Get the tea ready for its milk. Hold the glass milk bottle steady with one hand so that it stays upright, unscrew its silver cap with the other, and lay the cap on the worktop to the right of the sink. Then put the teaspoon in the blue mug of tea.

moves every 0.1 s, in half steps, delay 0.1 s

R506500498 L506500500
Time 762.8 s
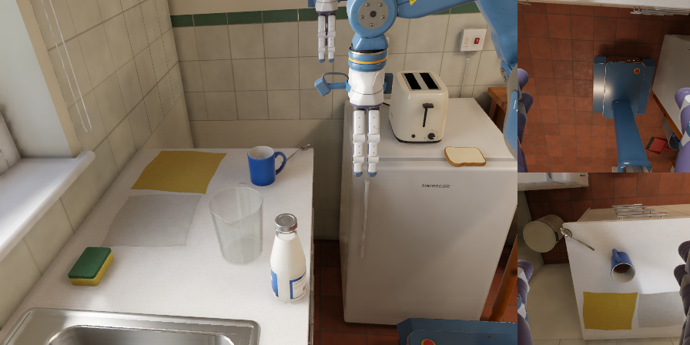C531 R539573519500600500488500401126t500425646i512574647m488574647e625522509 L542589415500600500511500599126t500575645i512426647m488426647e627515405

R506490500 L504490500
R506478500e446522508 L504478500e450504502
R506462500e448502508 L504462500e450486502
R506450498e448490506 L506450500e450474502
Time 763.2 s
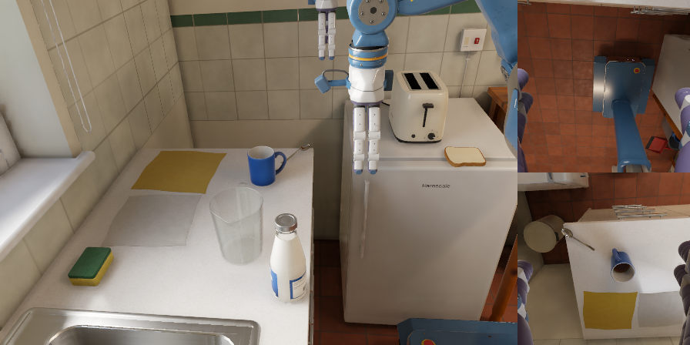C531 R539570519500600500488500401126t500425646i512574647m488574647e625521509 L542587415500600500511500599126t500575645i512426647m488426647e627514404

R508450498e448492506 L506448498e450476502
R508458498e448494508 L506454498e448478502
R506472500e448506508 L504470500e448490502
hold
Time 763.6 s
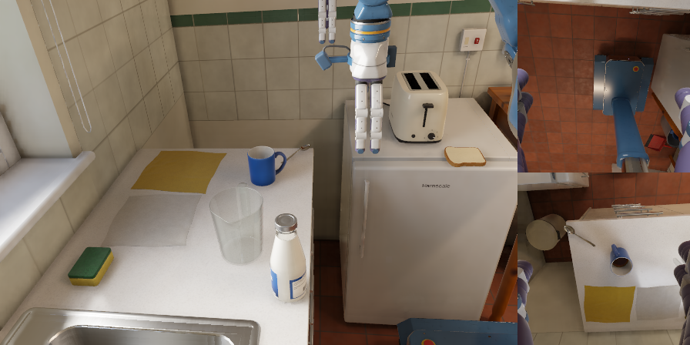C531 R539561519500600500488500401126t500425646i512574647m488574647e625511509 L542577415500600500511500599126t500575645i512426647m488426647e627504404

hold
hold
R508498498
hold
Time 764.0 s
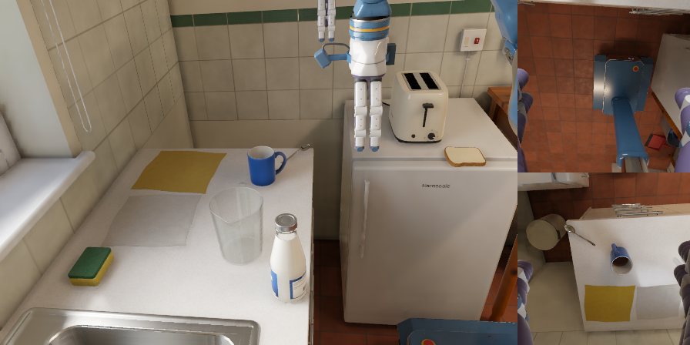C531 R539560519500600500488500401126t500425646i512574647m488574647e625510509 L542577415500600500511500599126t500575645i512426647m488426647e627502405

R506502494500512500500t500510500i500490500m500490500 L504500492506506498500t500490500i500511500m500511500
R498512488500538500500t500512500i500488500m500488500 L501512478516516494500t500489503i500507502m500507502
R491522480500566500500t500511500i500489500m500489500 L495524462530526489500t500498500i500502500m500502500
R485532470500588500500t500508499i500490499m500490499 L490536448540534485500t500499499i500503499m500503499
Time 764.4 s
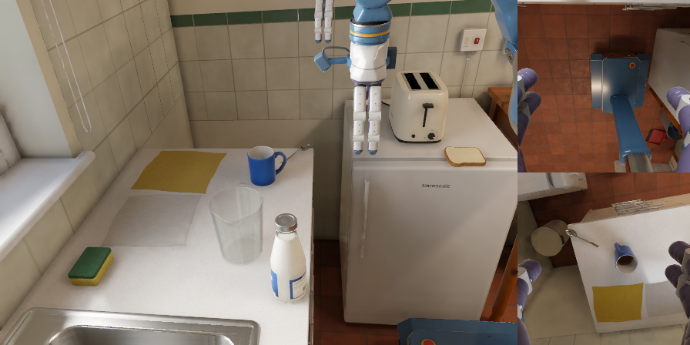C531 R539562518500600500471500404111t500435646i512563647m488563647e624510509 L542578413503600507519492598116t500567647i512433648m488433648e626503401

R483536463500602500500t500507500i500489500m500489500 L486540440546538485500i500502499m500502499
R483538463500610502500t500506500i500489500m500489500 L488546440552540488500t500498499i500503499m500503499
R485536468500612502500t500506500i500488500m500488500 L488548442556538494500t500496500
R485536470500614500500t500507500i500489500m500489500 L490550446558534498500t500481503i500515502m500515502
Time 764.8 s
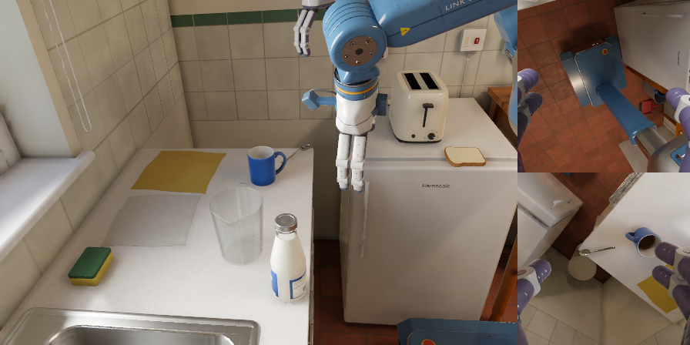C531 R534569511500600500415500447092t500443646i512552647m488552647e621512505 L539587403518590539541457580114t500567646i512435647m488435647e614510379

R485536470500612500500t500507500i500496500m500496500 L490552450558528504500t500498500i500501500m500501500
R485538468500612500500t500508500i500496500m500496500 L487558452560524510500t500490501i500510501m500510501
R483538467500610502500t500509500 L485560456559518518500t500508498i500494499m500494499
R485538468500612502500t500505500i500492499m500492499 L483564457561512524500
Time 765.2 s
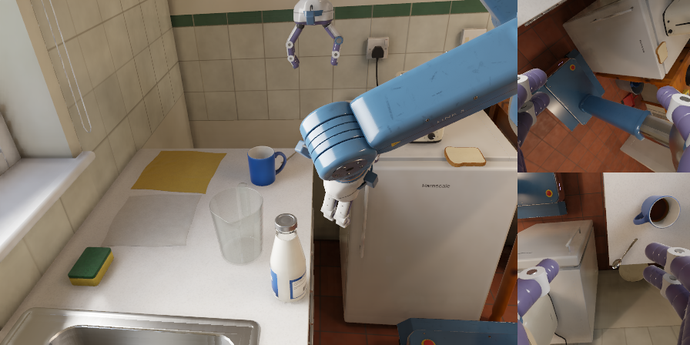C531 R529577505501600500403501525076t500451646i512544647m488544647e616516501 L536598393525568569557432546097t500557647i512443648m488443648e603526361

R487538468500610500500t500500499i500499500m500499500 L483564463559504530500
R489540468500612500500t500502500 L485568470557496536500
R489542470500612500500i500502500m500502500 L485572476551488540500
R491542470500614500500 L483576479547480545500
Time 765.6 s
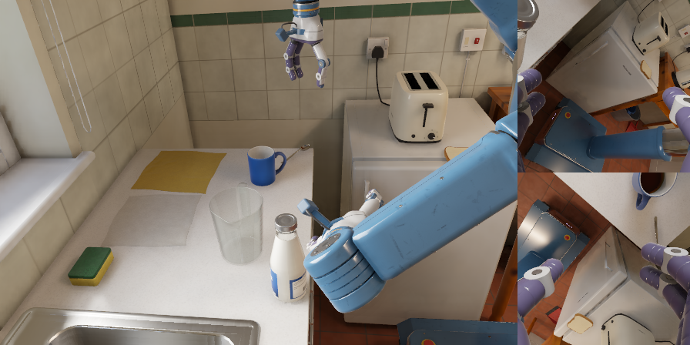C531 R525585498501600500450500586070t500455646i512541647m488541647e612521498 L531612387515539591574435516109t500564646i512437647m488437647e596544351

R491542468502612498500 L480574485539474547500
R495544468502610498500 L480576491531466549500
R497550470502612496500 L478578497522460551500
R499552470502612496500 L478578503512456552500
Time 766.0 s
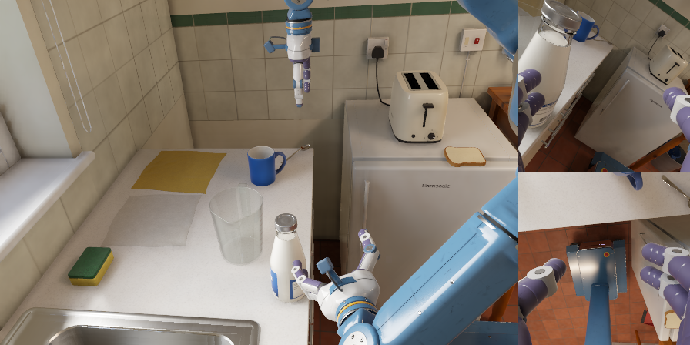C531 R520593492501600501526499597068t500457646i512542646m488542646e607527495 L525627385488515598589459517110t500564646i512437647m488437647e593560347

R503552474502608496500 L478574509504456550500
R509550476502596496500 L480568511499458544500
R513548480502582494500 L484558513495462536500
R518542485502568494500 L488546512493468528500
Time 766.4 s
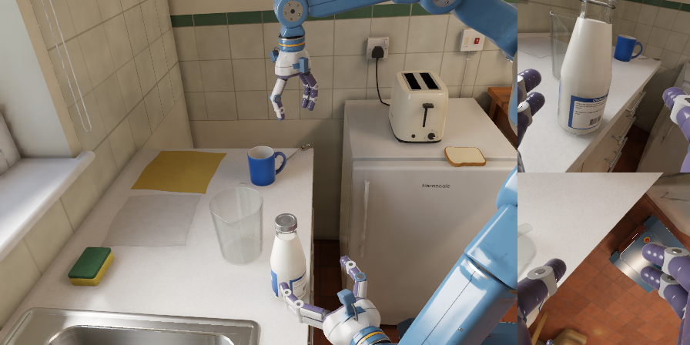C531 R516600486501600501583499555068t500457646i512542646m488542646e602535492 L518642386457503590590489543110t500564646i512437647m488437647e590571348

R524536493502548494500 L492530510493478520500
R528528497 L498512504496488510500
R532522501500506492500 L504500500
hold
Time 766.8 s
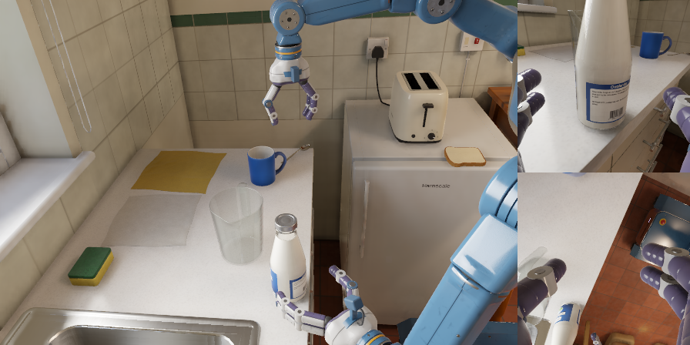C531 R514603483501600501595499530068t500457646i512542646m488542646e599539491 L516648388445500584584501555110t500564646i512437647m488437647e587575352

hold
hold
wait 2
L506496498
L508494496
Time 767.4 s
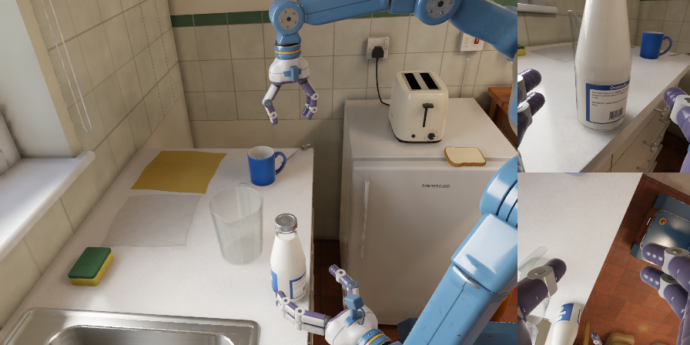C531 R514603483501600501595499530068t500457646i512542646m488542646e599540491 L516648388445500584584500555110t500564646i512437647m488437647e587575351

hold
hold
hold
L489500520t500490500i500507500m500507500
L475500545t500487500i500511500m500511500
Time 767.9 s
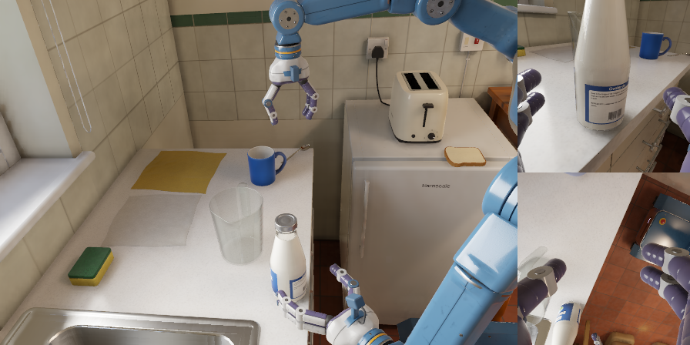C531 R514602483501600501595499530068t500457646i512542646m488542646e599540491 L516647388445500584584500555110t500564646i512437647m488437647e588575351

L462500567i500511500m500511500
L458498575t500499500i500501500m500501500
L460498571t500486501i500511501m500511501
L466496563t500503500i500503500m500503500
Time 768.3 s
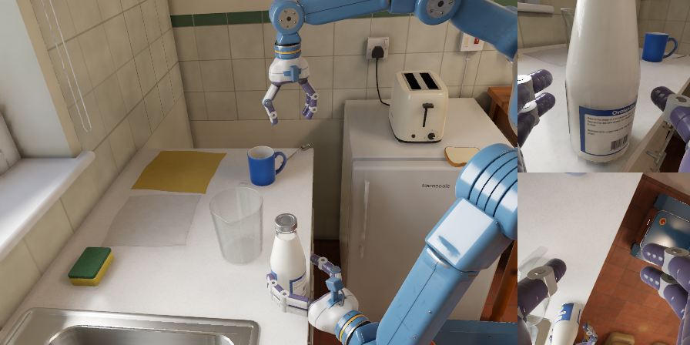C531 R514602483501600501595499530068t500457646i512542646m488542646e599540491 L508648399445500584584500555088t500552646i512447647m488447647e582576361

L475496547t500501499
L483498535t500501499i500503499m500503499
L491498518t500480498i500515499m500515499
Lt500495500i500504500m500504500
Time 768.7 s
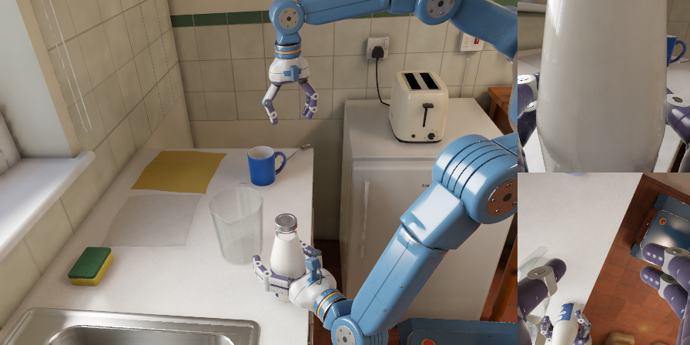C531 R514602483501600501595499530068t500457646i512542646m488542646e599540491 L501648410445500584584500555083t500551646i512451647m488451647e579577370

Lt500504500i500495500m500495500
hold
hold
Lt500503500
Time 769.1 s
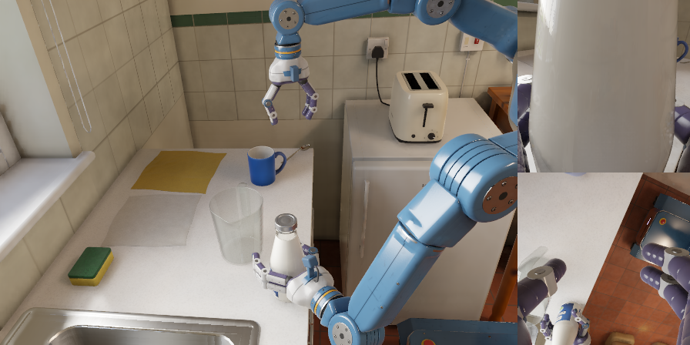C531 R514602483501600501595499530068t500457646i512542646m488542646e599540491 L501648411445500584584500555078t500548646i512453647m488453647e579578371

Lt500479500i500521500m500521500
Lt500472502i500520503m500520503
L506498498t500462494i500529496m500529496
Lt500459481i500528493m500528493
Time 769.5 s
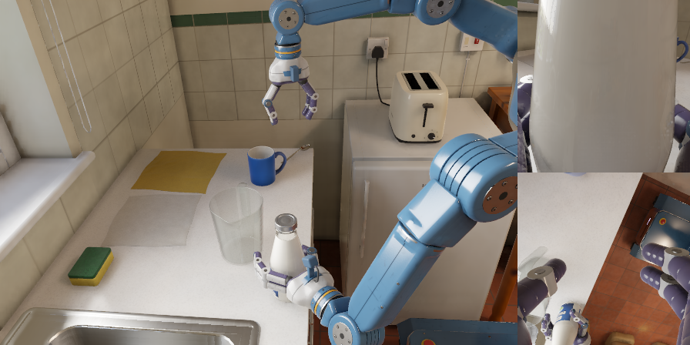C531 R514602483501600501595499530068t500457646i512542646m488542646e599540491 L501648411445500584584500555055t500535647i512464648m488464648e579578371

Lt500461476i500527491m500527491
Lt500465473i500525489m500525489
Lt500467471i500524487m500524487
Li500524487m500524487
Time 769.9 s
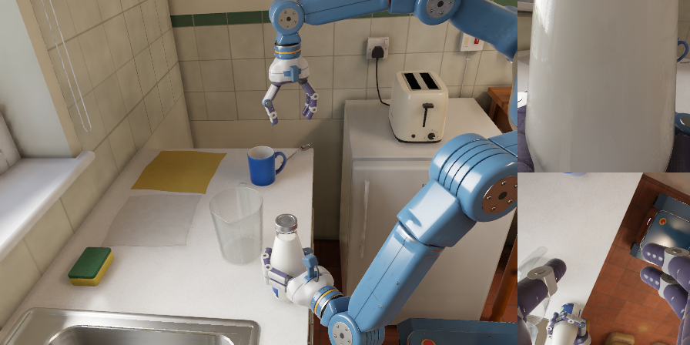C531 R514603483501600500595499530068t500457646i512542646m488542646e599540491 L501648411445500584584500555014t500515641i512485642m488485642e579578371

Li500523486m500523486
Li500522485m500522485
Li500521485m500521485
hold
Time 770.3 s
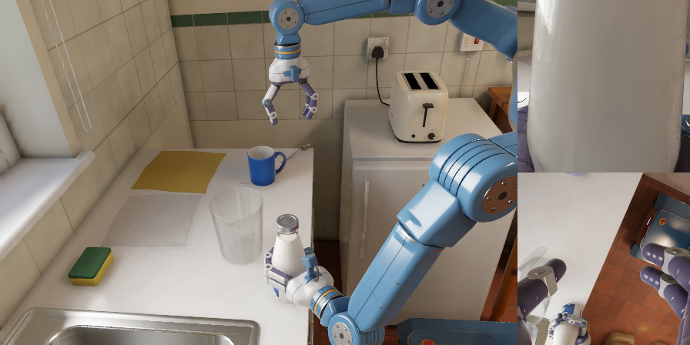C531 R514602483501600500595499530068t500457646i512542646m488542646e599540491 L501648411445500584584500555005t500515637i512493635m488493635e579578371

hold
L515484516
L527474539
L540472567
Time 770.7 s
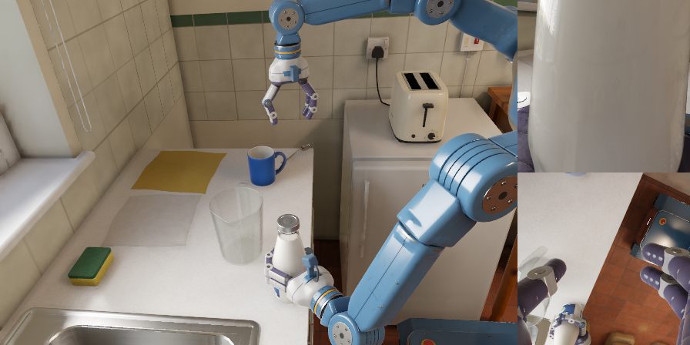C531 R513603483501600501595499530068t500457646i512542646m488542646e599540491 L501648412445500584584500555000t500510633i512494633m488495633e579577371

R540522507 L549480584
L553488596
L547490602
L539494605
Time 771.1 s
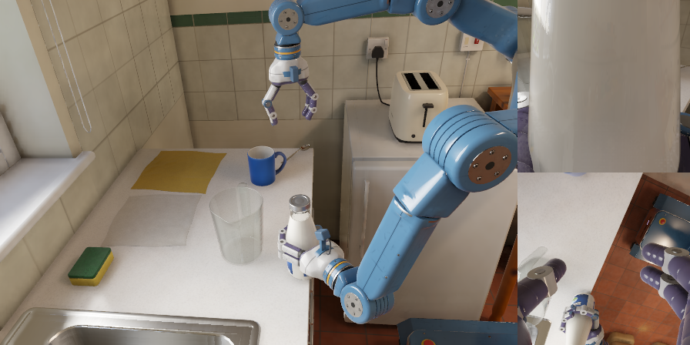C531 R514603483501600501595499530068t500457646i512542646m488542646e599540491 L509645428445499583583500555000t500507632i512496631m488496632e577569380

L529492605
L525494609
L521494611
L513494608
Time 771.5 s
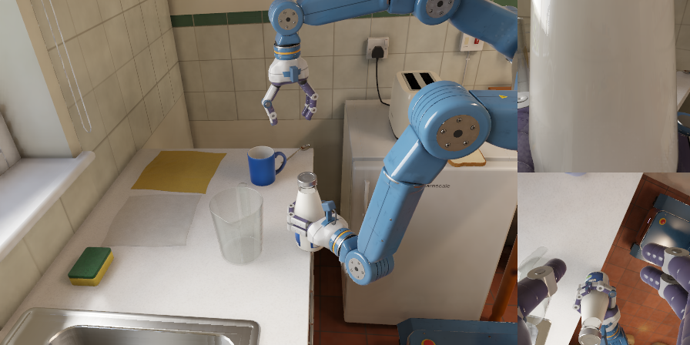C531 R513603483501600501595499530068t500457646i512542646m488542646e599540491 L514645450445499583583500555000t500507632i512497631m488496632e576567398

L505494606
L497494604
L489494600
L487494588
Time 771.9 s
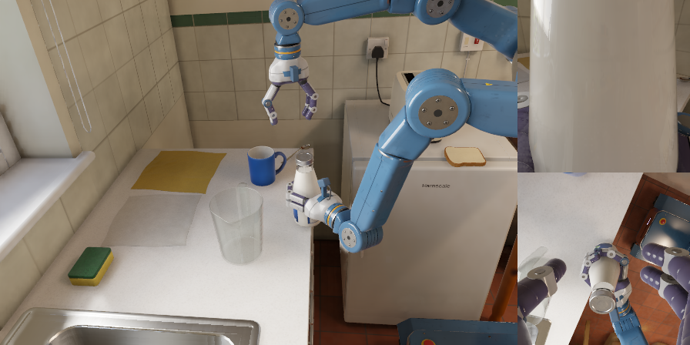C531 R513603483501600501595499530068t500457646i512542646m488542646e599540491 L514645472445499584584501555000t500507632i512497631m488496632e579569417

L488496574498500498500
L492498556
L497504540
L499514526
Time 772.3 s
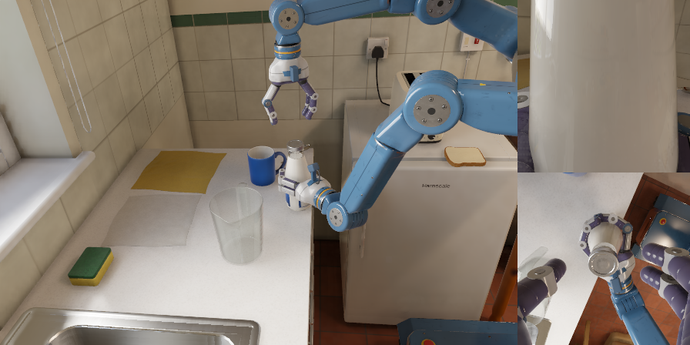C531 R514602483501600500595499530068t500457646i512542646m488542646e599540491 L510645488445499584584501555000t500507632i512497631m488496632e582573426

L501522518
L504522512
L504522510504502496500
hold
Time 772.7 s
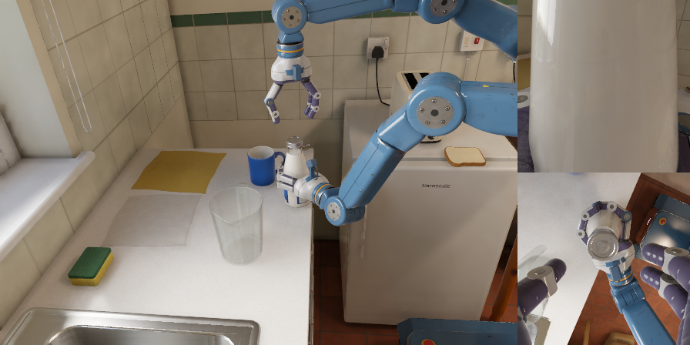C531 R515602483501600501595499530068t500457646i512542646m488542646e599540491 L509646491445501583583503555000t500507632i512497631m488496632e583575428

hold
R524552507
R520574503
R516582498
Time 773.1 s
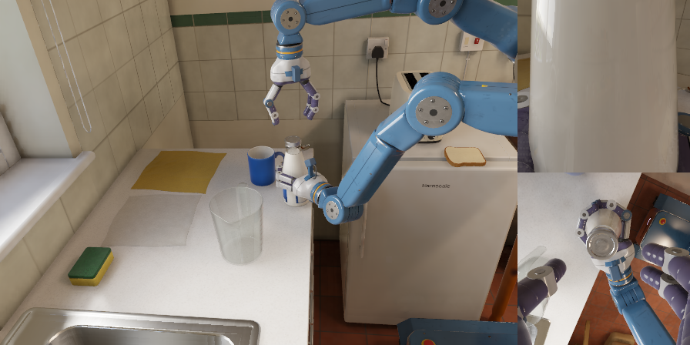C531 R514604483501600501595499530068t500457646i512542646m488542646e598541491 L508646492445501584584503555000t500507632i512497631m488496632e583575428

R520576501
R526556505
R530534507
hold
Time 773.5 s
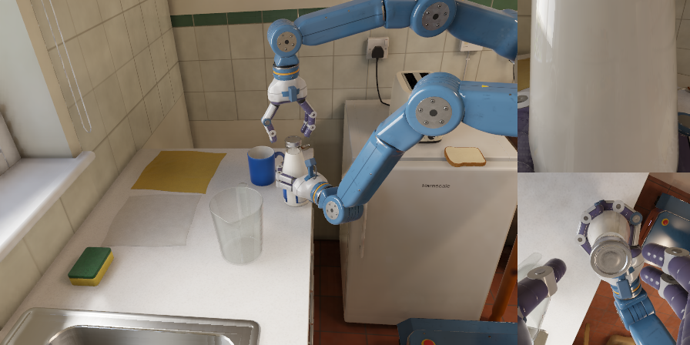C531 R512614482502600501595498530068t500457646i512542646m488542646e596547491 L508646492445501584584503555000t500507632i512497631m488496632e583575428

hold
hold
hold
R530536505
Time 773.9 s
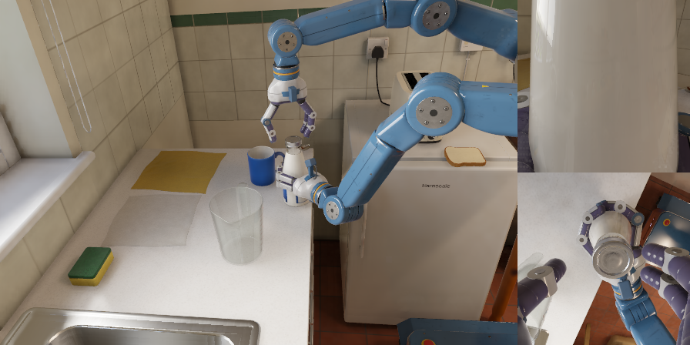C531 R512614482501600501595499530068t500457646i512542646m488542646e596546491 L509646492445501584584503555000t500507632i512497631m488496632e583575428

R528544505
R530546507500500490500
R532540507
R532532507
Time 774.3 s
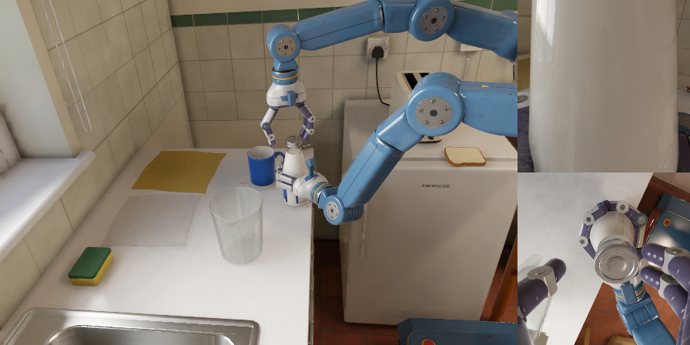C531 R512617482502600501595498530068t500457646i512542646m488542646e595549491 L509646492445501584584503555000t500507632i512497631m488496632e583575428

hold
hold
hold
hold
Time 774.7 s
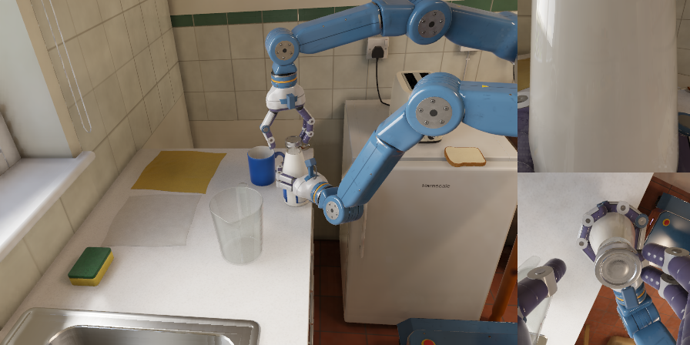C531 R511618482502600501595498530068t500457646i512542646m488542646e594551492 L508646492445501584584503555000t500507632i512497631m488496632e583575428

Rt500501500
Rt500508503i500495503m500495503
Rt500532505i500486507m500486507
Rt500555499i500474509m500474509
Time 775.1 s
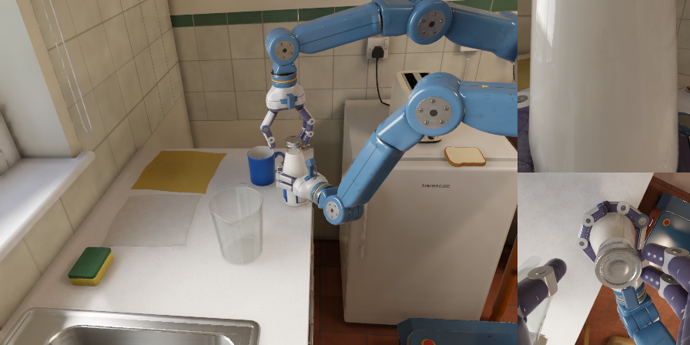C531 R511618482502600501595498530066t500458646i512541647m488541647e594551492 L509646492445501584584503555000t500507632i512497631m488496632e583575428

Rt500569486i500473506m500472506
Rt500556480i500477502m500476502
Rt500550478i500477500m500475500
Rt500553474i500474499m500473499
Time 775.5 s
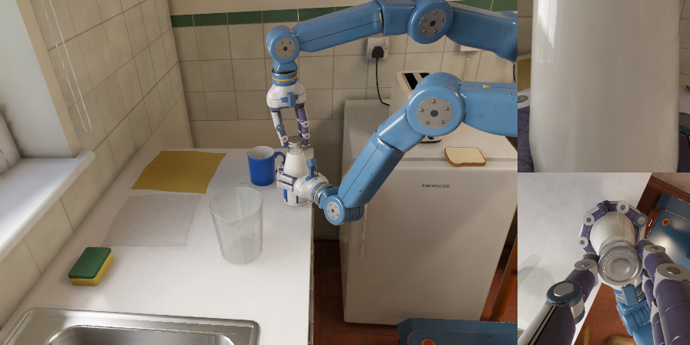C531 R512617482502600501595498530033t500489655i512538657m488540657e594550492 L509646492445500584584504555000t500507632i512497631m488495632e583575428

Rt500557467i500470498m500468499
Rt500559464i500465498m500464498
Rt500563459i500461497m500459497
Rt500563458i500458496m500455496
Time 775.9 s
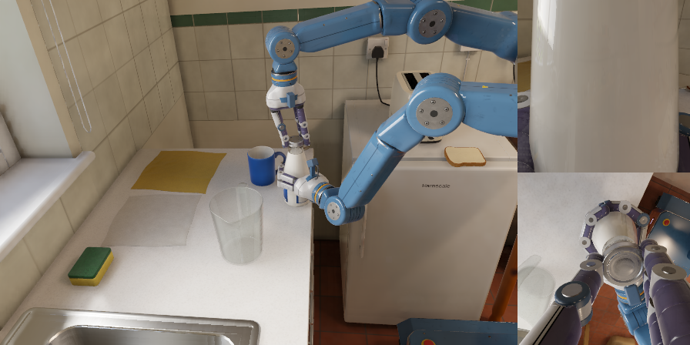C531 R511617482502600501595498530034t500492654i512542657m488545657e594550492 L509646492445500584584505555000t500507632i512497631m488496632e583575429

Rt500564456i500454495m500452495
Rt500564457i500451493m500448493
Rt500566454i500448492m500445491
Rt500565455i500445490m500442490
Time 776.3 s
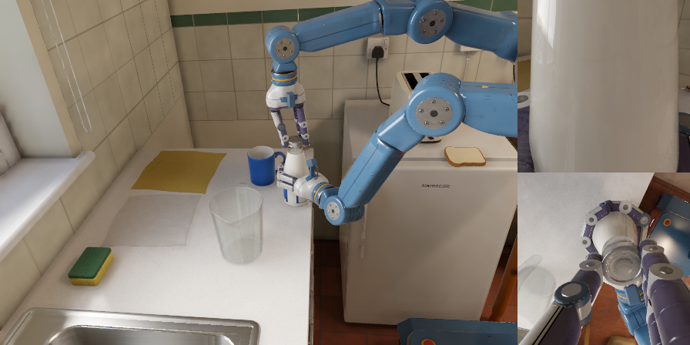C531 R511617482502600500595498530034t500491654i512541657m488543657e594550492 L509646492445500584584504555000t500507632i512497631m488495632e583575428

Rt500567452i500442488m500439488
Rt500567453i500439486m500436486
Rt500568450i500437484m500436485
Rt500569452m500436485
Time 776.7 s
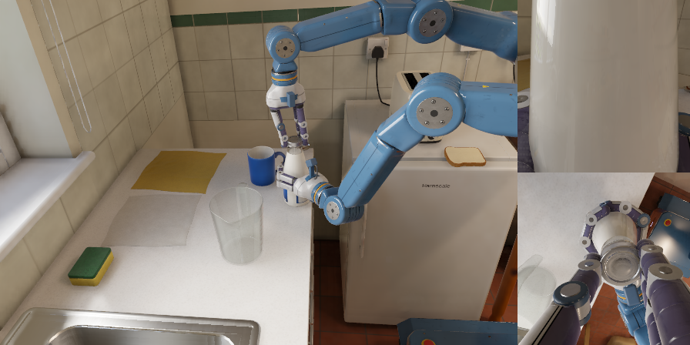C531 R511617482501600500595499530033t500490655i512538658m488541657e594550492 L509646492445501584584504555000t500507632i512497631m488495632e583575428

Rt500571449i500438483m500437484
Rt500571450i500438482m500437483
Rt500572447m500436482
Rt500572449
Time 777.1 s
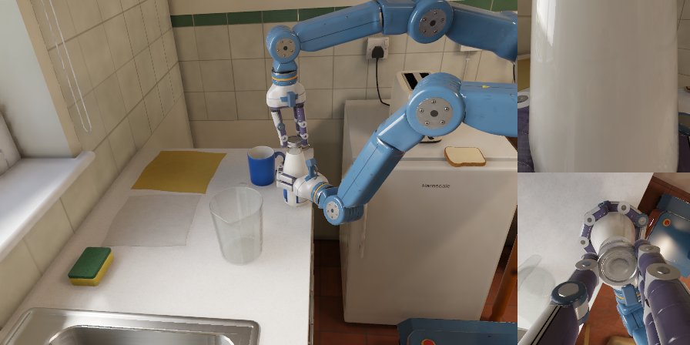C531 R511617482502600501595498530032t500488655i512536658m488538658e594550492 L509646492446501584584503554000t500507632i512497631m488495632e583575428

R532530505t500573446
R532528505t500573447i500439481
R532528505500498494500t500574445
Rt500573447
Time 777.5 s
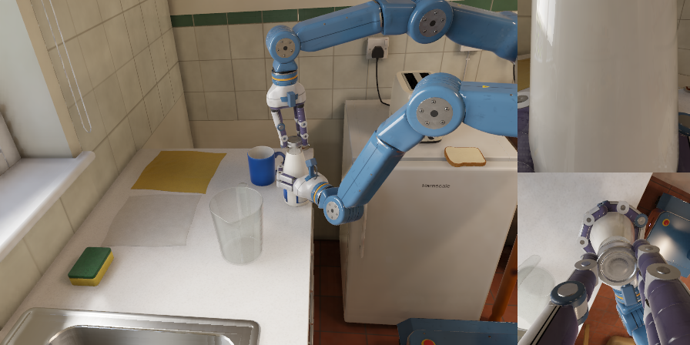C531 R512617482502600501595498530032t500487655i512535658m488537658e594550492 L509646492446501584584503554000t500507632i512497631m488495632e583575428

Rt500574445i500439481
Rt500574447
Rt500575445
Rt500574447
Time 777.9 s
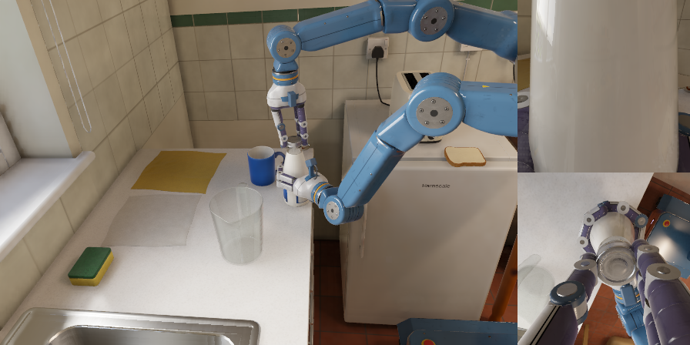C531 R512617482501600501595498531032t500486655i512534658m488537658e595549491 L509646492445501584584503555000t500507632i512497631m488495632e583575428

Rt500575445
Rt500574447
Rt500575445
Rt500574447
Rt500575445
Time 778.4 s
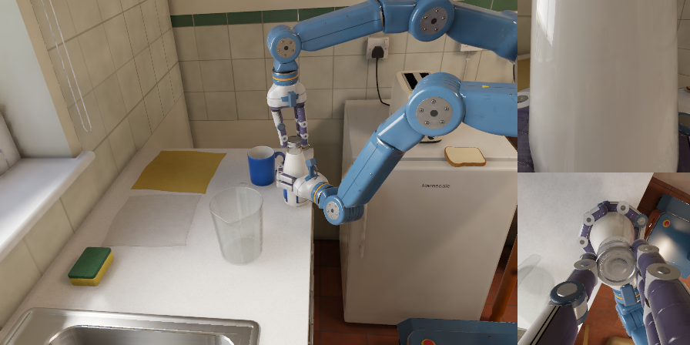C531 R512617482501600501595498531032t500486655i512534658m488537658e595549491 L509646492445501584584503555000t500507632i512497631m488495632e583575428

Rt500574447
R530530505500500494500t500575445
R530528505498498496500t500574447
R530526505498492498500t500575445
R530526505498486496500t500574447
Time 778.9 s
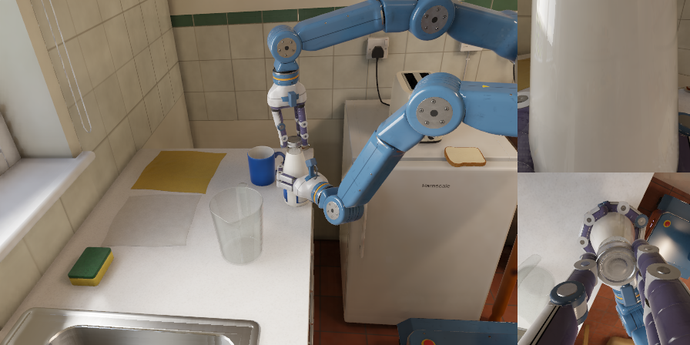C531 R512617482501600500595499531032t500486655i512534658m488537658e595548491 L509646492445501584584503555000t500507632i512497631m488495632e583575428

R528524503500482496500t500575445
R524524503500482494500t500575447
R522524503500484494500t500576445
R522524503498486496500t500576447
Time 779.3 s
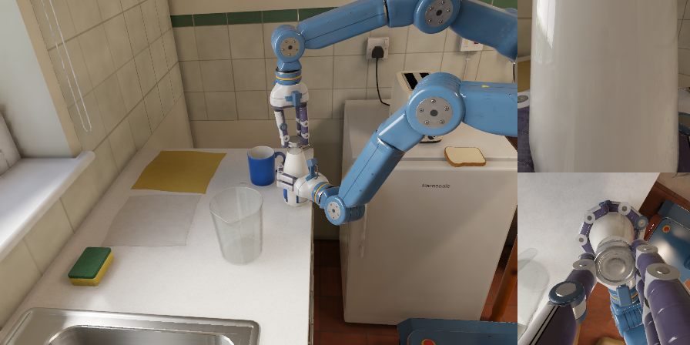C531 R513617482500600500592500540032t500485656i512533658m488535658e597545491 L509646493444500583583504556000t500507632i512497631m488495632e583575429

R524524501500486496500t500576445
R524524501500488496500t500576447
R522524501500490496500t500577445
Rt500577447
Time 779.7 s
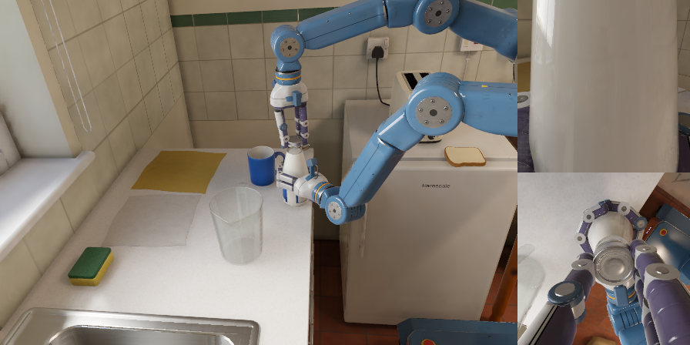C531 R513617482500600500590500544033t500483656i512532658m488534658e597545491 L508646493442499582581505558000t500507632i512497631m488496632e584575429

Rt500578444
Rt500577446
Rt500578444
R522524501500490496500t500577446
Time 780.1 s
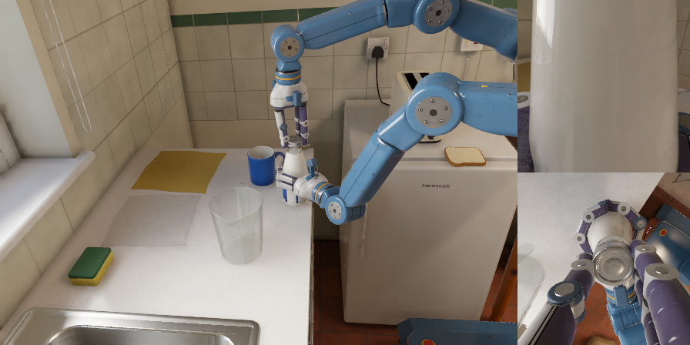C531 R513617482500600500590500545033t500483656i512532658m488533658e597545491 L508646493442499581581505558000t500507632i512497631m488496632e584575429

R522524503500488496500t500578444
R520524503498486496500t500577446
R520524505498486496500t500578444
R522524505500488496500t500577446
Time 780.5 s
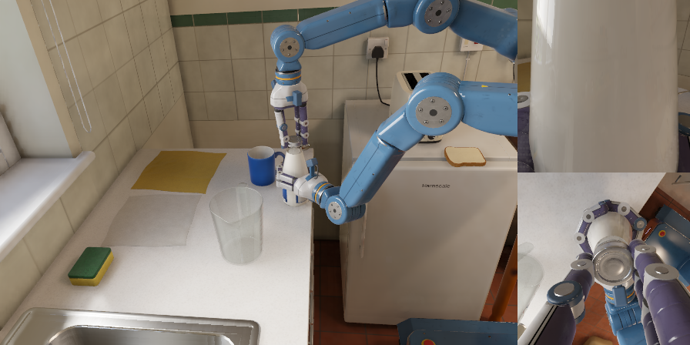C531 R513617482500600500588500547033t500483656i512532658m488533658e597545491 L508646493442499581581505558000t500507632i512497631m488495632e584575430

R522524503500486496500t500578444
R522524503500486496500t500578445
R522524503500486496500
R522524503t500578446
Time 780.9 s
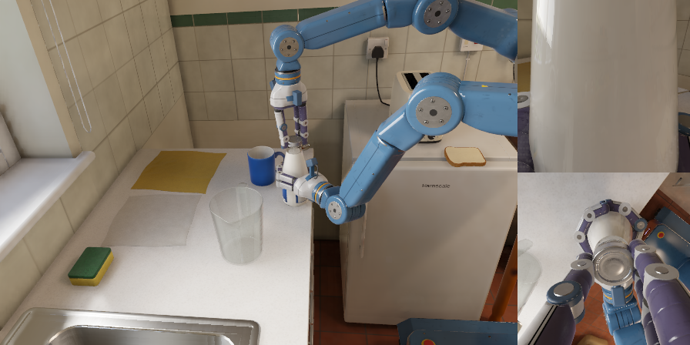C531 R513617482500600500587500550033t500483656i512532658m488533658e597545491 L508646493441499581581505558000t500507632i512497631m488495632e584575430

Rt500578444
Rt500578445
hold
R522524503500490496500
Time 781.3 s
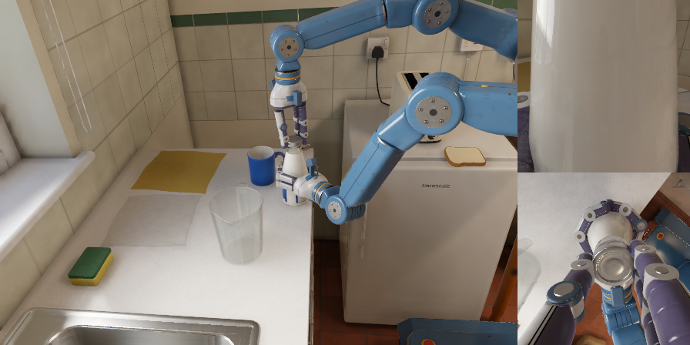C531 R513617482500600500586500551033t500483656i512532658m488533658e596545491 L508646493442499581581505558000t500507632i512497631m488495632e584575430

R522524503500488496500
R522524503500488496500t500578446
R524524503500486496500t500578444
R524524503500486496500t500578445 L512522498
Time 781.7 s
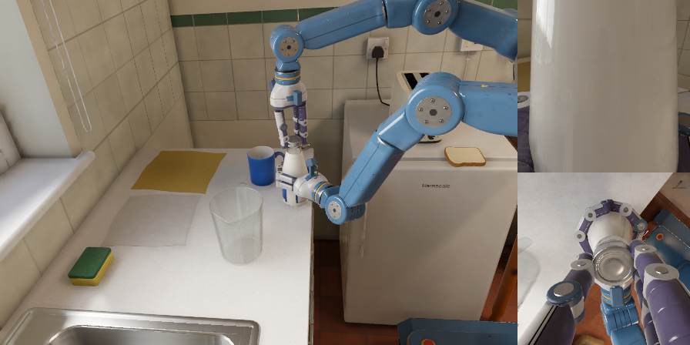C531 R512617482500600500585500552033t500483656i512532658m488533658e596545491 L508646493442499581581504558000t500507632i512497631m488495632e584575430

R522524503500486496500t500578444
R522524503500486496500t500578446
R522524503500486496500t500578445
R522524503500486496500
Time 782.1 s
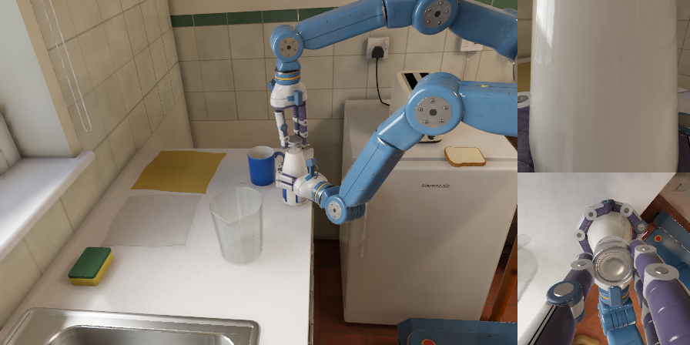C531 R513617482500600500583500555033t500483656i512532658m488533658e596545491 L508646493442499581581505558000t500507632i512497631m488495632e584575430

R522524503
Rt500578446
Rt500578444
Rt500577446
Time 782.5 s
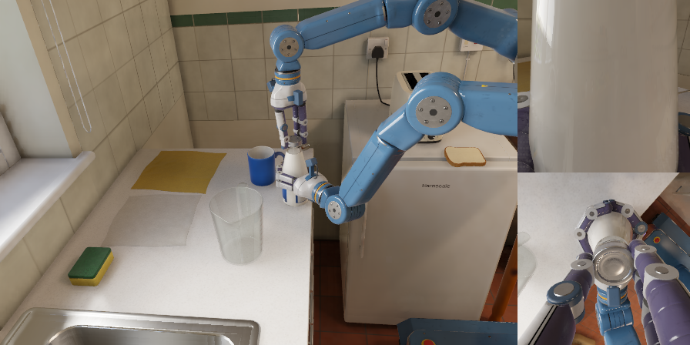C531 R513617482500600500582500557033t500483656i512532658m488533658e596545491 L508646493442500581581504558000t500507632i512497631m488495632e584575429

Rt500578445
R522524503500490496500t500577446
R522524503500486496500t500578445
R524524503500486496500t500577446
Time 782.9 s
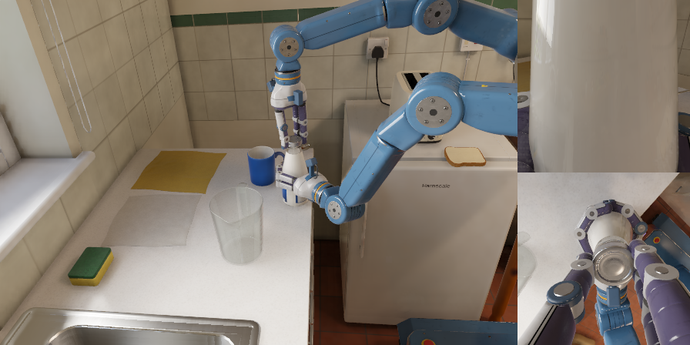C531 R513617482500600500582500558033t500483656i512532658m488533658e596545491 L508646493442500581581504558000t500507632i512497631m488495632e584575429

R524524503500486496500t500578444
R522524503500486496500t500577446
R522524503500484496500t500578445
R522524503500484496500t500577446
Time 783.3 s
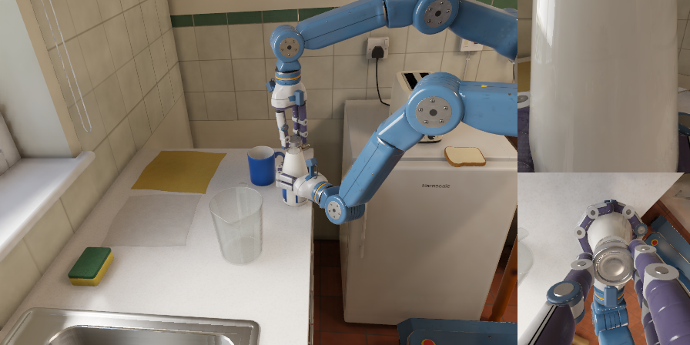C531 R513617482500600500579500562033t500483656i512532658m488533658e597545491 L508646493442500582581505558000t500507632i512497631m488495632e584575429

R522524503500486496500t500578444
R522524503500486496500t500577446
R522524503500486496500t500578444
R522524503500488496500t500577446
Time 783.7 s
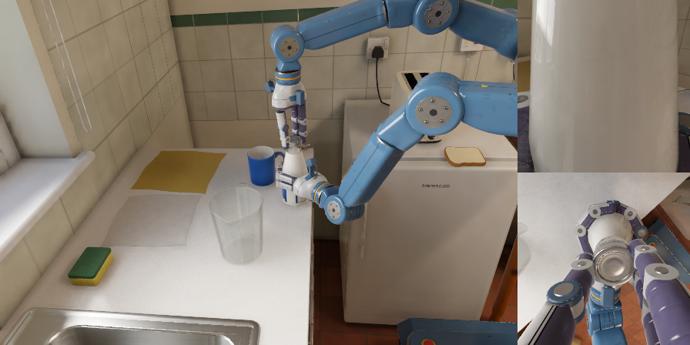C531 R513617482500600500575500567032t500483656i512532658m488534658e597545491 L508646493443500582582504557000t500507632i512497631m488495632e584575429

Rt500577445
Rt500577446
Rt500577445
R522524505498492494500t500577446
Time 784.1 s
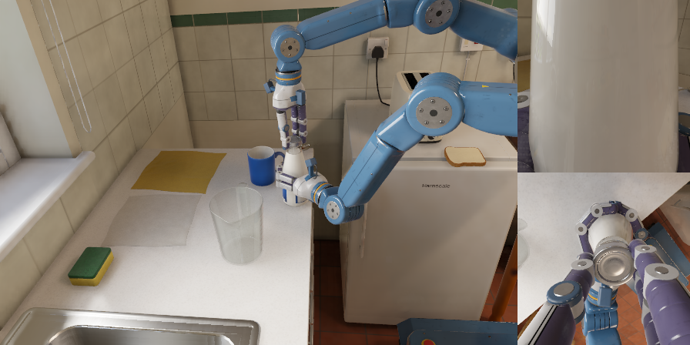C531 R513617482499600500572500569032t500483656i512532658m488534658e597545490 L508646493444500583583504556000t500507632i512497631m488495632e583575429

R524524503498472496500t500577445
R524522501498446496500t500577446
R526522497500418496500t500577445
R526520497500400496500t500577446
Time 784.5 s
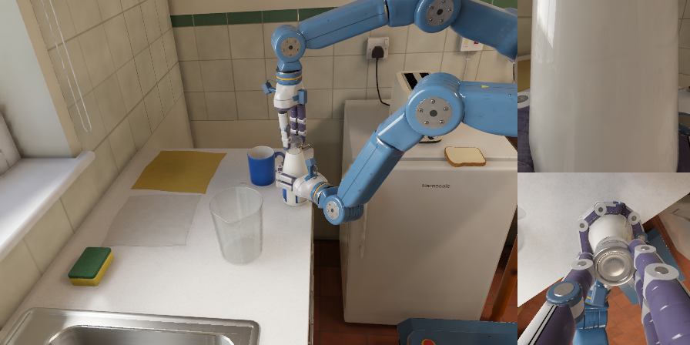C531 R513617481499600500559501581032t500483656i512532658m488534658e597544490 L508646493445500583583504555000t500507632i512497631m488495632e583575428

R528520497498392496500t500577445
R526518499498390496500t500577446
R526518501500390498500t500577445
R526516503500390498500t500577446
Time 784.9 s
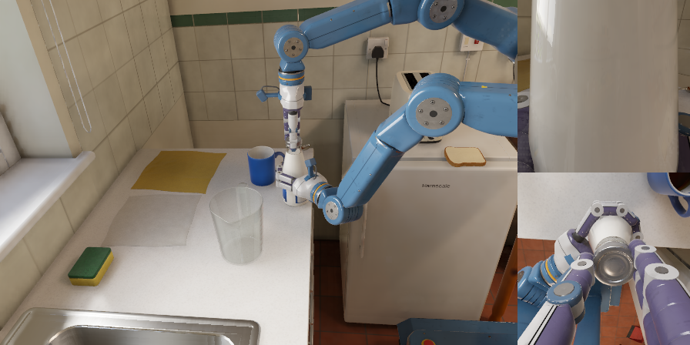C531 R514617480499600500490500600032t500483656i512532658m488534658e598542489 L508646493445500584584504555000t500507632i512497631m488495632e583575428

R524514503500392496500t500577445
R522514505500390496500t500577446
R520512507500390496500t500577445
R518512507500390498500t500577446
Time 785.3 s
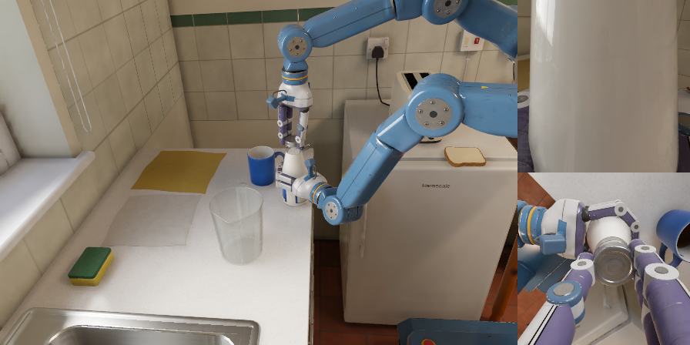C531 R516617480498600500424499565032t500483656i512531658m488534658e600539488 L508646493446500584584503554000t500507632i512497631m488495632e583575428

R516512508500390498500t500577445
R514510508502390500500t500577446
R510510508502390500500t500577445
R508510508500390498500t500577446
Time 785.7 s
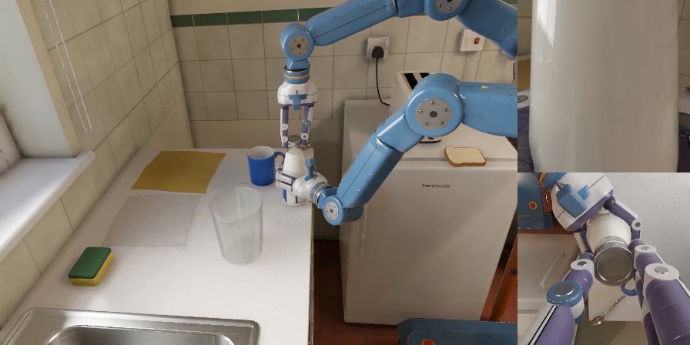C531 R517617482498600500400498494032t500483656i512531658m488534658e601537489 L508646493446500584584504554000t500507632i512497631m488495632e583575428

R506510508500390498500t500577445
R506512506500392498500t500577446
R506512506500390498500t500578445
R504514506500390498500t500577446
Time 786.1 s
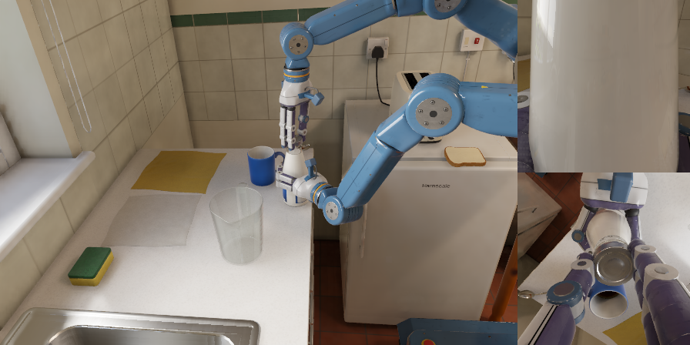C531 R517616484499600500432499427032t500483656i512531658m488534658e601537490 L509646493446500584584504554000t500507632i512497631m488495632e583575428

R506514506500390498500t500578445
R506516504500390498500t500577446
R508518502500390496500t500578445
R508518502500390496500t500577446
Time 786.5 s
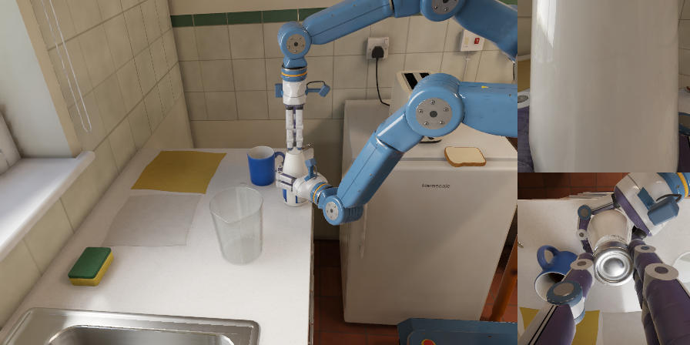C531 R516616485498600500502500400032t500483656i512531658m488534658e600539491 L509646493446500584584504554000t500507632i512497631m488495632e583575428

R510520500500392494500t500578445
R512522498500392494500t500577446
R514522498500390494500t500578445
R516522498500394494500t500577446
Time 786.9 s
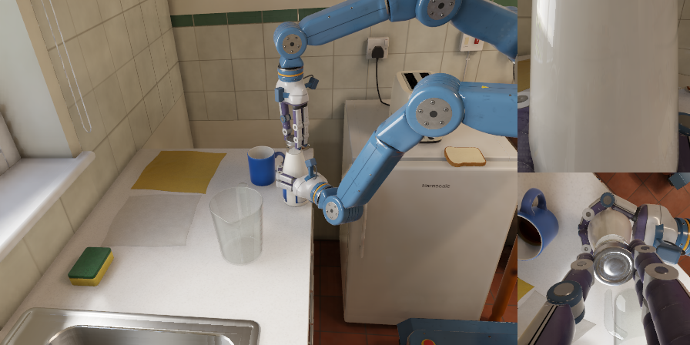C531 R514616485499600499571500430032t500483656i512531658m488534658e598542492 L509646493446500584584504554000t500507632i512497631m488495632e583575428

R518522499500414494500t500578445
R522522499500438494500t500577446
R524516501500466494500t500577445
R526510503500486494500t500577446
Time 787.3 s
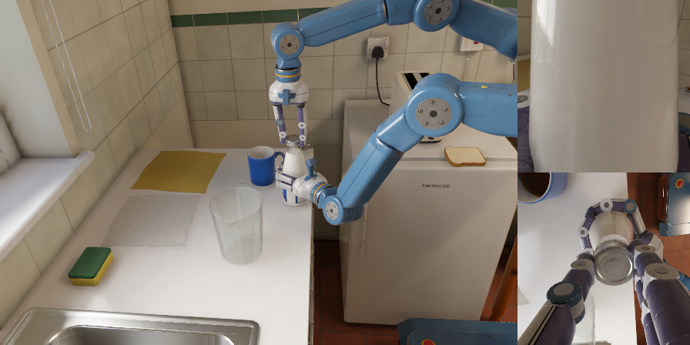C531 R512616483499600500599501484032t500483656i512531658m488534658e597544492 L508646493446500584584504554000t500507632i512497631m488495632e583575428

R528510505t500577445
Rt500577446
R528524505500500492500t500578445
Rt500577446
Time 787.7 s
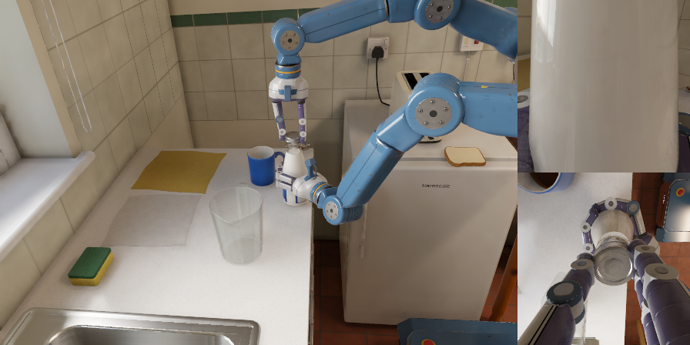C531 R512614483498600500599502490032t500483656i512531658m488534658e598543491 L508646493446501584584503554000t500507632i512497631m488495632e583575428

Rt500577445
Rt500577446
Rt500577445
Rt500577446
R528530507t500577445
Rt500577446
Rt500577445
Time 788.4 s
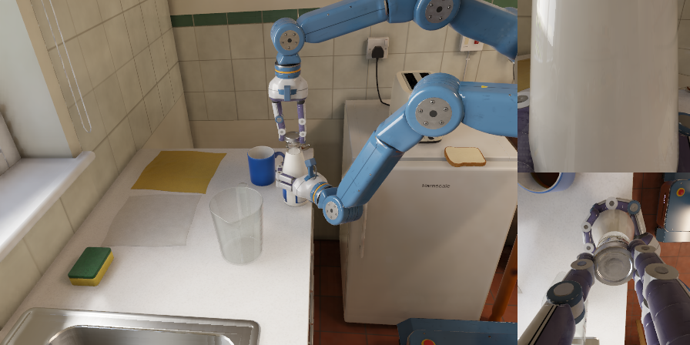C531 R512614483498600500599502490032t500483656i512531658m488534658e597543491 L508646493446501584584503554000t500507632i512497631m488495632e583575428

Rt500577446
Rt500577445
R530520505t500577446 L508524498t500485490i500509495m500510495
R530508505t500577445 Lt500499500i500501500m500501500
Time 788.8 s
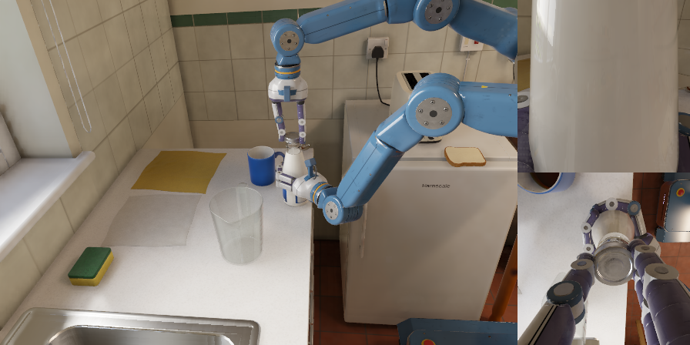C531 R512614483498600500599502490032t500483656i512531658m488534658e597543492 L508646493446501584584503554000t500507632i512497631m488495632e583575428

R530498505t500577446 L508524496t500501501i500499500m500499500
R534494505t500578444 Lt500502502i500497500m500498500
R536494505t500577446 Li500499500
R538498505500500492500t500577445 L506520498t500499501
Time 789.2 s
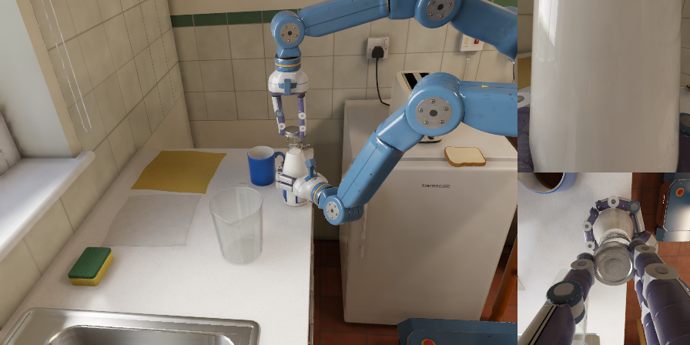C531 R512609484498600500599502490032t500483656i512531658m488534658e598541492 L509646492445501584584503554002t500511634i512493633m488491633e583575428

R538506505t500577446 Lt500524511i500480509m500480509
R536514505500500492500t500578444 Lt500531512i500474510m500475510
R530518505t500577446 Lt500532509i500471509m500472509
Rt500577445 Lt500513502i500481504m500485503
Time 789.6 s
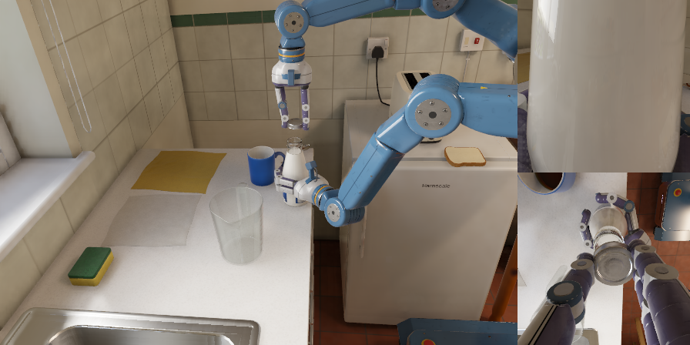C531 R514605484498600500599502490032t500483656i512531658m488534658e601537491 L509649492445502584584501555034t500529644i512478640m488477641e583576428

Rt500577446 Lt500501500i500498501m500499500
Rt500578444 Lt500494499i500507499m500506499
Rt500577446 Lt500494499
Rt500577445 Lt500501500i500498501m500497501
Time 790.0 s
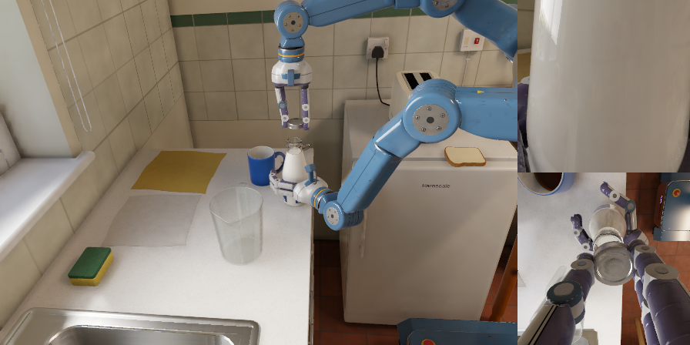C531 R514605484498600500600502490032t500483656i512531658m488534658e601536491 L509649492445500584584500555058t500541647i512465643m488466643e583578428

Rt500577446 Lt500509500i500491503m500491503
R530518503t500578444 L506498502t500511500
R532516501t500577446 Lt500510499i500494501
Rt500577445 Lt500505499m500498500
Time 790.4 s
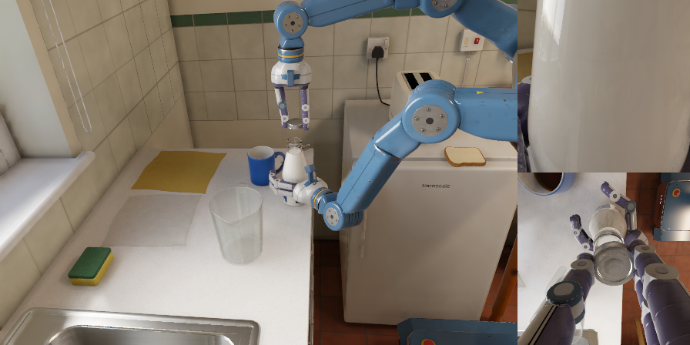C531 R514605484498600500600502490032t500483656i512531658m488534658e601536491 L509649492445500584584500555067t500545647i512462645m488461646e583578428

R528520501500500494500t500577446 Lt500501500
R528520503t500578444 Lt500500499i500497501m500497500
Rt500577446 Lt500499500i500496501m500496501
Rt500577445 Lt500498500i500496501m500496501
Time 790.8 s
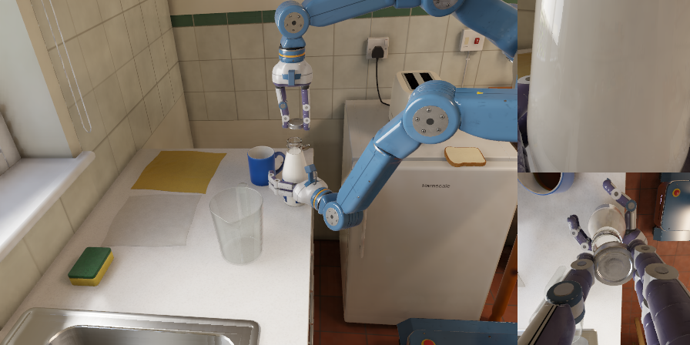C531 R515605484498600500600502490032t500483656i512531658m488534658e602536491 L508650492445500584584500555074t500550646i512459646m488459646e583578428

Rt500577446 Lt500496500i500503501m500503501
Rt500578444 Lt500477500i500521501m500521501
Rt500577446 Lt500471500i500524498m500524498
Rt500577445 Lt500463492i500528494m500528494
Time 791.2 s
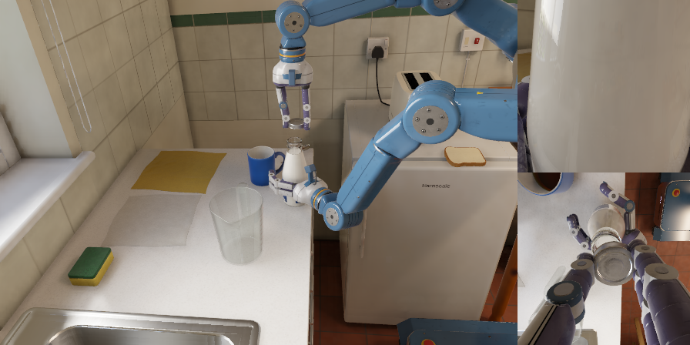C531 R515605484498600500600502490032t500483656i512531658m488534658e602535491 L509650492445500584584500555055t500538646i512466647m488466648e583578428

Rt500577446 Lt500507499i500527491m500527491
Rt500578444 Lt500497500i500526489m500526489
Rt500577446 Lt500480497i500524487m500524487
Rt500577445 Lt500474497i500522485m500522485
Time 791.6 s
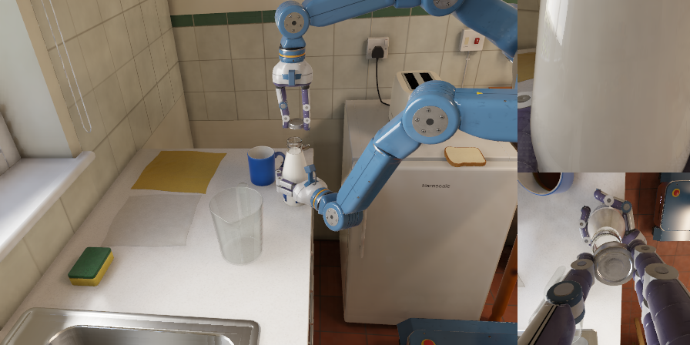C531 R515605484498600500600502490032t500483656i512531658m488534658e602536491 L508650492445500584584500555017t500528645i512494639m488494639e583578427

Rt500577446 Li500521484m500521484
Rt500578444 Li500521484m500521484
Rt500577446 Li500521484m500520484
Rt500577445 Li500520484m500520484
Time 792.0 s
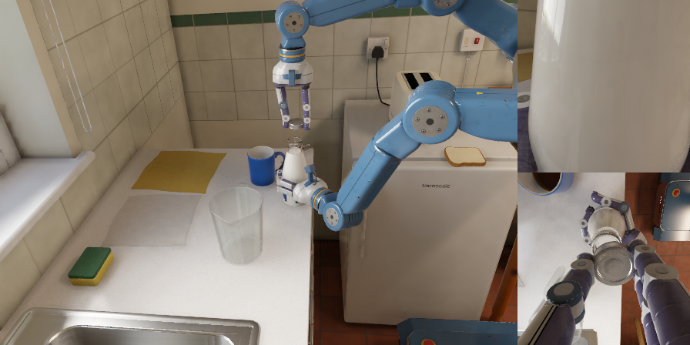C531 R515605484498600500600502490032t500483656i512531658m488534658e602536491 L509650492445500584584500555008t500522646i512496634m488496634e583578427

Rt500577446
Rt500578444
Rt500577446 L506496500
Rt500577445
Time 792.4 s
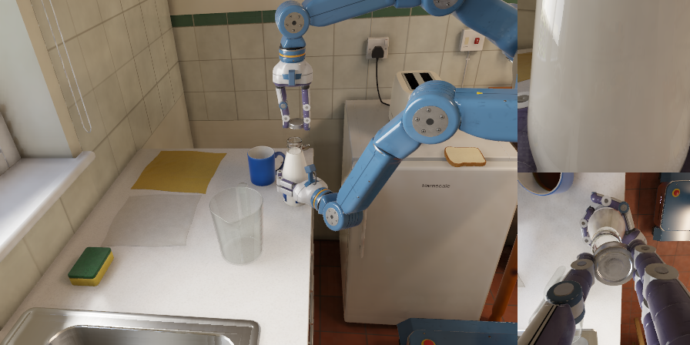C531 R515605484498600500600502490032t500483656i512531658m488534658e602536491 L509650492445500584584500555007t500520645i512496633m488496633e583578428

Rt500577446
Rt500578444
Rt500577446
Rt500577445
Rt500577446
Rt500578444 L506492500
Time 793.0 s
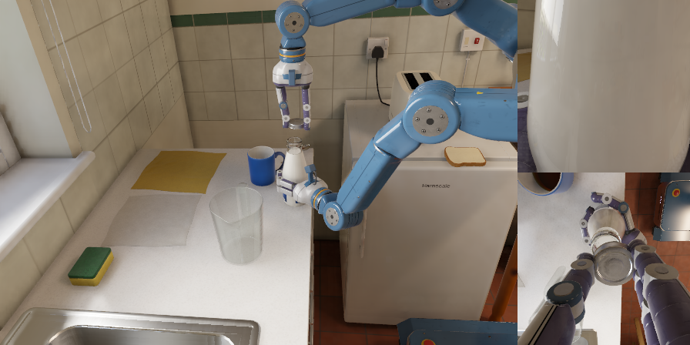C531 R515605484498600500600502490032t500483656i512531658m488534658e602536491 L509650492445500584584500555008t500521645i512496633m488496633e583578428

Rt500577446 L506486500
Rt500577445 L506478500
Rt500577446 L506468500
Rt500578444 L508468500
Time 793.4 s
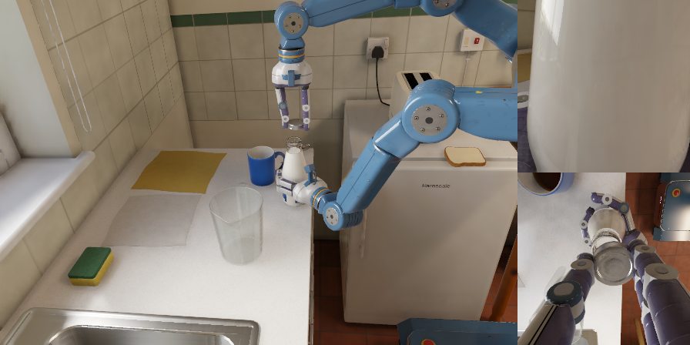C531 R514605484498600500600502490032t500483656i512531658m488534658e602536491 L508649492445500584584500555008t500521645i512496633m488496633e583577428

Rt500577446 L510474500
Rt500577445
Rt500577446 L508492502496500498500
Rt500578444
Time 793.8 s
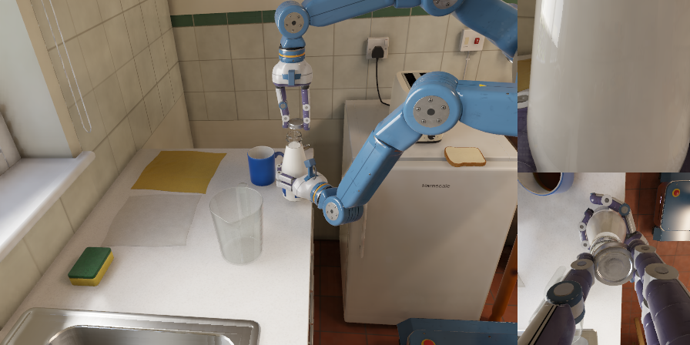C531 R515605484498600500600502490032t500483656i512531658m488534658e602535491 L508645492445499584584500555008t500521645i512496633m488496633e583574428

Rt500577446 L508492500
R530516501500504494500t500577445 L510492494
R530516501500518494500t500577446 L511492474
R528516501500530494500t500578444 L511492452
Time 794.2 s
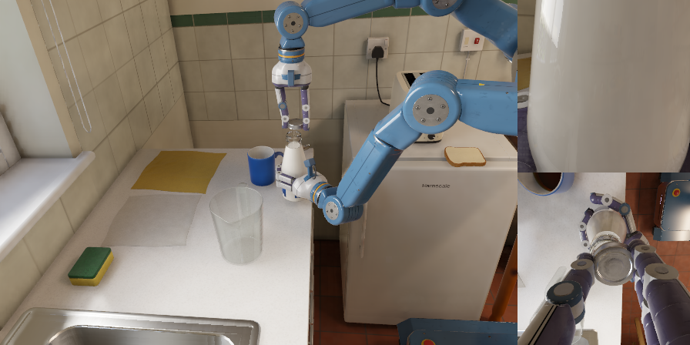C531 R514605484498600500599502489032t500483656i512531658m488534658e602536491 L508645492445500584584500555008t500521645i512496633m488496633e583574428

R528518501500538494500t500577446 L510492430
R528518499500540494500t500577445 L513492416
R528518499500540494500t500577446 L513494408
R530520501500538494500t500578444 L511494406
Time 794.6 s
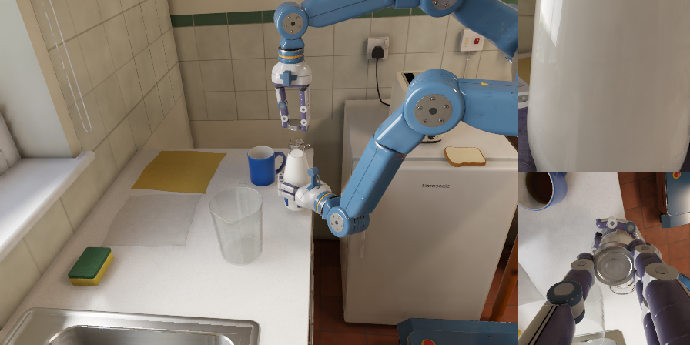C531 R514605484498600499594502465032t500483656i512531658m488534658e601536491 L509645479445500583583500555008t500521645i512496633m488496633e580570421

R530530503500540494500t500577446 L509494402
R528542501500540494500t500577445 L505494400
R526560499500540494500t500577446 L503496398
R524572497500540494500t500578444 L499496400
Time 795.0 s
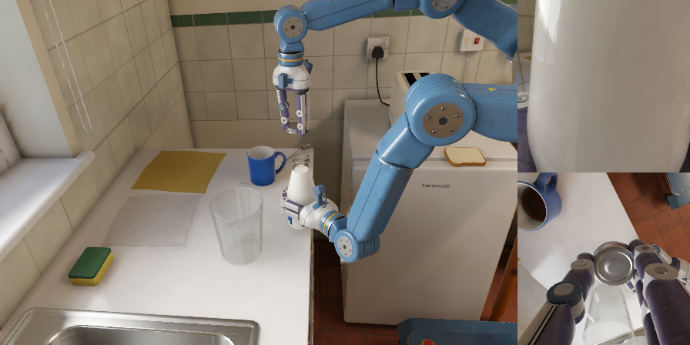C531 R514608484498600500580501441032t500483656i512531658m488534658e601537491 L510645459445500583583500555008t500521645i512496633m488496633e577568406

R524578499500538494500t500577446 L497494402
R524578499500538496500t500577445 L493494402
R526578501500538496500t500577446 L491496402
R526578499500540496500t500578444 L485496405
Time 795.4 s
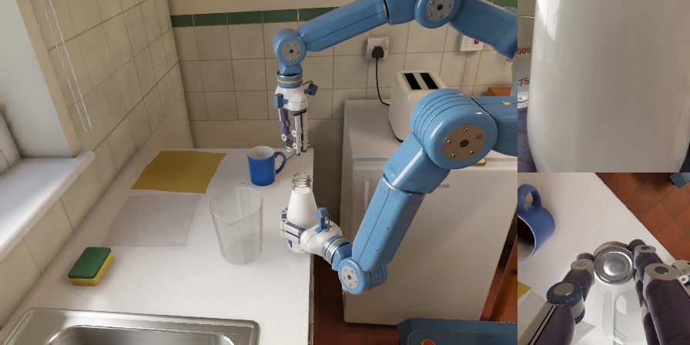C531 R513621483499600500561501421032t500483656i512531658m488534658e598542490 L509645439445499584584500555008t500521645i512496633m488496633e576568389

R524576499500540496500t500577446 L479496413
R526580499500540494500t500577445 L474498421
R526578499500538494500t500577446 L474498435
R528578501500538496500t500578444 L478498449
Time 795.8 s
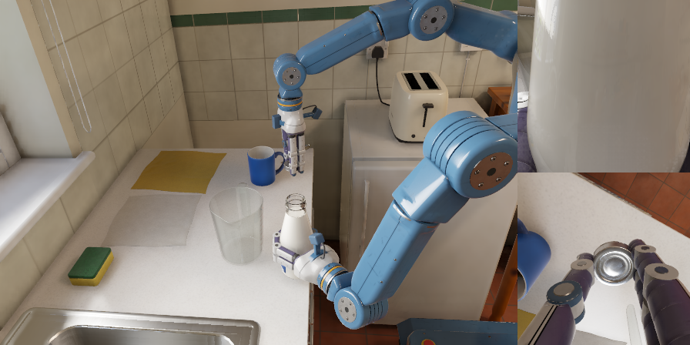C531 R513635482499600500536500407032t500483656i512531658m488534658e595549490 L504645421445499584584500555008t500521645i512496633m488496633e578572376

R532578501500538496500t500577446 L485502464
R536574501500536494500t500577445 L495508472
R534564501500530494500t500577446 L501514482
R536558503500524494500t500578444 L502514490
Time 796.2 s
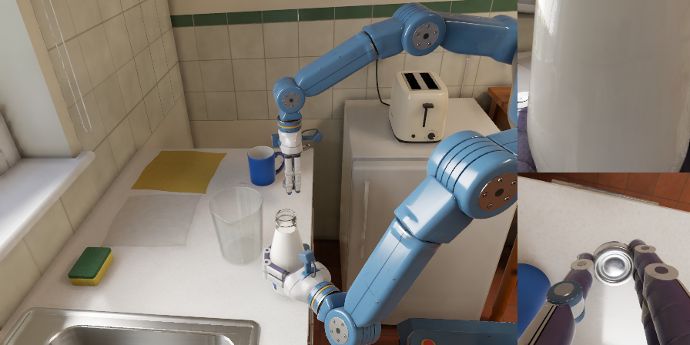C531 R512648482499600500510500400032t500483656i512531658m488534658e592557490 L500647413446499584584500554008t500521645i512496633m488496633e578577372

R538554503500518494500t500577446 L504508496
R542550503500514492500t500577445
R542546503t500577446
R542542503t500578444
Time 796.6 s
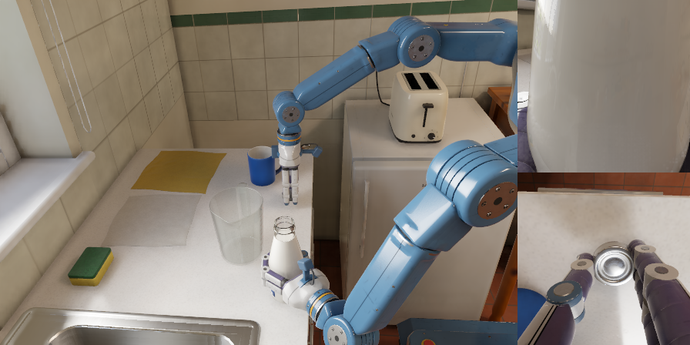C531 R512657482499600500495500400032t500483656i512531658m488534658e591564491 L499650411445500584584500555008t500521645i512496633m488496633e578580372

R544534503t500577446
R544520503500500494500t500577445
Rt500577446
Rt500578444
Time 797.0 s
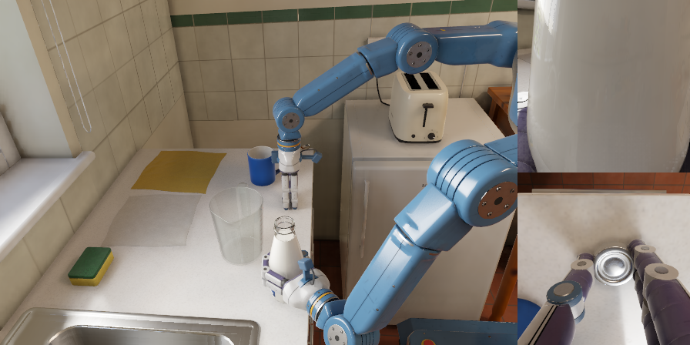C531 R511660481499600499494499400032t500483656i512531658m488534658e590567491 L499650411445500584584500555008t500521645i512496633m488496633e578580372

Rt500547482i500482499m500480499
Rt500530491i500494499m500492499
Rt500497500i500514498m500512498
Rt500461499i500523495m500525493
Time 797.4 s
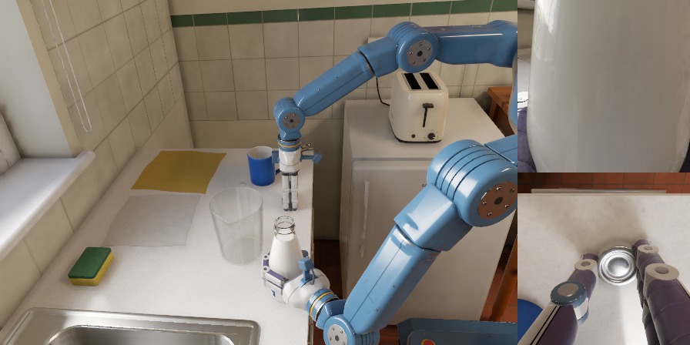C531 R511660481498600499494499400035t500487655i512538658m488541657e590566491 L499650411445500584584500555008t500521645i512496633m488496633e578580372

Rt500443492i500529492m500530490
Rt500449491i500530490m500526491
Rt500467490m500519492
Rt500485494
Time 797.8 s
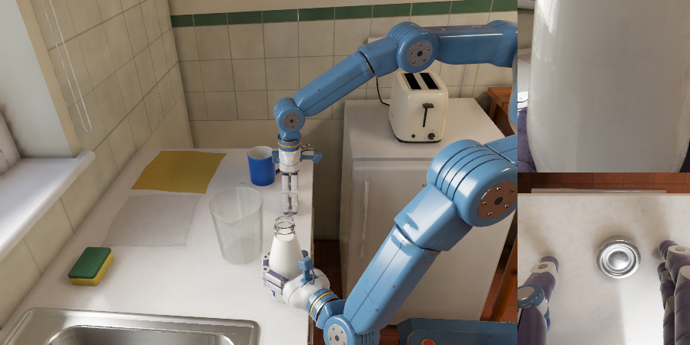C531 R511660481498600499494499400106t500440651i512563651m488563652e590566491 L499650411445500584584500555008t500521645i512496633m488496633e578580372

Ri500505498
R544512503t500505499i500494500m500494499 L508498498500500500500t500488498i500514491m500514491
R542490505500502492500t500511499i500489499m500489499 Lt500497499i500504498m500504498
R542466509500508492500t500511499i500489499 Lt500501501i500499500m500499500
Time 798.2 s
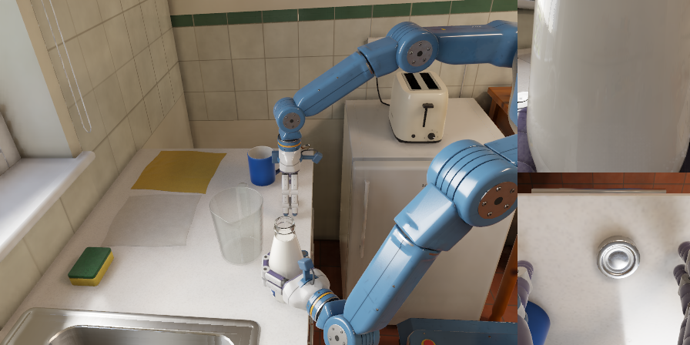C531 R511660481498600499494499400126t500427646i512572647m488572647e590566491 L499650411446500584584500554009t500521645i512495633m488496633e578581372

R541450523500522492500t500510499i500490499m500491499 Lt500503502i500498500m500498500
R541448537500538490500t500507500i500488500m500489500 Lt500509505i500492503m500492503
R538450553500556490500t500506500i500487500m500488500 Lt500533505i500458511m500458511
R538460561500566490500t500506500i500487500m500488500 Lt500544499i500439508m500439508
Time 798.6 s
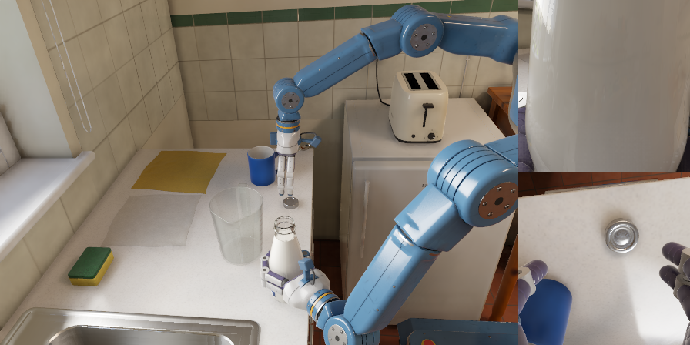C531 R510646485497600499479499402100t500441645i512557646m488558647e592556493 L499650411446500584584500554020t500527648i512490635m488490635e578580372

R540466567500570490500t500506500i500488496m500489498 L504498498t500544493i500440502m500440502
R540476565500570490500t500507500i500488490m500488493 Lt500536487i500471498m500471498
R538484563500570490500t500508500i500486485m500488488 Lt500512495i500497500m500497500
R538492561500570490500t500509498i500488488m500488486 Lt500500501i500508502m500508502
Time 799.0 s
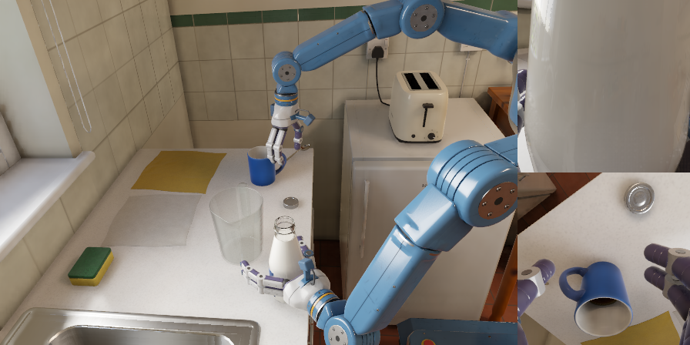C531 R510635498497600499436498423077t500447646i512541643m488543645e594548499 L499650411446500584584500554126t500576645i512429644m488429644e578581372

R540504561500568490500t500509494i500489493m500489490 Lt500493503i500507502m500507502
R540514561500570490500t500509491i500490498m500489495 Lt500493502
R540522561500570490500t500511487i500494499m500490498 Lt500492501i500502501
R540530559500570490500t500512489i500494500m500494500 Lt500492500m500501501
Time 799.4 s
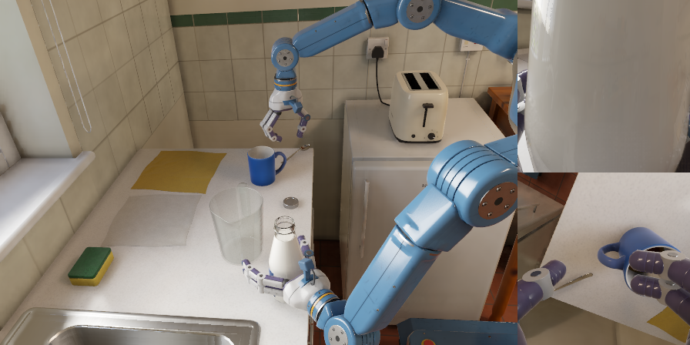C531 R511631511498600500407498463051t500459641i512527631m488528631e595546507 L499650411446500584584500554122t500575646i512436646m488436646e578581372

R540540557500570492500t500510493m500496500 Lt500491500
R542548557500570492500t500507497i500498500m500498500
R542556557502568492500t500505500
R542562557502570492500t500505500
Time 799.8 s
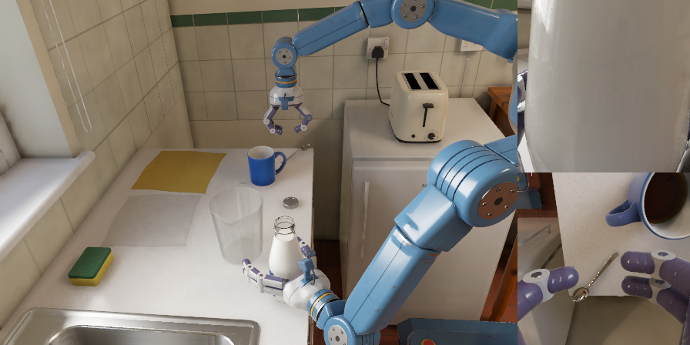C531 R512634524499600500401499512033t500472630i512521631m488522631e594548514 L499650411446500584584500554111t500565646i512437647m488437647e578581372

R544566551500566490500t500506499i500498499m500499499
R547566547500562490500t500502500i500500499m500499500
R547566537500552492500t500502499i500498499m500497499
R545566527500540492500t500501500i500501500m500500501
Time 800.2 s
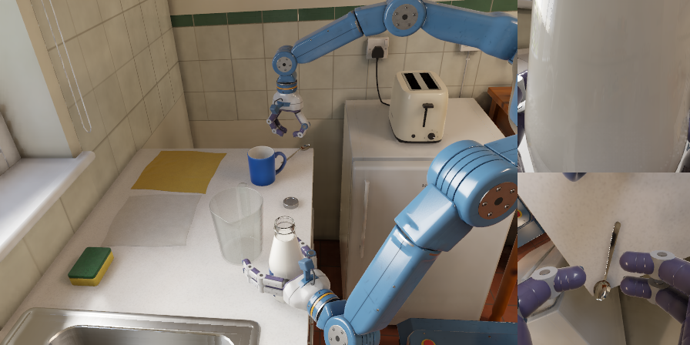C531 R514644536500600501417500556026t500477629i512520630m488521630e593555521 L499650411446500584584500554109t500564646i512437647m488437647e578581372

R544566511500524492500m500501500
R542558499498510492500
R542544491
hold
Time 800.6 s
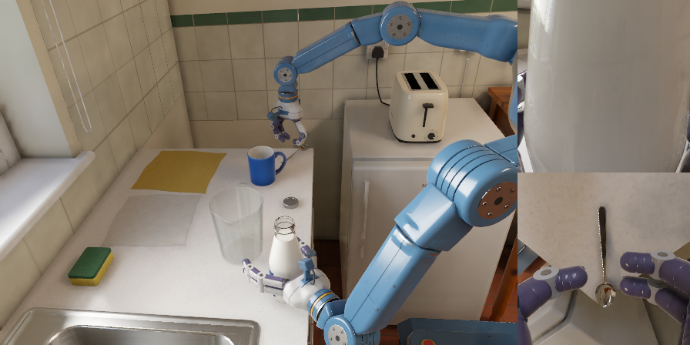C531 R515653541501600501430500571026t500478629i512521630m488521631e592561524 L499650411446500584584500554109t500564646i512437647m488437647e578581372

hold
hold
hold
R544522489498500490500
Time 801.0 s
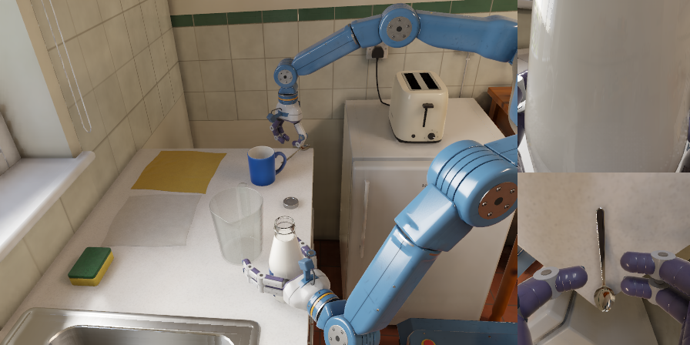C531 R514653541500600501430499571026t500478629i512521630m488521630e592561524 L499650411446500584584500554109t500564646i512437647m488437647e578581372

R544518489
hold
hold
hold
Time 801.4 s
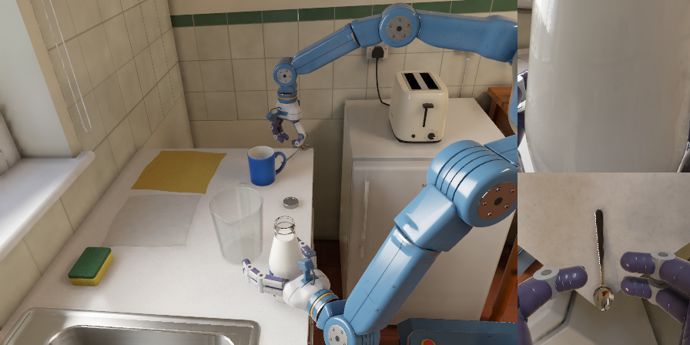C531 R514653541500600501430499571026t500478629i512521630m488521630e592561524 L499650411446500584584500554109t500564646i512437647m488437647e578581372

hold
R548540489 L517496481
R550554488496502490500 L529492459
R552564486494504490500 L540490437
R550558488494504490500 L548488429
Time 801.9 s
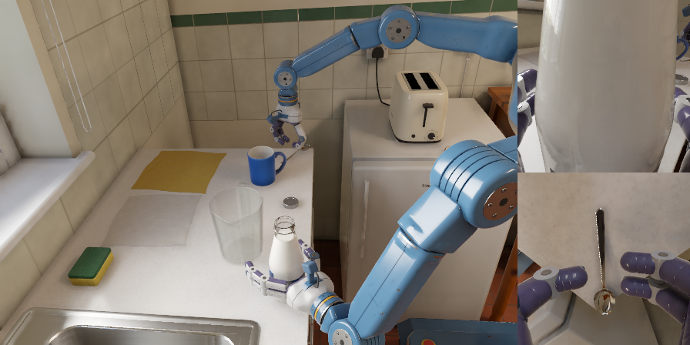C531 R514656541500600500430500572026t500478629i512521630m488521630e592563524 L501649408445500584584500555109t500564646i512437647m488437647e579579369

R548554487 L550484426
R548548489 L548478427
R548544487 L540468437
R548538489496502492500 L532458451
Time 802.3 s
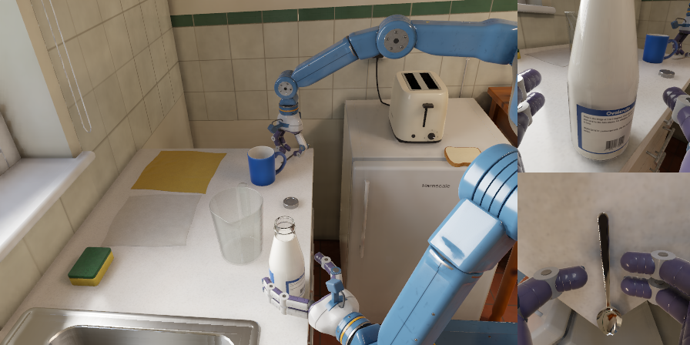C531 R515663540501600499431502573026t500478629i512521630m488521630e591569524 L511646394445500584584500555109t500564646i512437647m488437647e584575357

R548538489 L523454465
R548534491 L519458477
R548528489498500490500 L512474486
L506488492
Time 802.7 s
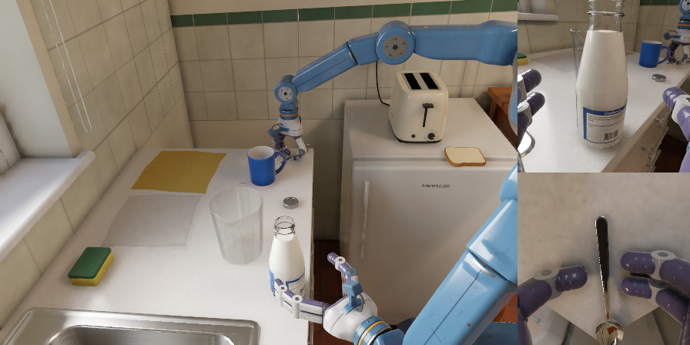C531 R515667541501600498432502573026t500478629i512521630m488521630e591573525 L515638387445500584584500555109t500564646i512437647m488437647e591567347

hold
Ri500500501m500500501 L502498498500498500500
hold
hold
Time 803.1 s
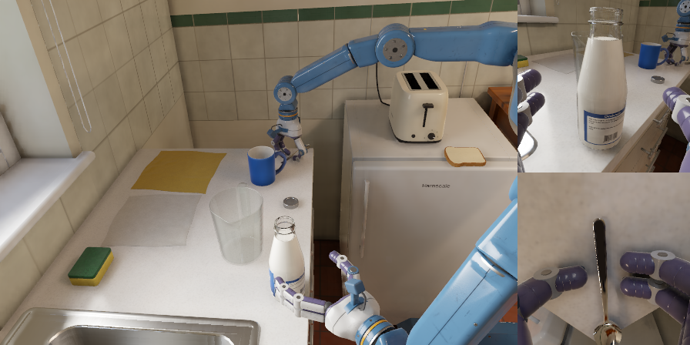C531 R514667541501600498432502573025t500478629i512521630m488521630e591574524 L516637386445500584584500555109t500564646i512437647m488437647e592566346

Rt500505500i500496501m500496501
hold
Ri500495500m500495500
Rt500503500i500495500m500495500
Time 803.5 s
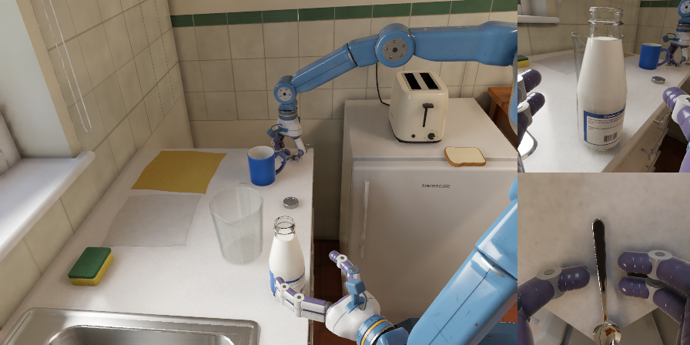C531 R514667541501600499432502573020t500481629i512518630m488518630e591574524 L516637386445499584584500555109t500564646i512437647m488437647e592567346

Rt500503500i500495500m500495500
Ri500495500m500496500
Rt500503500i500496500m500496500
Rt500503500i500496500m500496500
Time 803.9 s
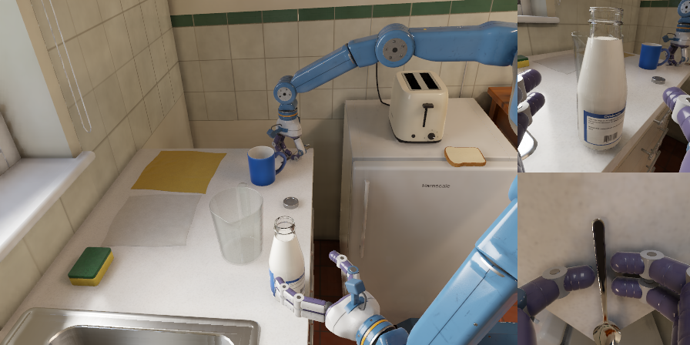C531 R514667541501600498432502573011t500485629i512513630m488513630e591574524 L516637386445499584584500555109t500564646i512437647m488437647e591567346

Rt500504500i500496501m500496501
R554522488t500504500i500496501m500496501
Rt500499500i500498500m500496500
Rt500504497i500496498m500497498
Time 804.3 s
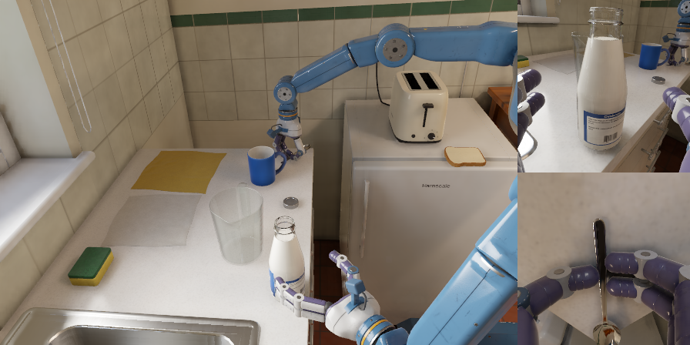C531 R514667541501600498432502573004t500488630i512509631m488509631e591574524 L516637386445499584584500555109t500564646i512437647m488437647e591567346

Rt500510493i500492495m500493495
Rt500515490i500489493m500490493
R552516488
R554510488t500511494
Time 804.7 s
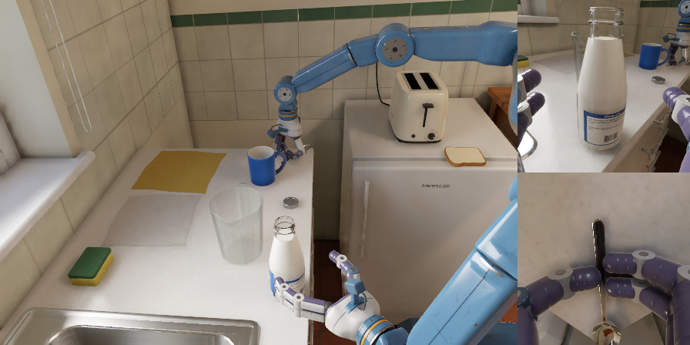C531 R514667541501600498432502573000t500490627i512508630m488507629e591574524 L516637386445499584584500555109t500564646i512437647m488437647e591567346

R552502490t500509495i500491495m500492496
R550498490498500492500t500507497i500493497m500494498
R552498488t500505498i500496499m500498500
R550492488t500502499i500499500m500500501
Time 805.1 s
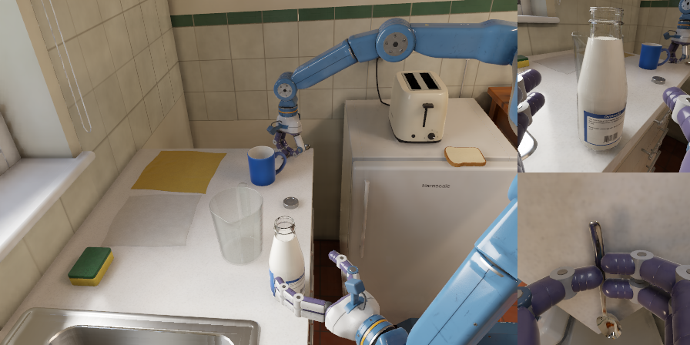C531 R514663541500600499432501573000t500490628i512506629m488506629e591570524 L516637386445499584584500555109t500564646i512437647m488437647e591567346

R550492488t500500499m500501500
R550492490
R550504490i500500499
R552518488t500501499i500501500
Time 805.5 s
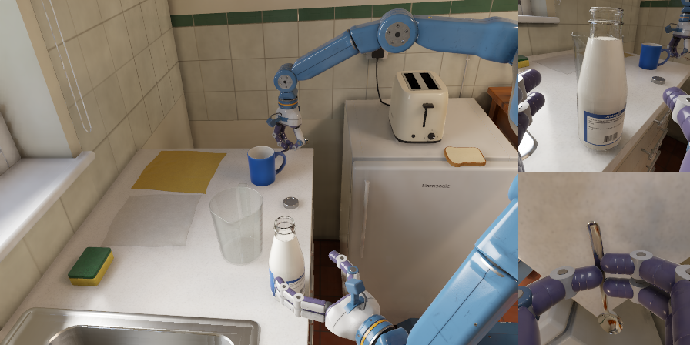C531 R514656541500600499432501573000t500490629i512506629m488506630e592564524 L516637386445499584584500555109t500564646i512437647m488437647e592567346

Rt500502499i500499500m500498499
Rm500498500
hold
R548524489
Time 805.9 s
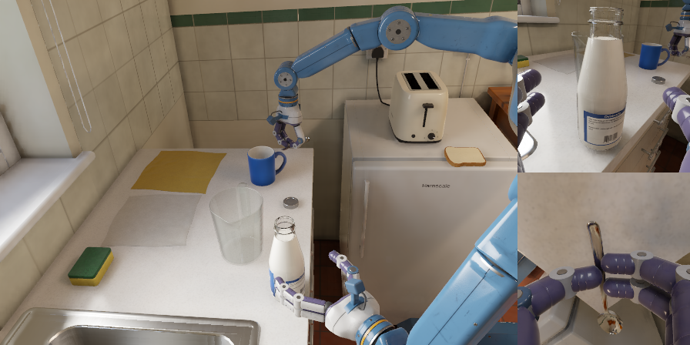C531 R514656540500600499432501573000t500490629i512506629m488507630e592563524 L516637386445499584584500555109t500564646i512437647m488437647e592567346

Ri500499500
hold
hold
R544494487494500492500
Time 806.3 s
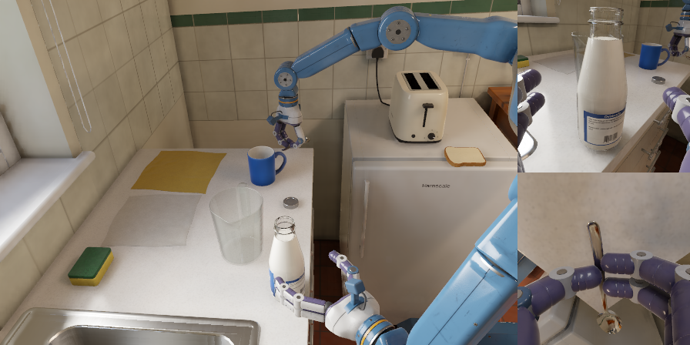C531 R515656541500600499432501573000t500490629i512506630m488506630e592563525 L516637386445499584584500555109t500564646i512437647m488437647e592566346

R540466485490498494500
R531448475480496497500
R527452461468492501500
R523456455462492503500
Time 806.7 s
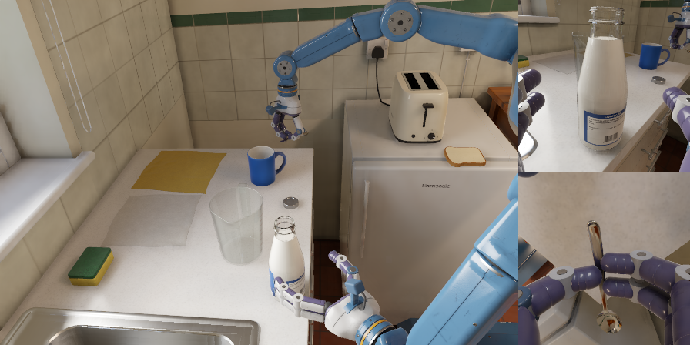C531 R513646539497600493431503572000t500490629i512506630m488506630e594557526 L516637386445499584584500555109t500564646i512437647m488437647e591567346

R519460455460492505500
R517466453460492509500t500503499m500498498
R515470452460494511500
R514472450462498515500
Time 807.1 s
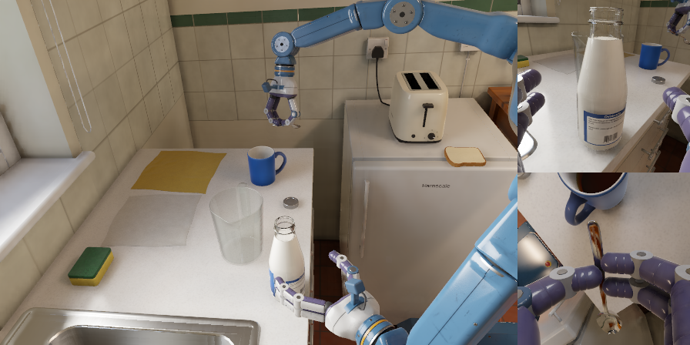C531 R508632532488594469425512566000t500490629i512506630m488506630e596554529 L516637386445499584584500555109t500564646i512437647m488437647e591567346

R512478450463500517500
R505480452465502519500
R499482452467502523500
R493486452469506525500
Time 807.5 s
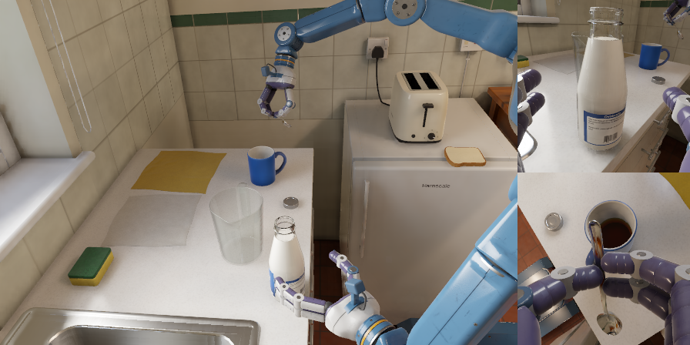C531 R502621524473581447422514561000t500491629i512506630m488506630e598550532 L516637386445499584584500555109t500564646i512437647m488437647e591567346

R489488452471510529500
R483492453475512531500
R481494455479514531500
R479496459481516529500
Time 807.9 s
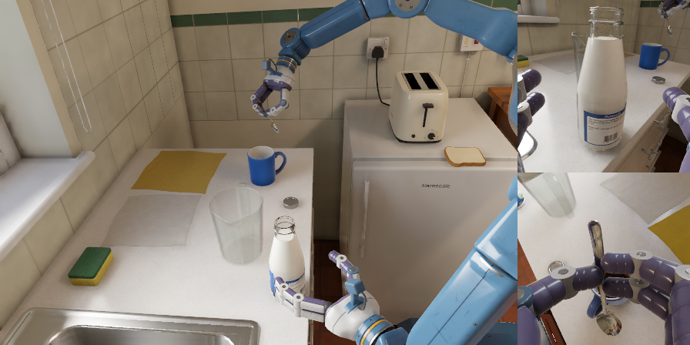C531 R495616515454561436423508563000t500491629i512506630m488506630e599546532 L516637386445499584584500555109t500564646i512437647m488437647e591567346

R479498463485516528500
R483502469489514524500
R489502476491512518500
R498500486494508510500
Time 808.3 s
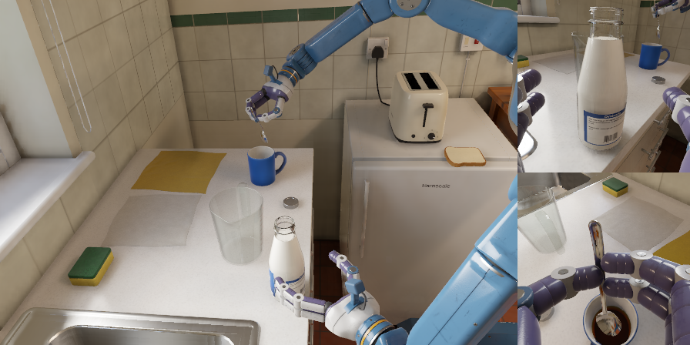C531 R490615507438545436429501570000t500491629i512506630m488506630e599545529 L516637386445499584584500555109t500564646i512437647m488437647e592566346

R504498496
hold
hold
R508520500
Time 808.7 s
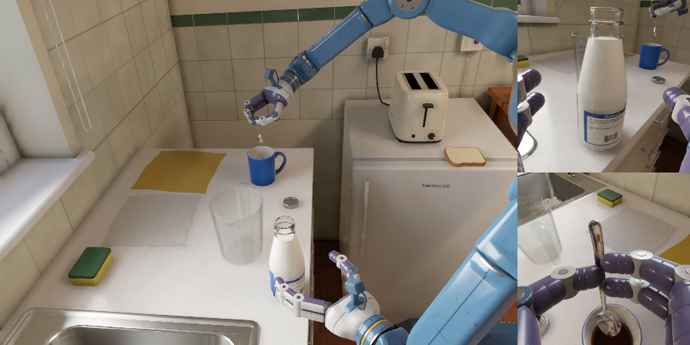C531 R488616506434540437431501572000t500491629i512506630m488506630e598546528 L516637386445499584584500555109t500564646i512437647m488437647e592566346

R510542498502500500500
R514560500i500498500m500497498
R514564504
R514560506
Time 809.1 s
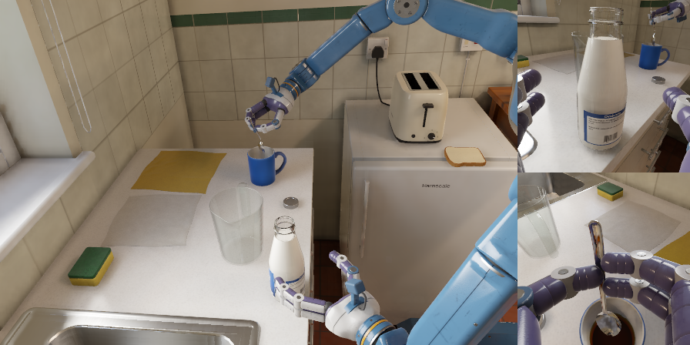C531 R489623505434541437431500572000t500491629i512506630m488506630e597550528 L516637386445499584584500555109t500564646i512437647m488437647e592566346

R512548504
R512538502
R512528500
R510522500
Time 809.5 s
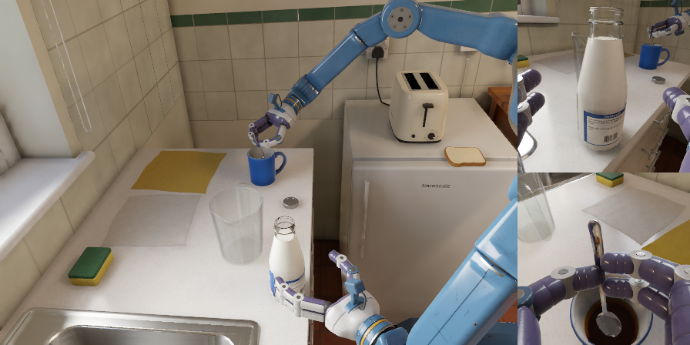C531 R490635507434541437431500572000t500491629i512506630m488506630e594558528 L516637386445499584584500555109t500564646i512437647m488437647e592566346

R510520498
R508512498
hold
hold
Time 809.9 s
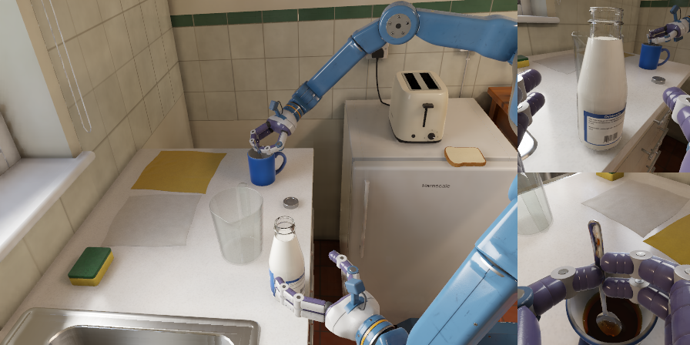C531 R490639507434541437431500572000t500491629i512506630m488506630e594561528 L516637386445499584584500555109t500564646i512437647m488437647e592566346

hold
hold
hold
Rt500501500i500499500m500498499
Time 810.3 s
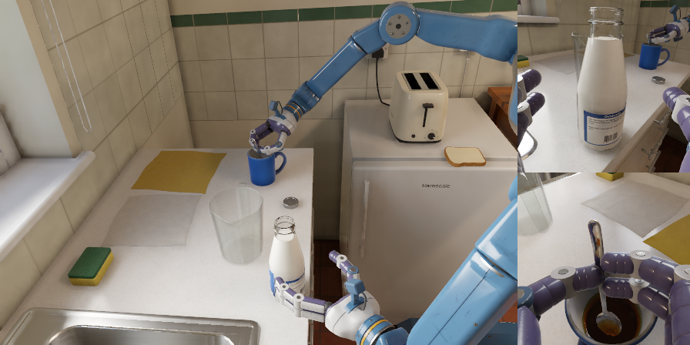C531 R490639507434541437431500572000t500491629i512506630m488506630e594561528 L516637386445499584584500555109t500564646i512437647m488437647e592567346

Rt500500499i500499500m500501500
Rt500498500i500502500m500502500
Rt500495500i500505500m500505500
Rt500489500i500513500m500512500
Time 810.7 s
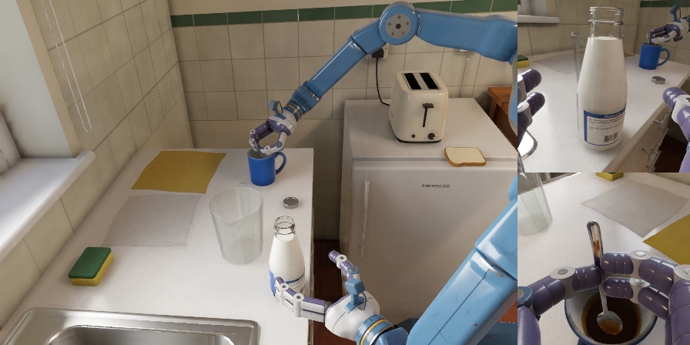C531 R490639507434541437431500572000t500490629i512506630m488507630e593561528 L516637386445499584584500555109t500564646i512437647m488437647e591567346

Rt500476501i500523501m500522501
Rt500482500m500520501
Ri500514500
hold
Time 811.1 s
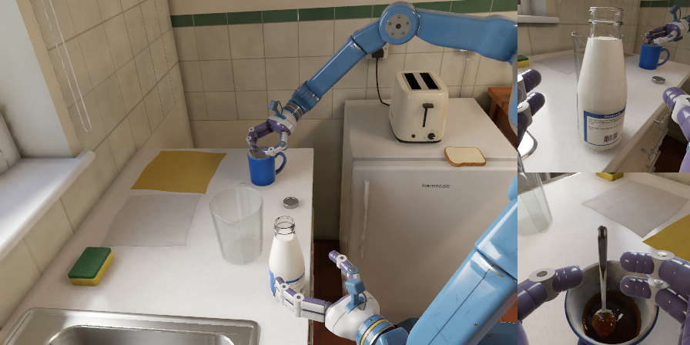C531 R490639507434541437431500572036t500471630i512524631m488524631e593561528 L516637386445499584584500555109t500564646i512437647m488437647e591567346

hold
hold
hold
hold
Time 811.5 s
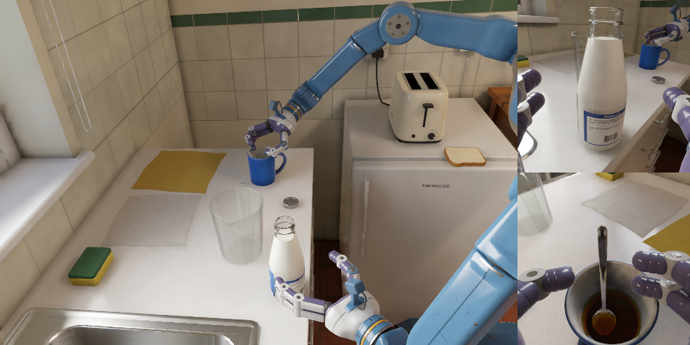C531 R490639507434541437431500572045t500468629i512530631m488530631e593561528 L516637386445499584584500555109t500564646i512437647m488437647e592567346

hold
hold
hold
hold
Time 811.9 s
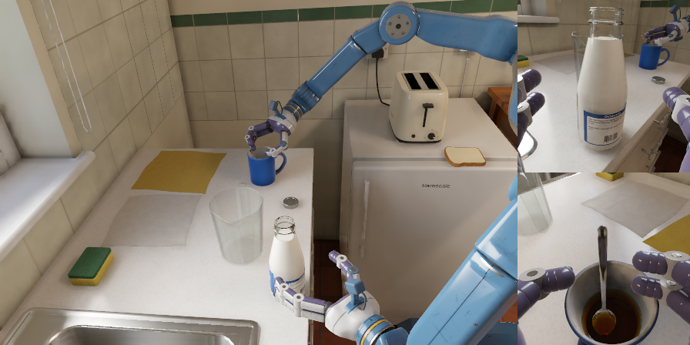C531 R490639507434541437431500572045t500468629i512530630m488530631e594561528 L516637386445499584584500555109t500564646i512437647m488437647e592567346

hold
R518490507
R531474521
R543454535
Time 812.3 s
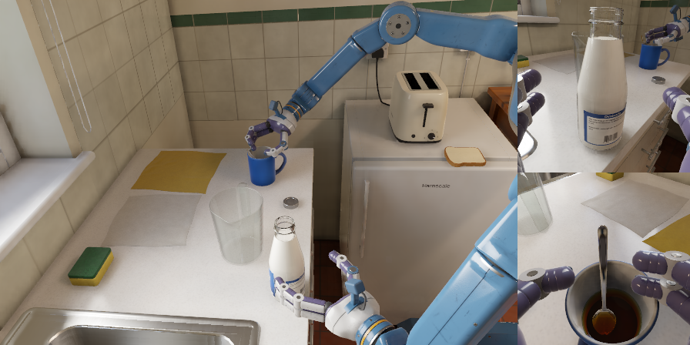C531 R491639507434541437431500572045t500468629i512530630m488530631e594560529 L515637386445499584584500555109t500564646i512437647m488437647e592567346

R553440544
R553434544
R547432539
R537440531
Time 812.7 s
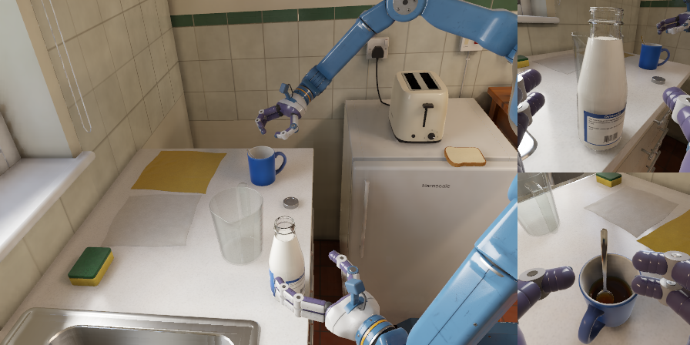C531 R499628515434540437431500573045t500468629i512530630m488530631e601548537 L516637386445499584584500555109t500564646i512437647m488437647e591567346

R531448527
R523464519
hold
hold
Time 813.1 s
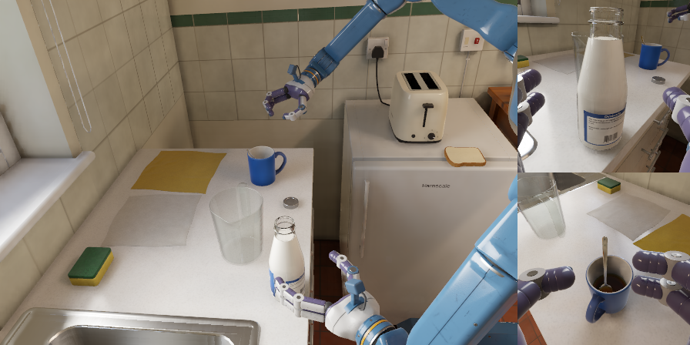C531 R505618521434541437431500572045t500468629i512530630m488530631e608540543 L516637386445499584584500555109t500564646i512437647m488437647e591567346

R504498500
R504498500500502500500
hold
hold
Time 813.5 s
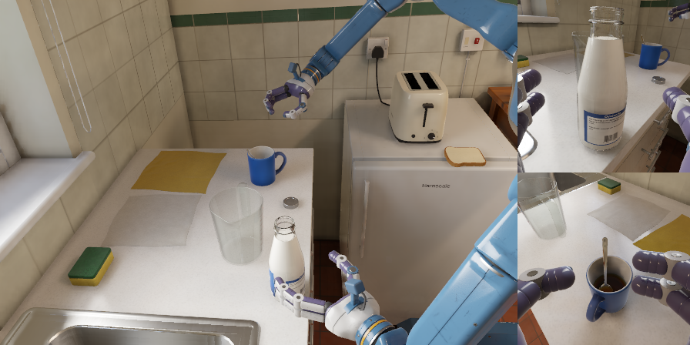C531 R505617521434541437431500572045t500468629i512530630m488530631e608539543 L515637386445499584584500555109t500564646i512437647m488437647e591567346

hold
hold
hold
hold
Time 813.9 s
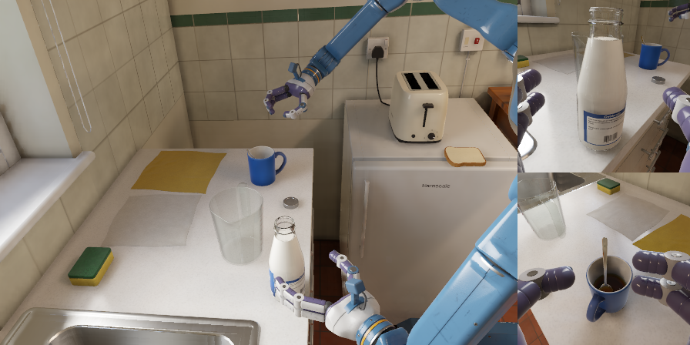C531 R505617521434541437431500573045t500468629i512530630m488530631e608539543 L516637386445499584584500555109t500564646i512437647m488437647e592567346

hold
hold
hold
hold
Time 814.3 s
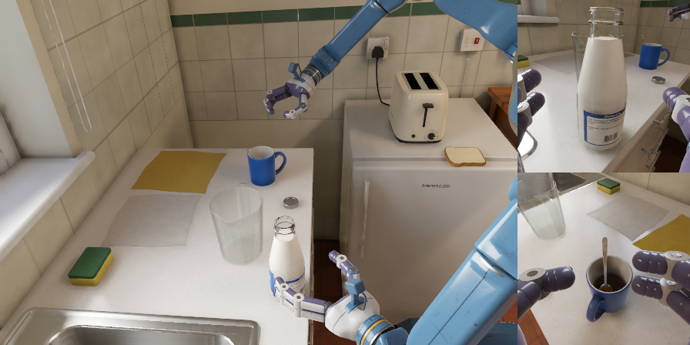C531 R505617521434541437431500573045t500468629i512530630m488530631e608539543 L516637386445499584584500555109t500564646i512437647m488437647e592567346

hold
hold
hold
hold
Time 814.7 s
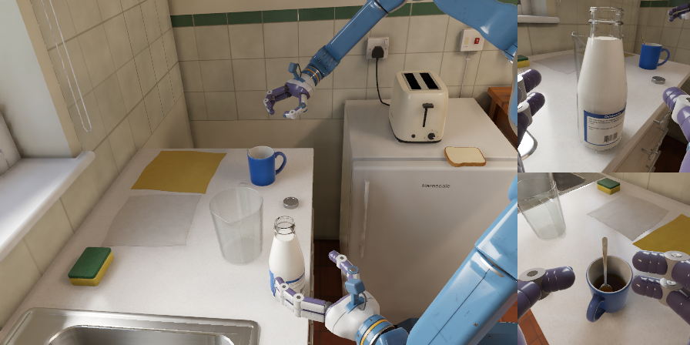C531 R505617521434541437431500573045t500468629i512530630m488530631e608539543 L516637386445499584584500555109t500564646i512437647m488437647e592567346

done
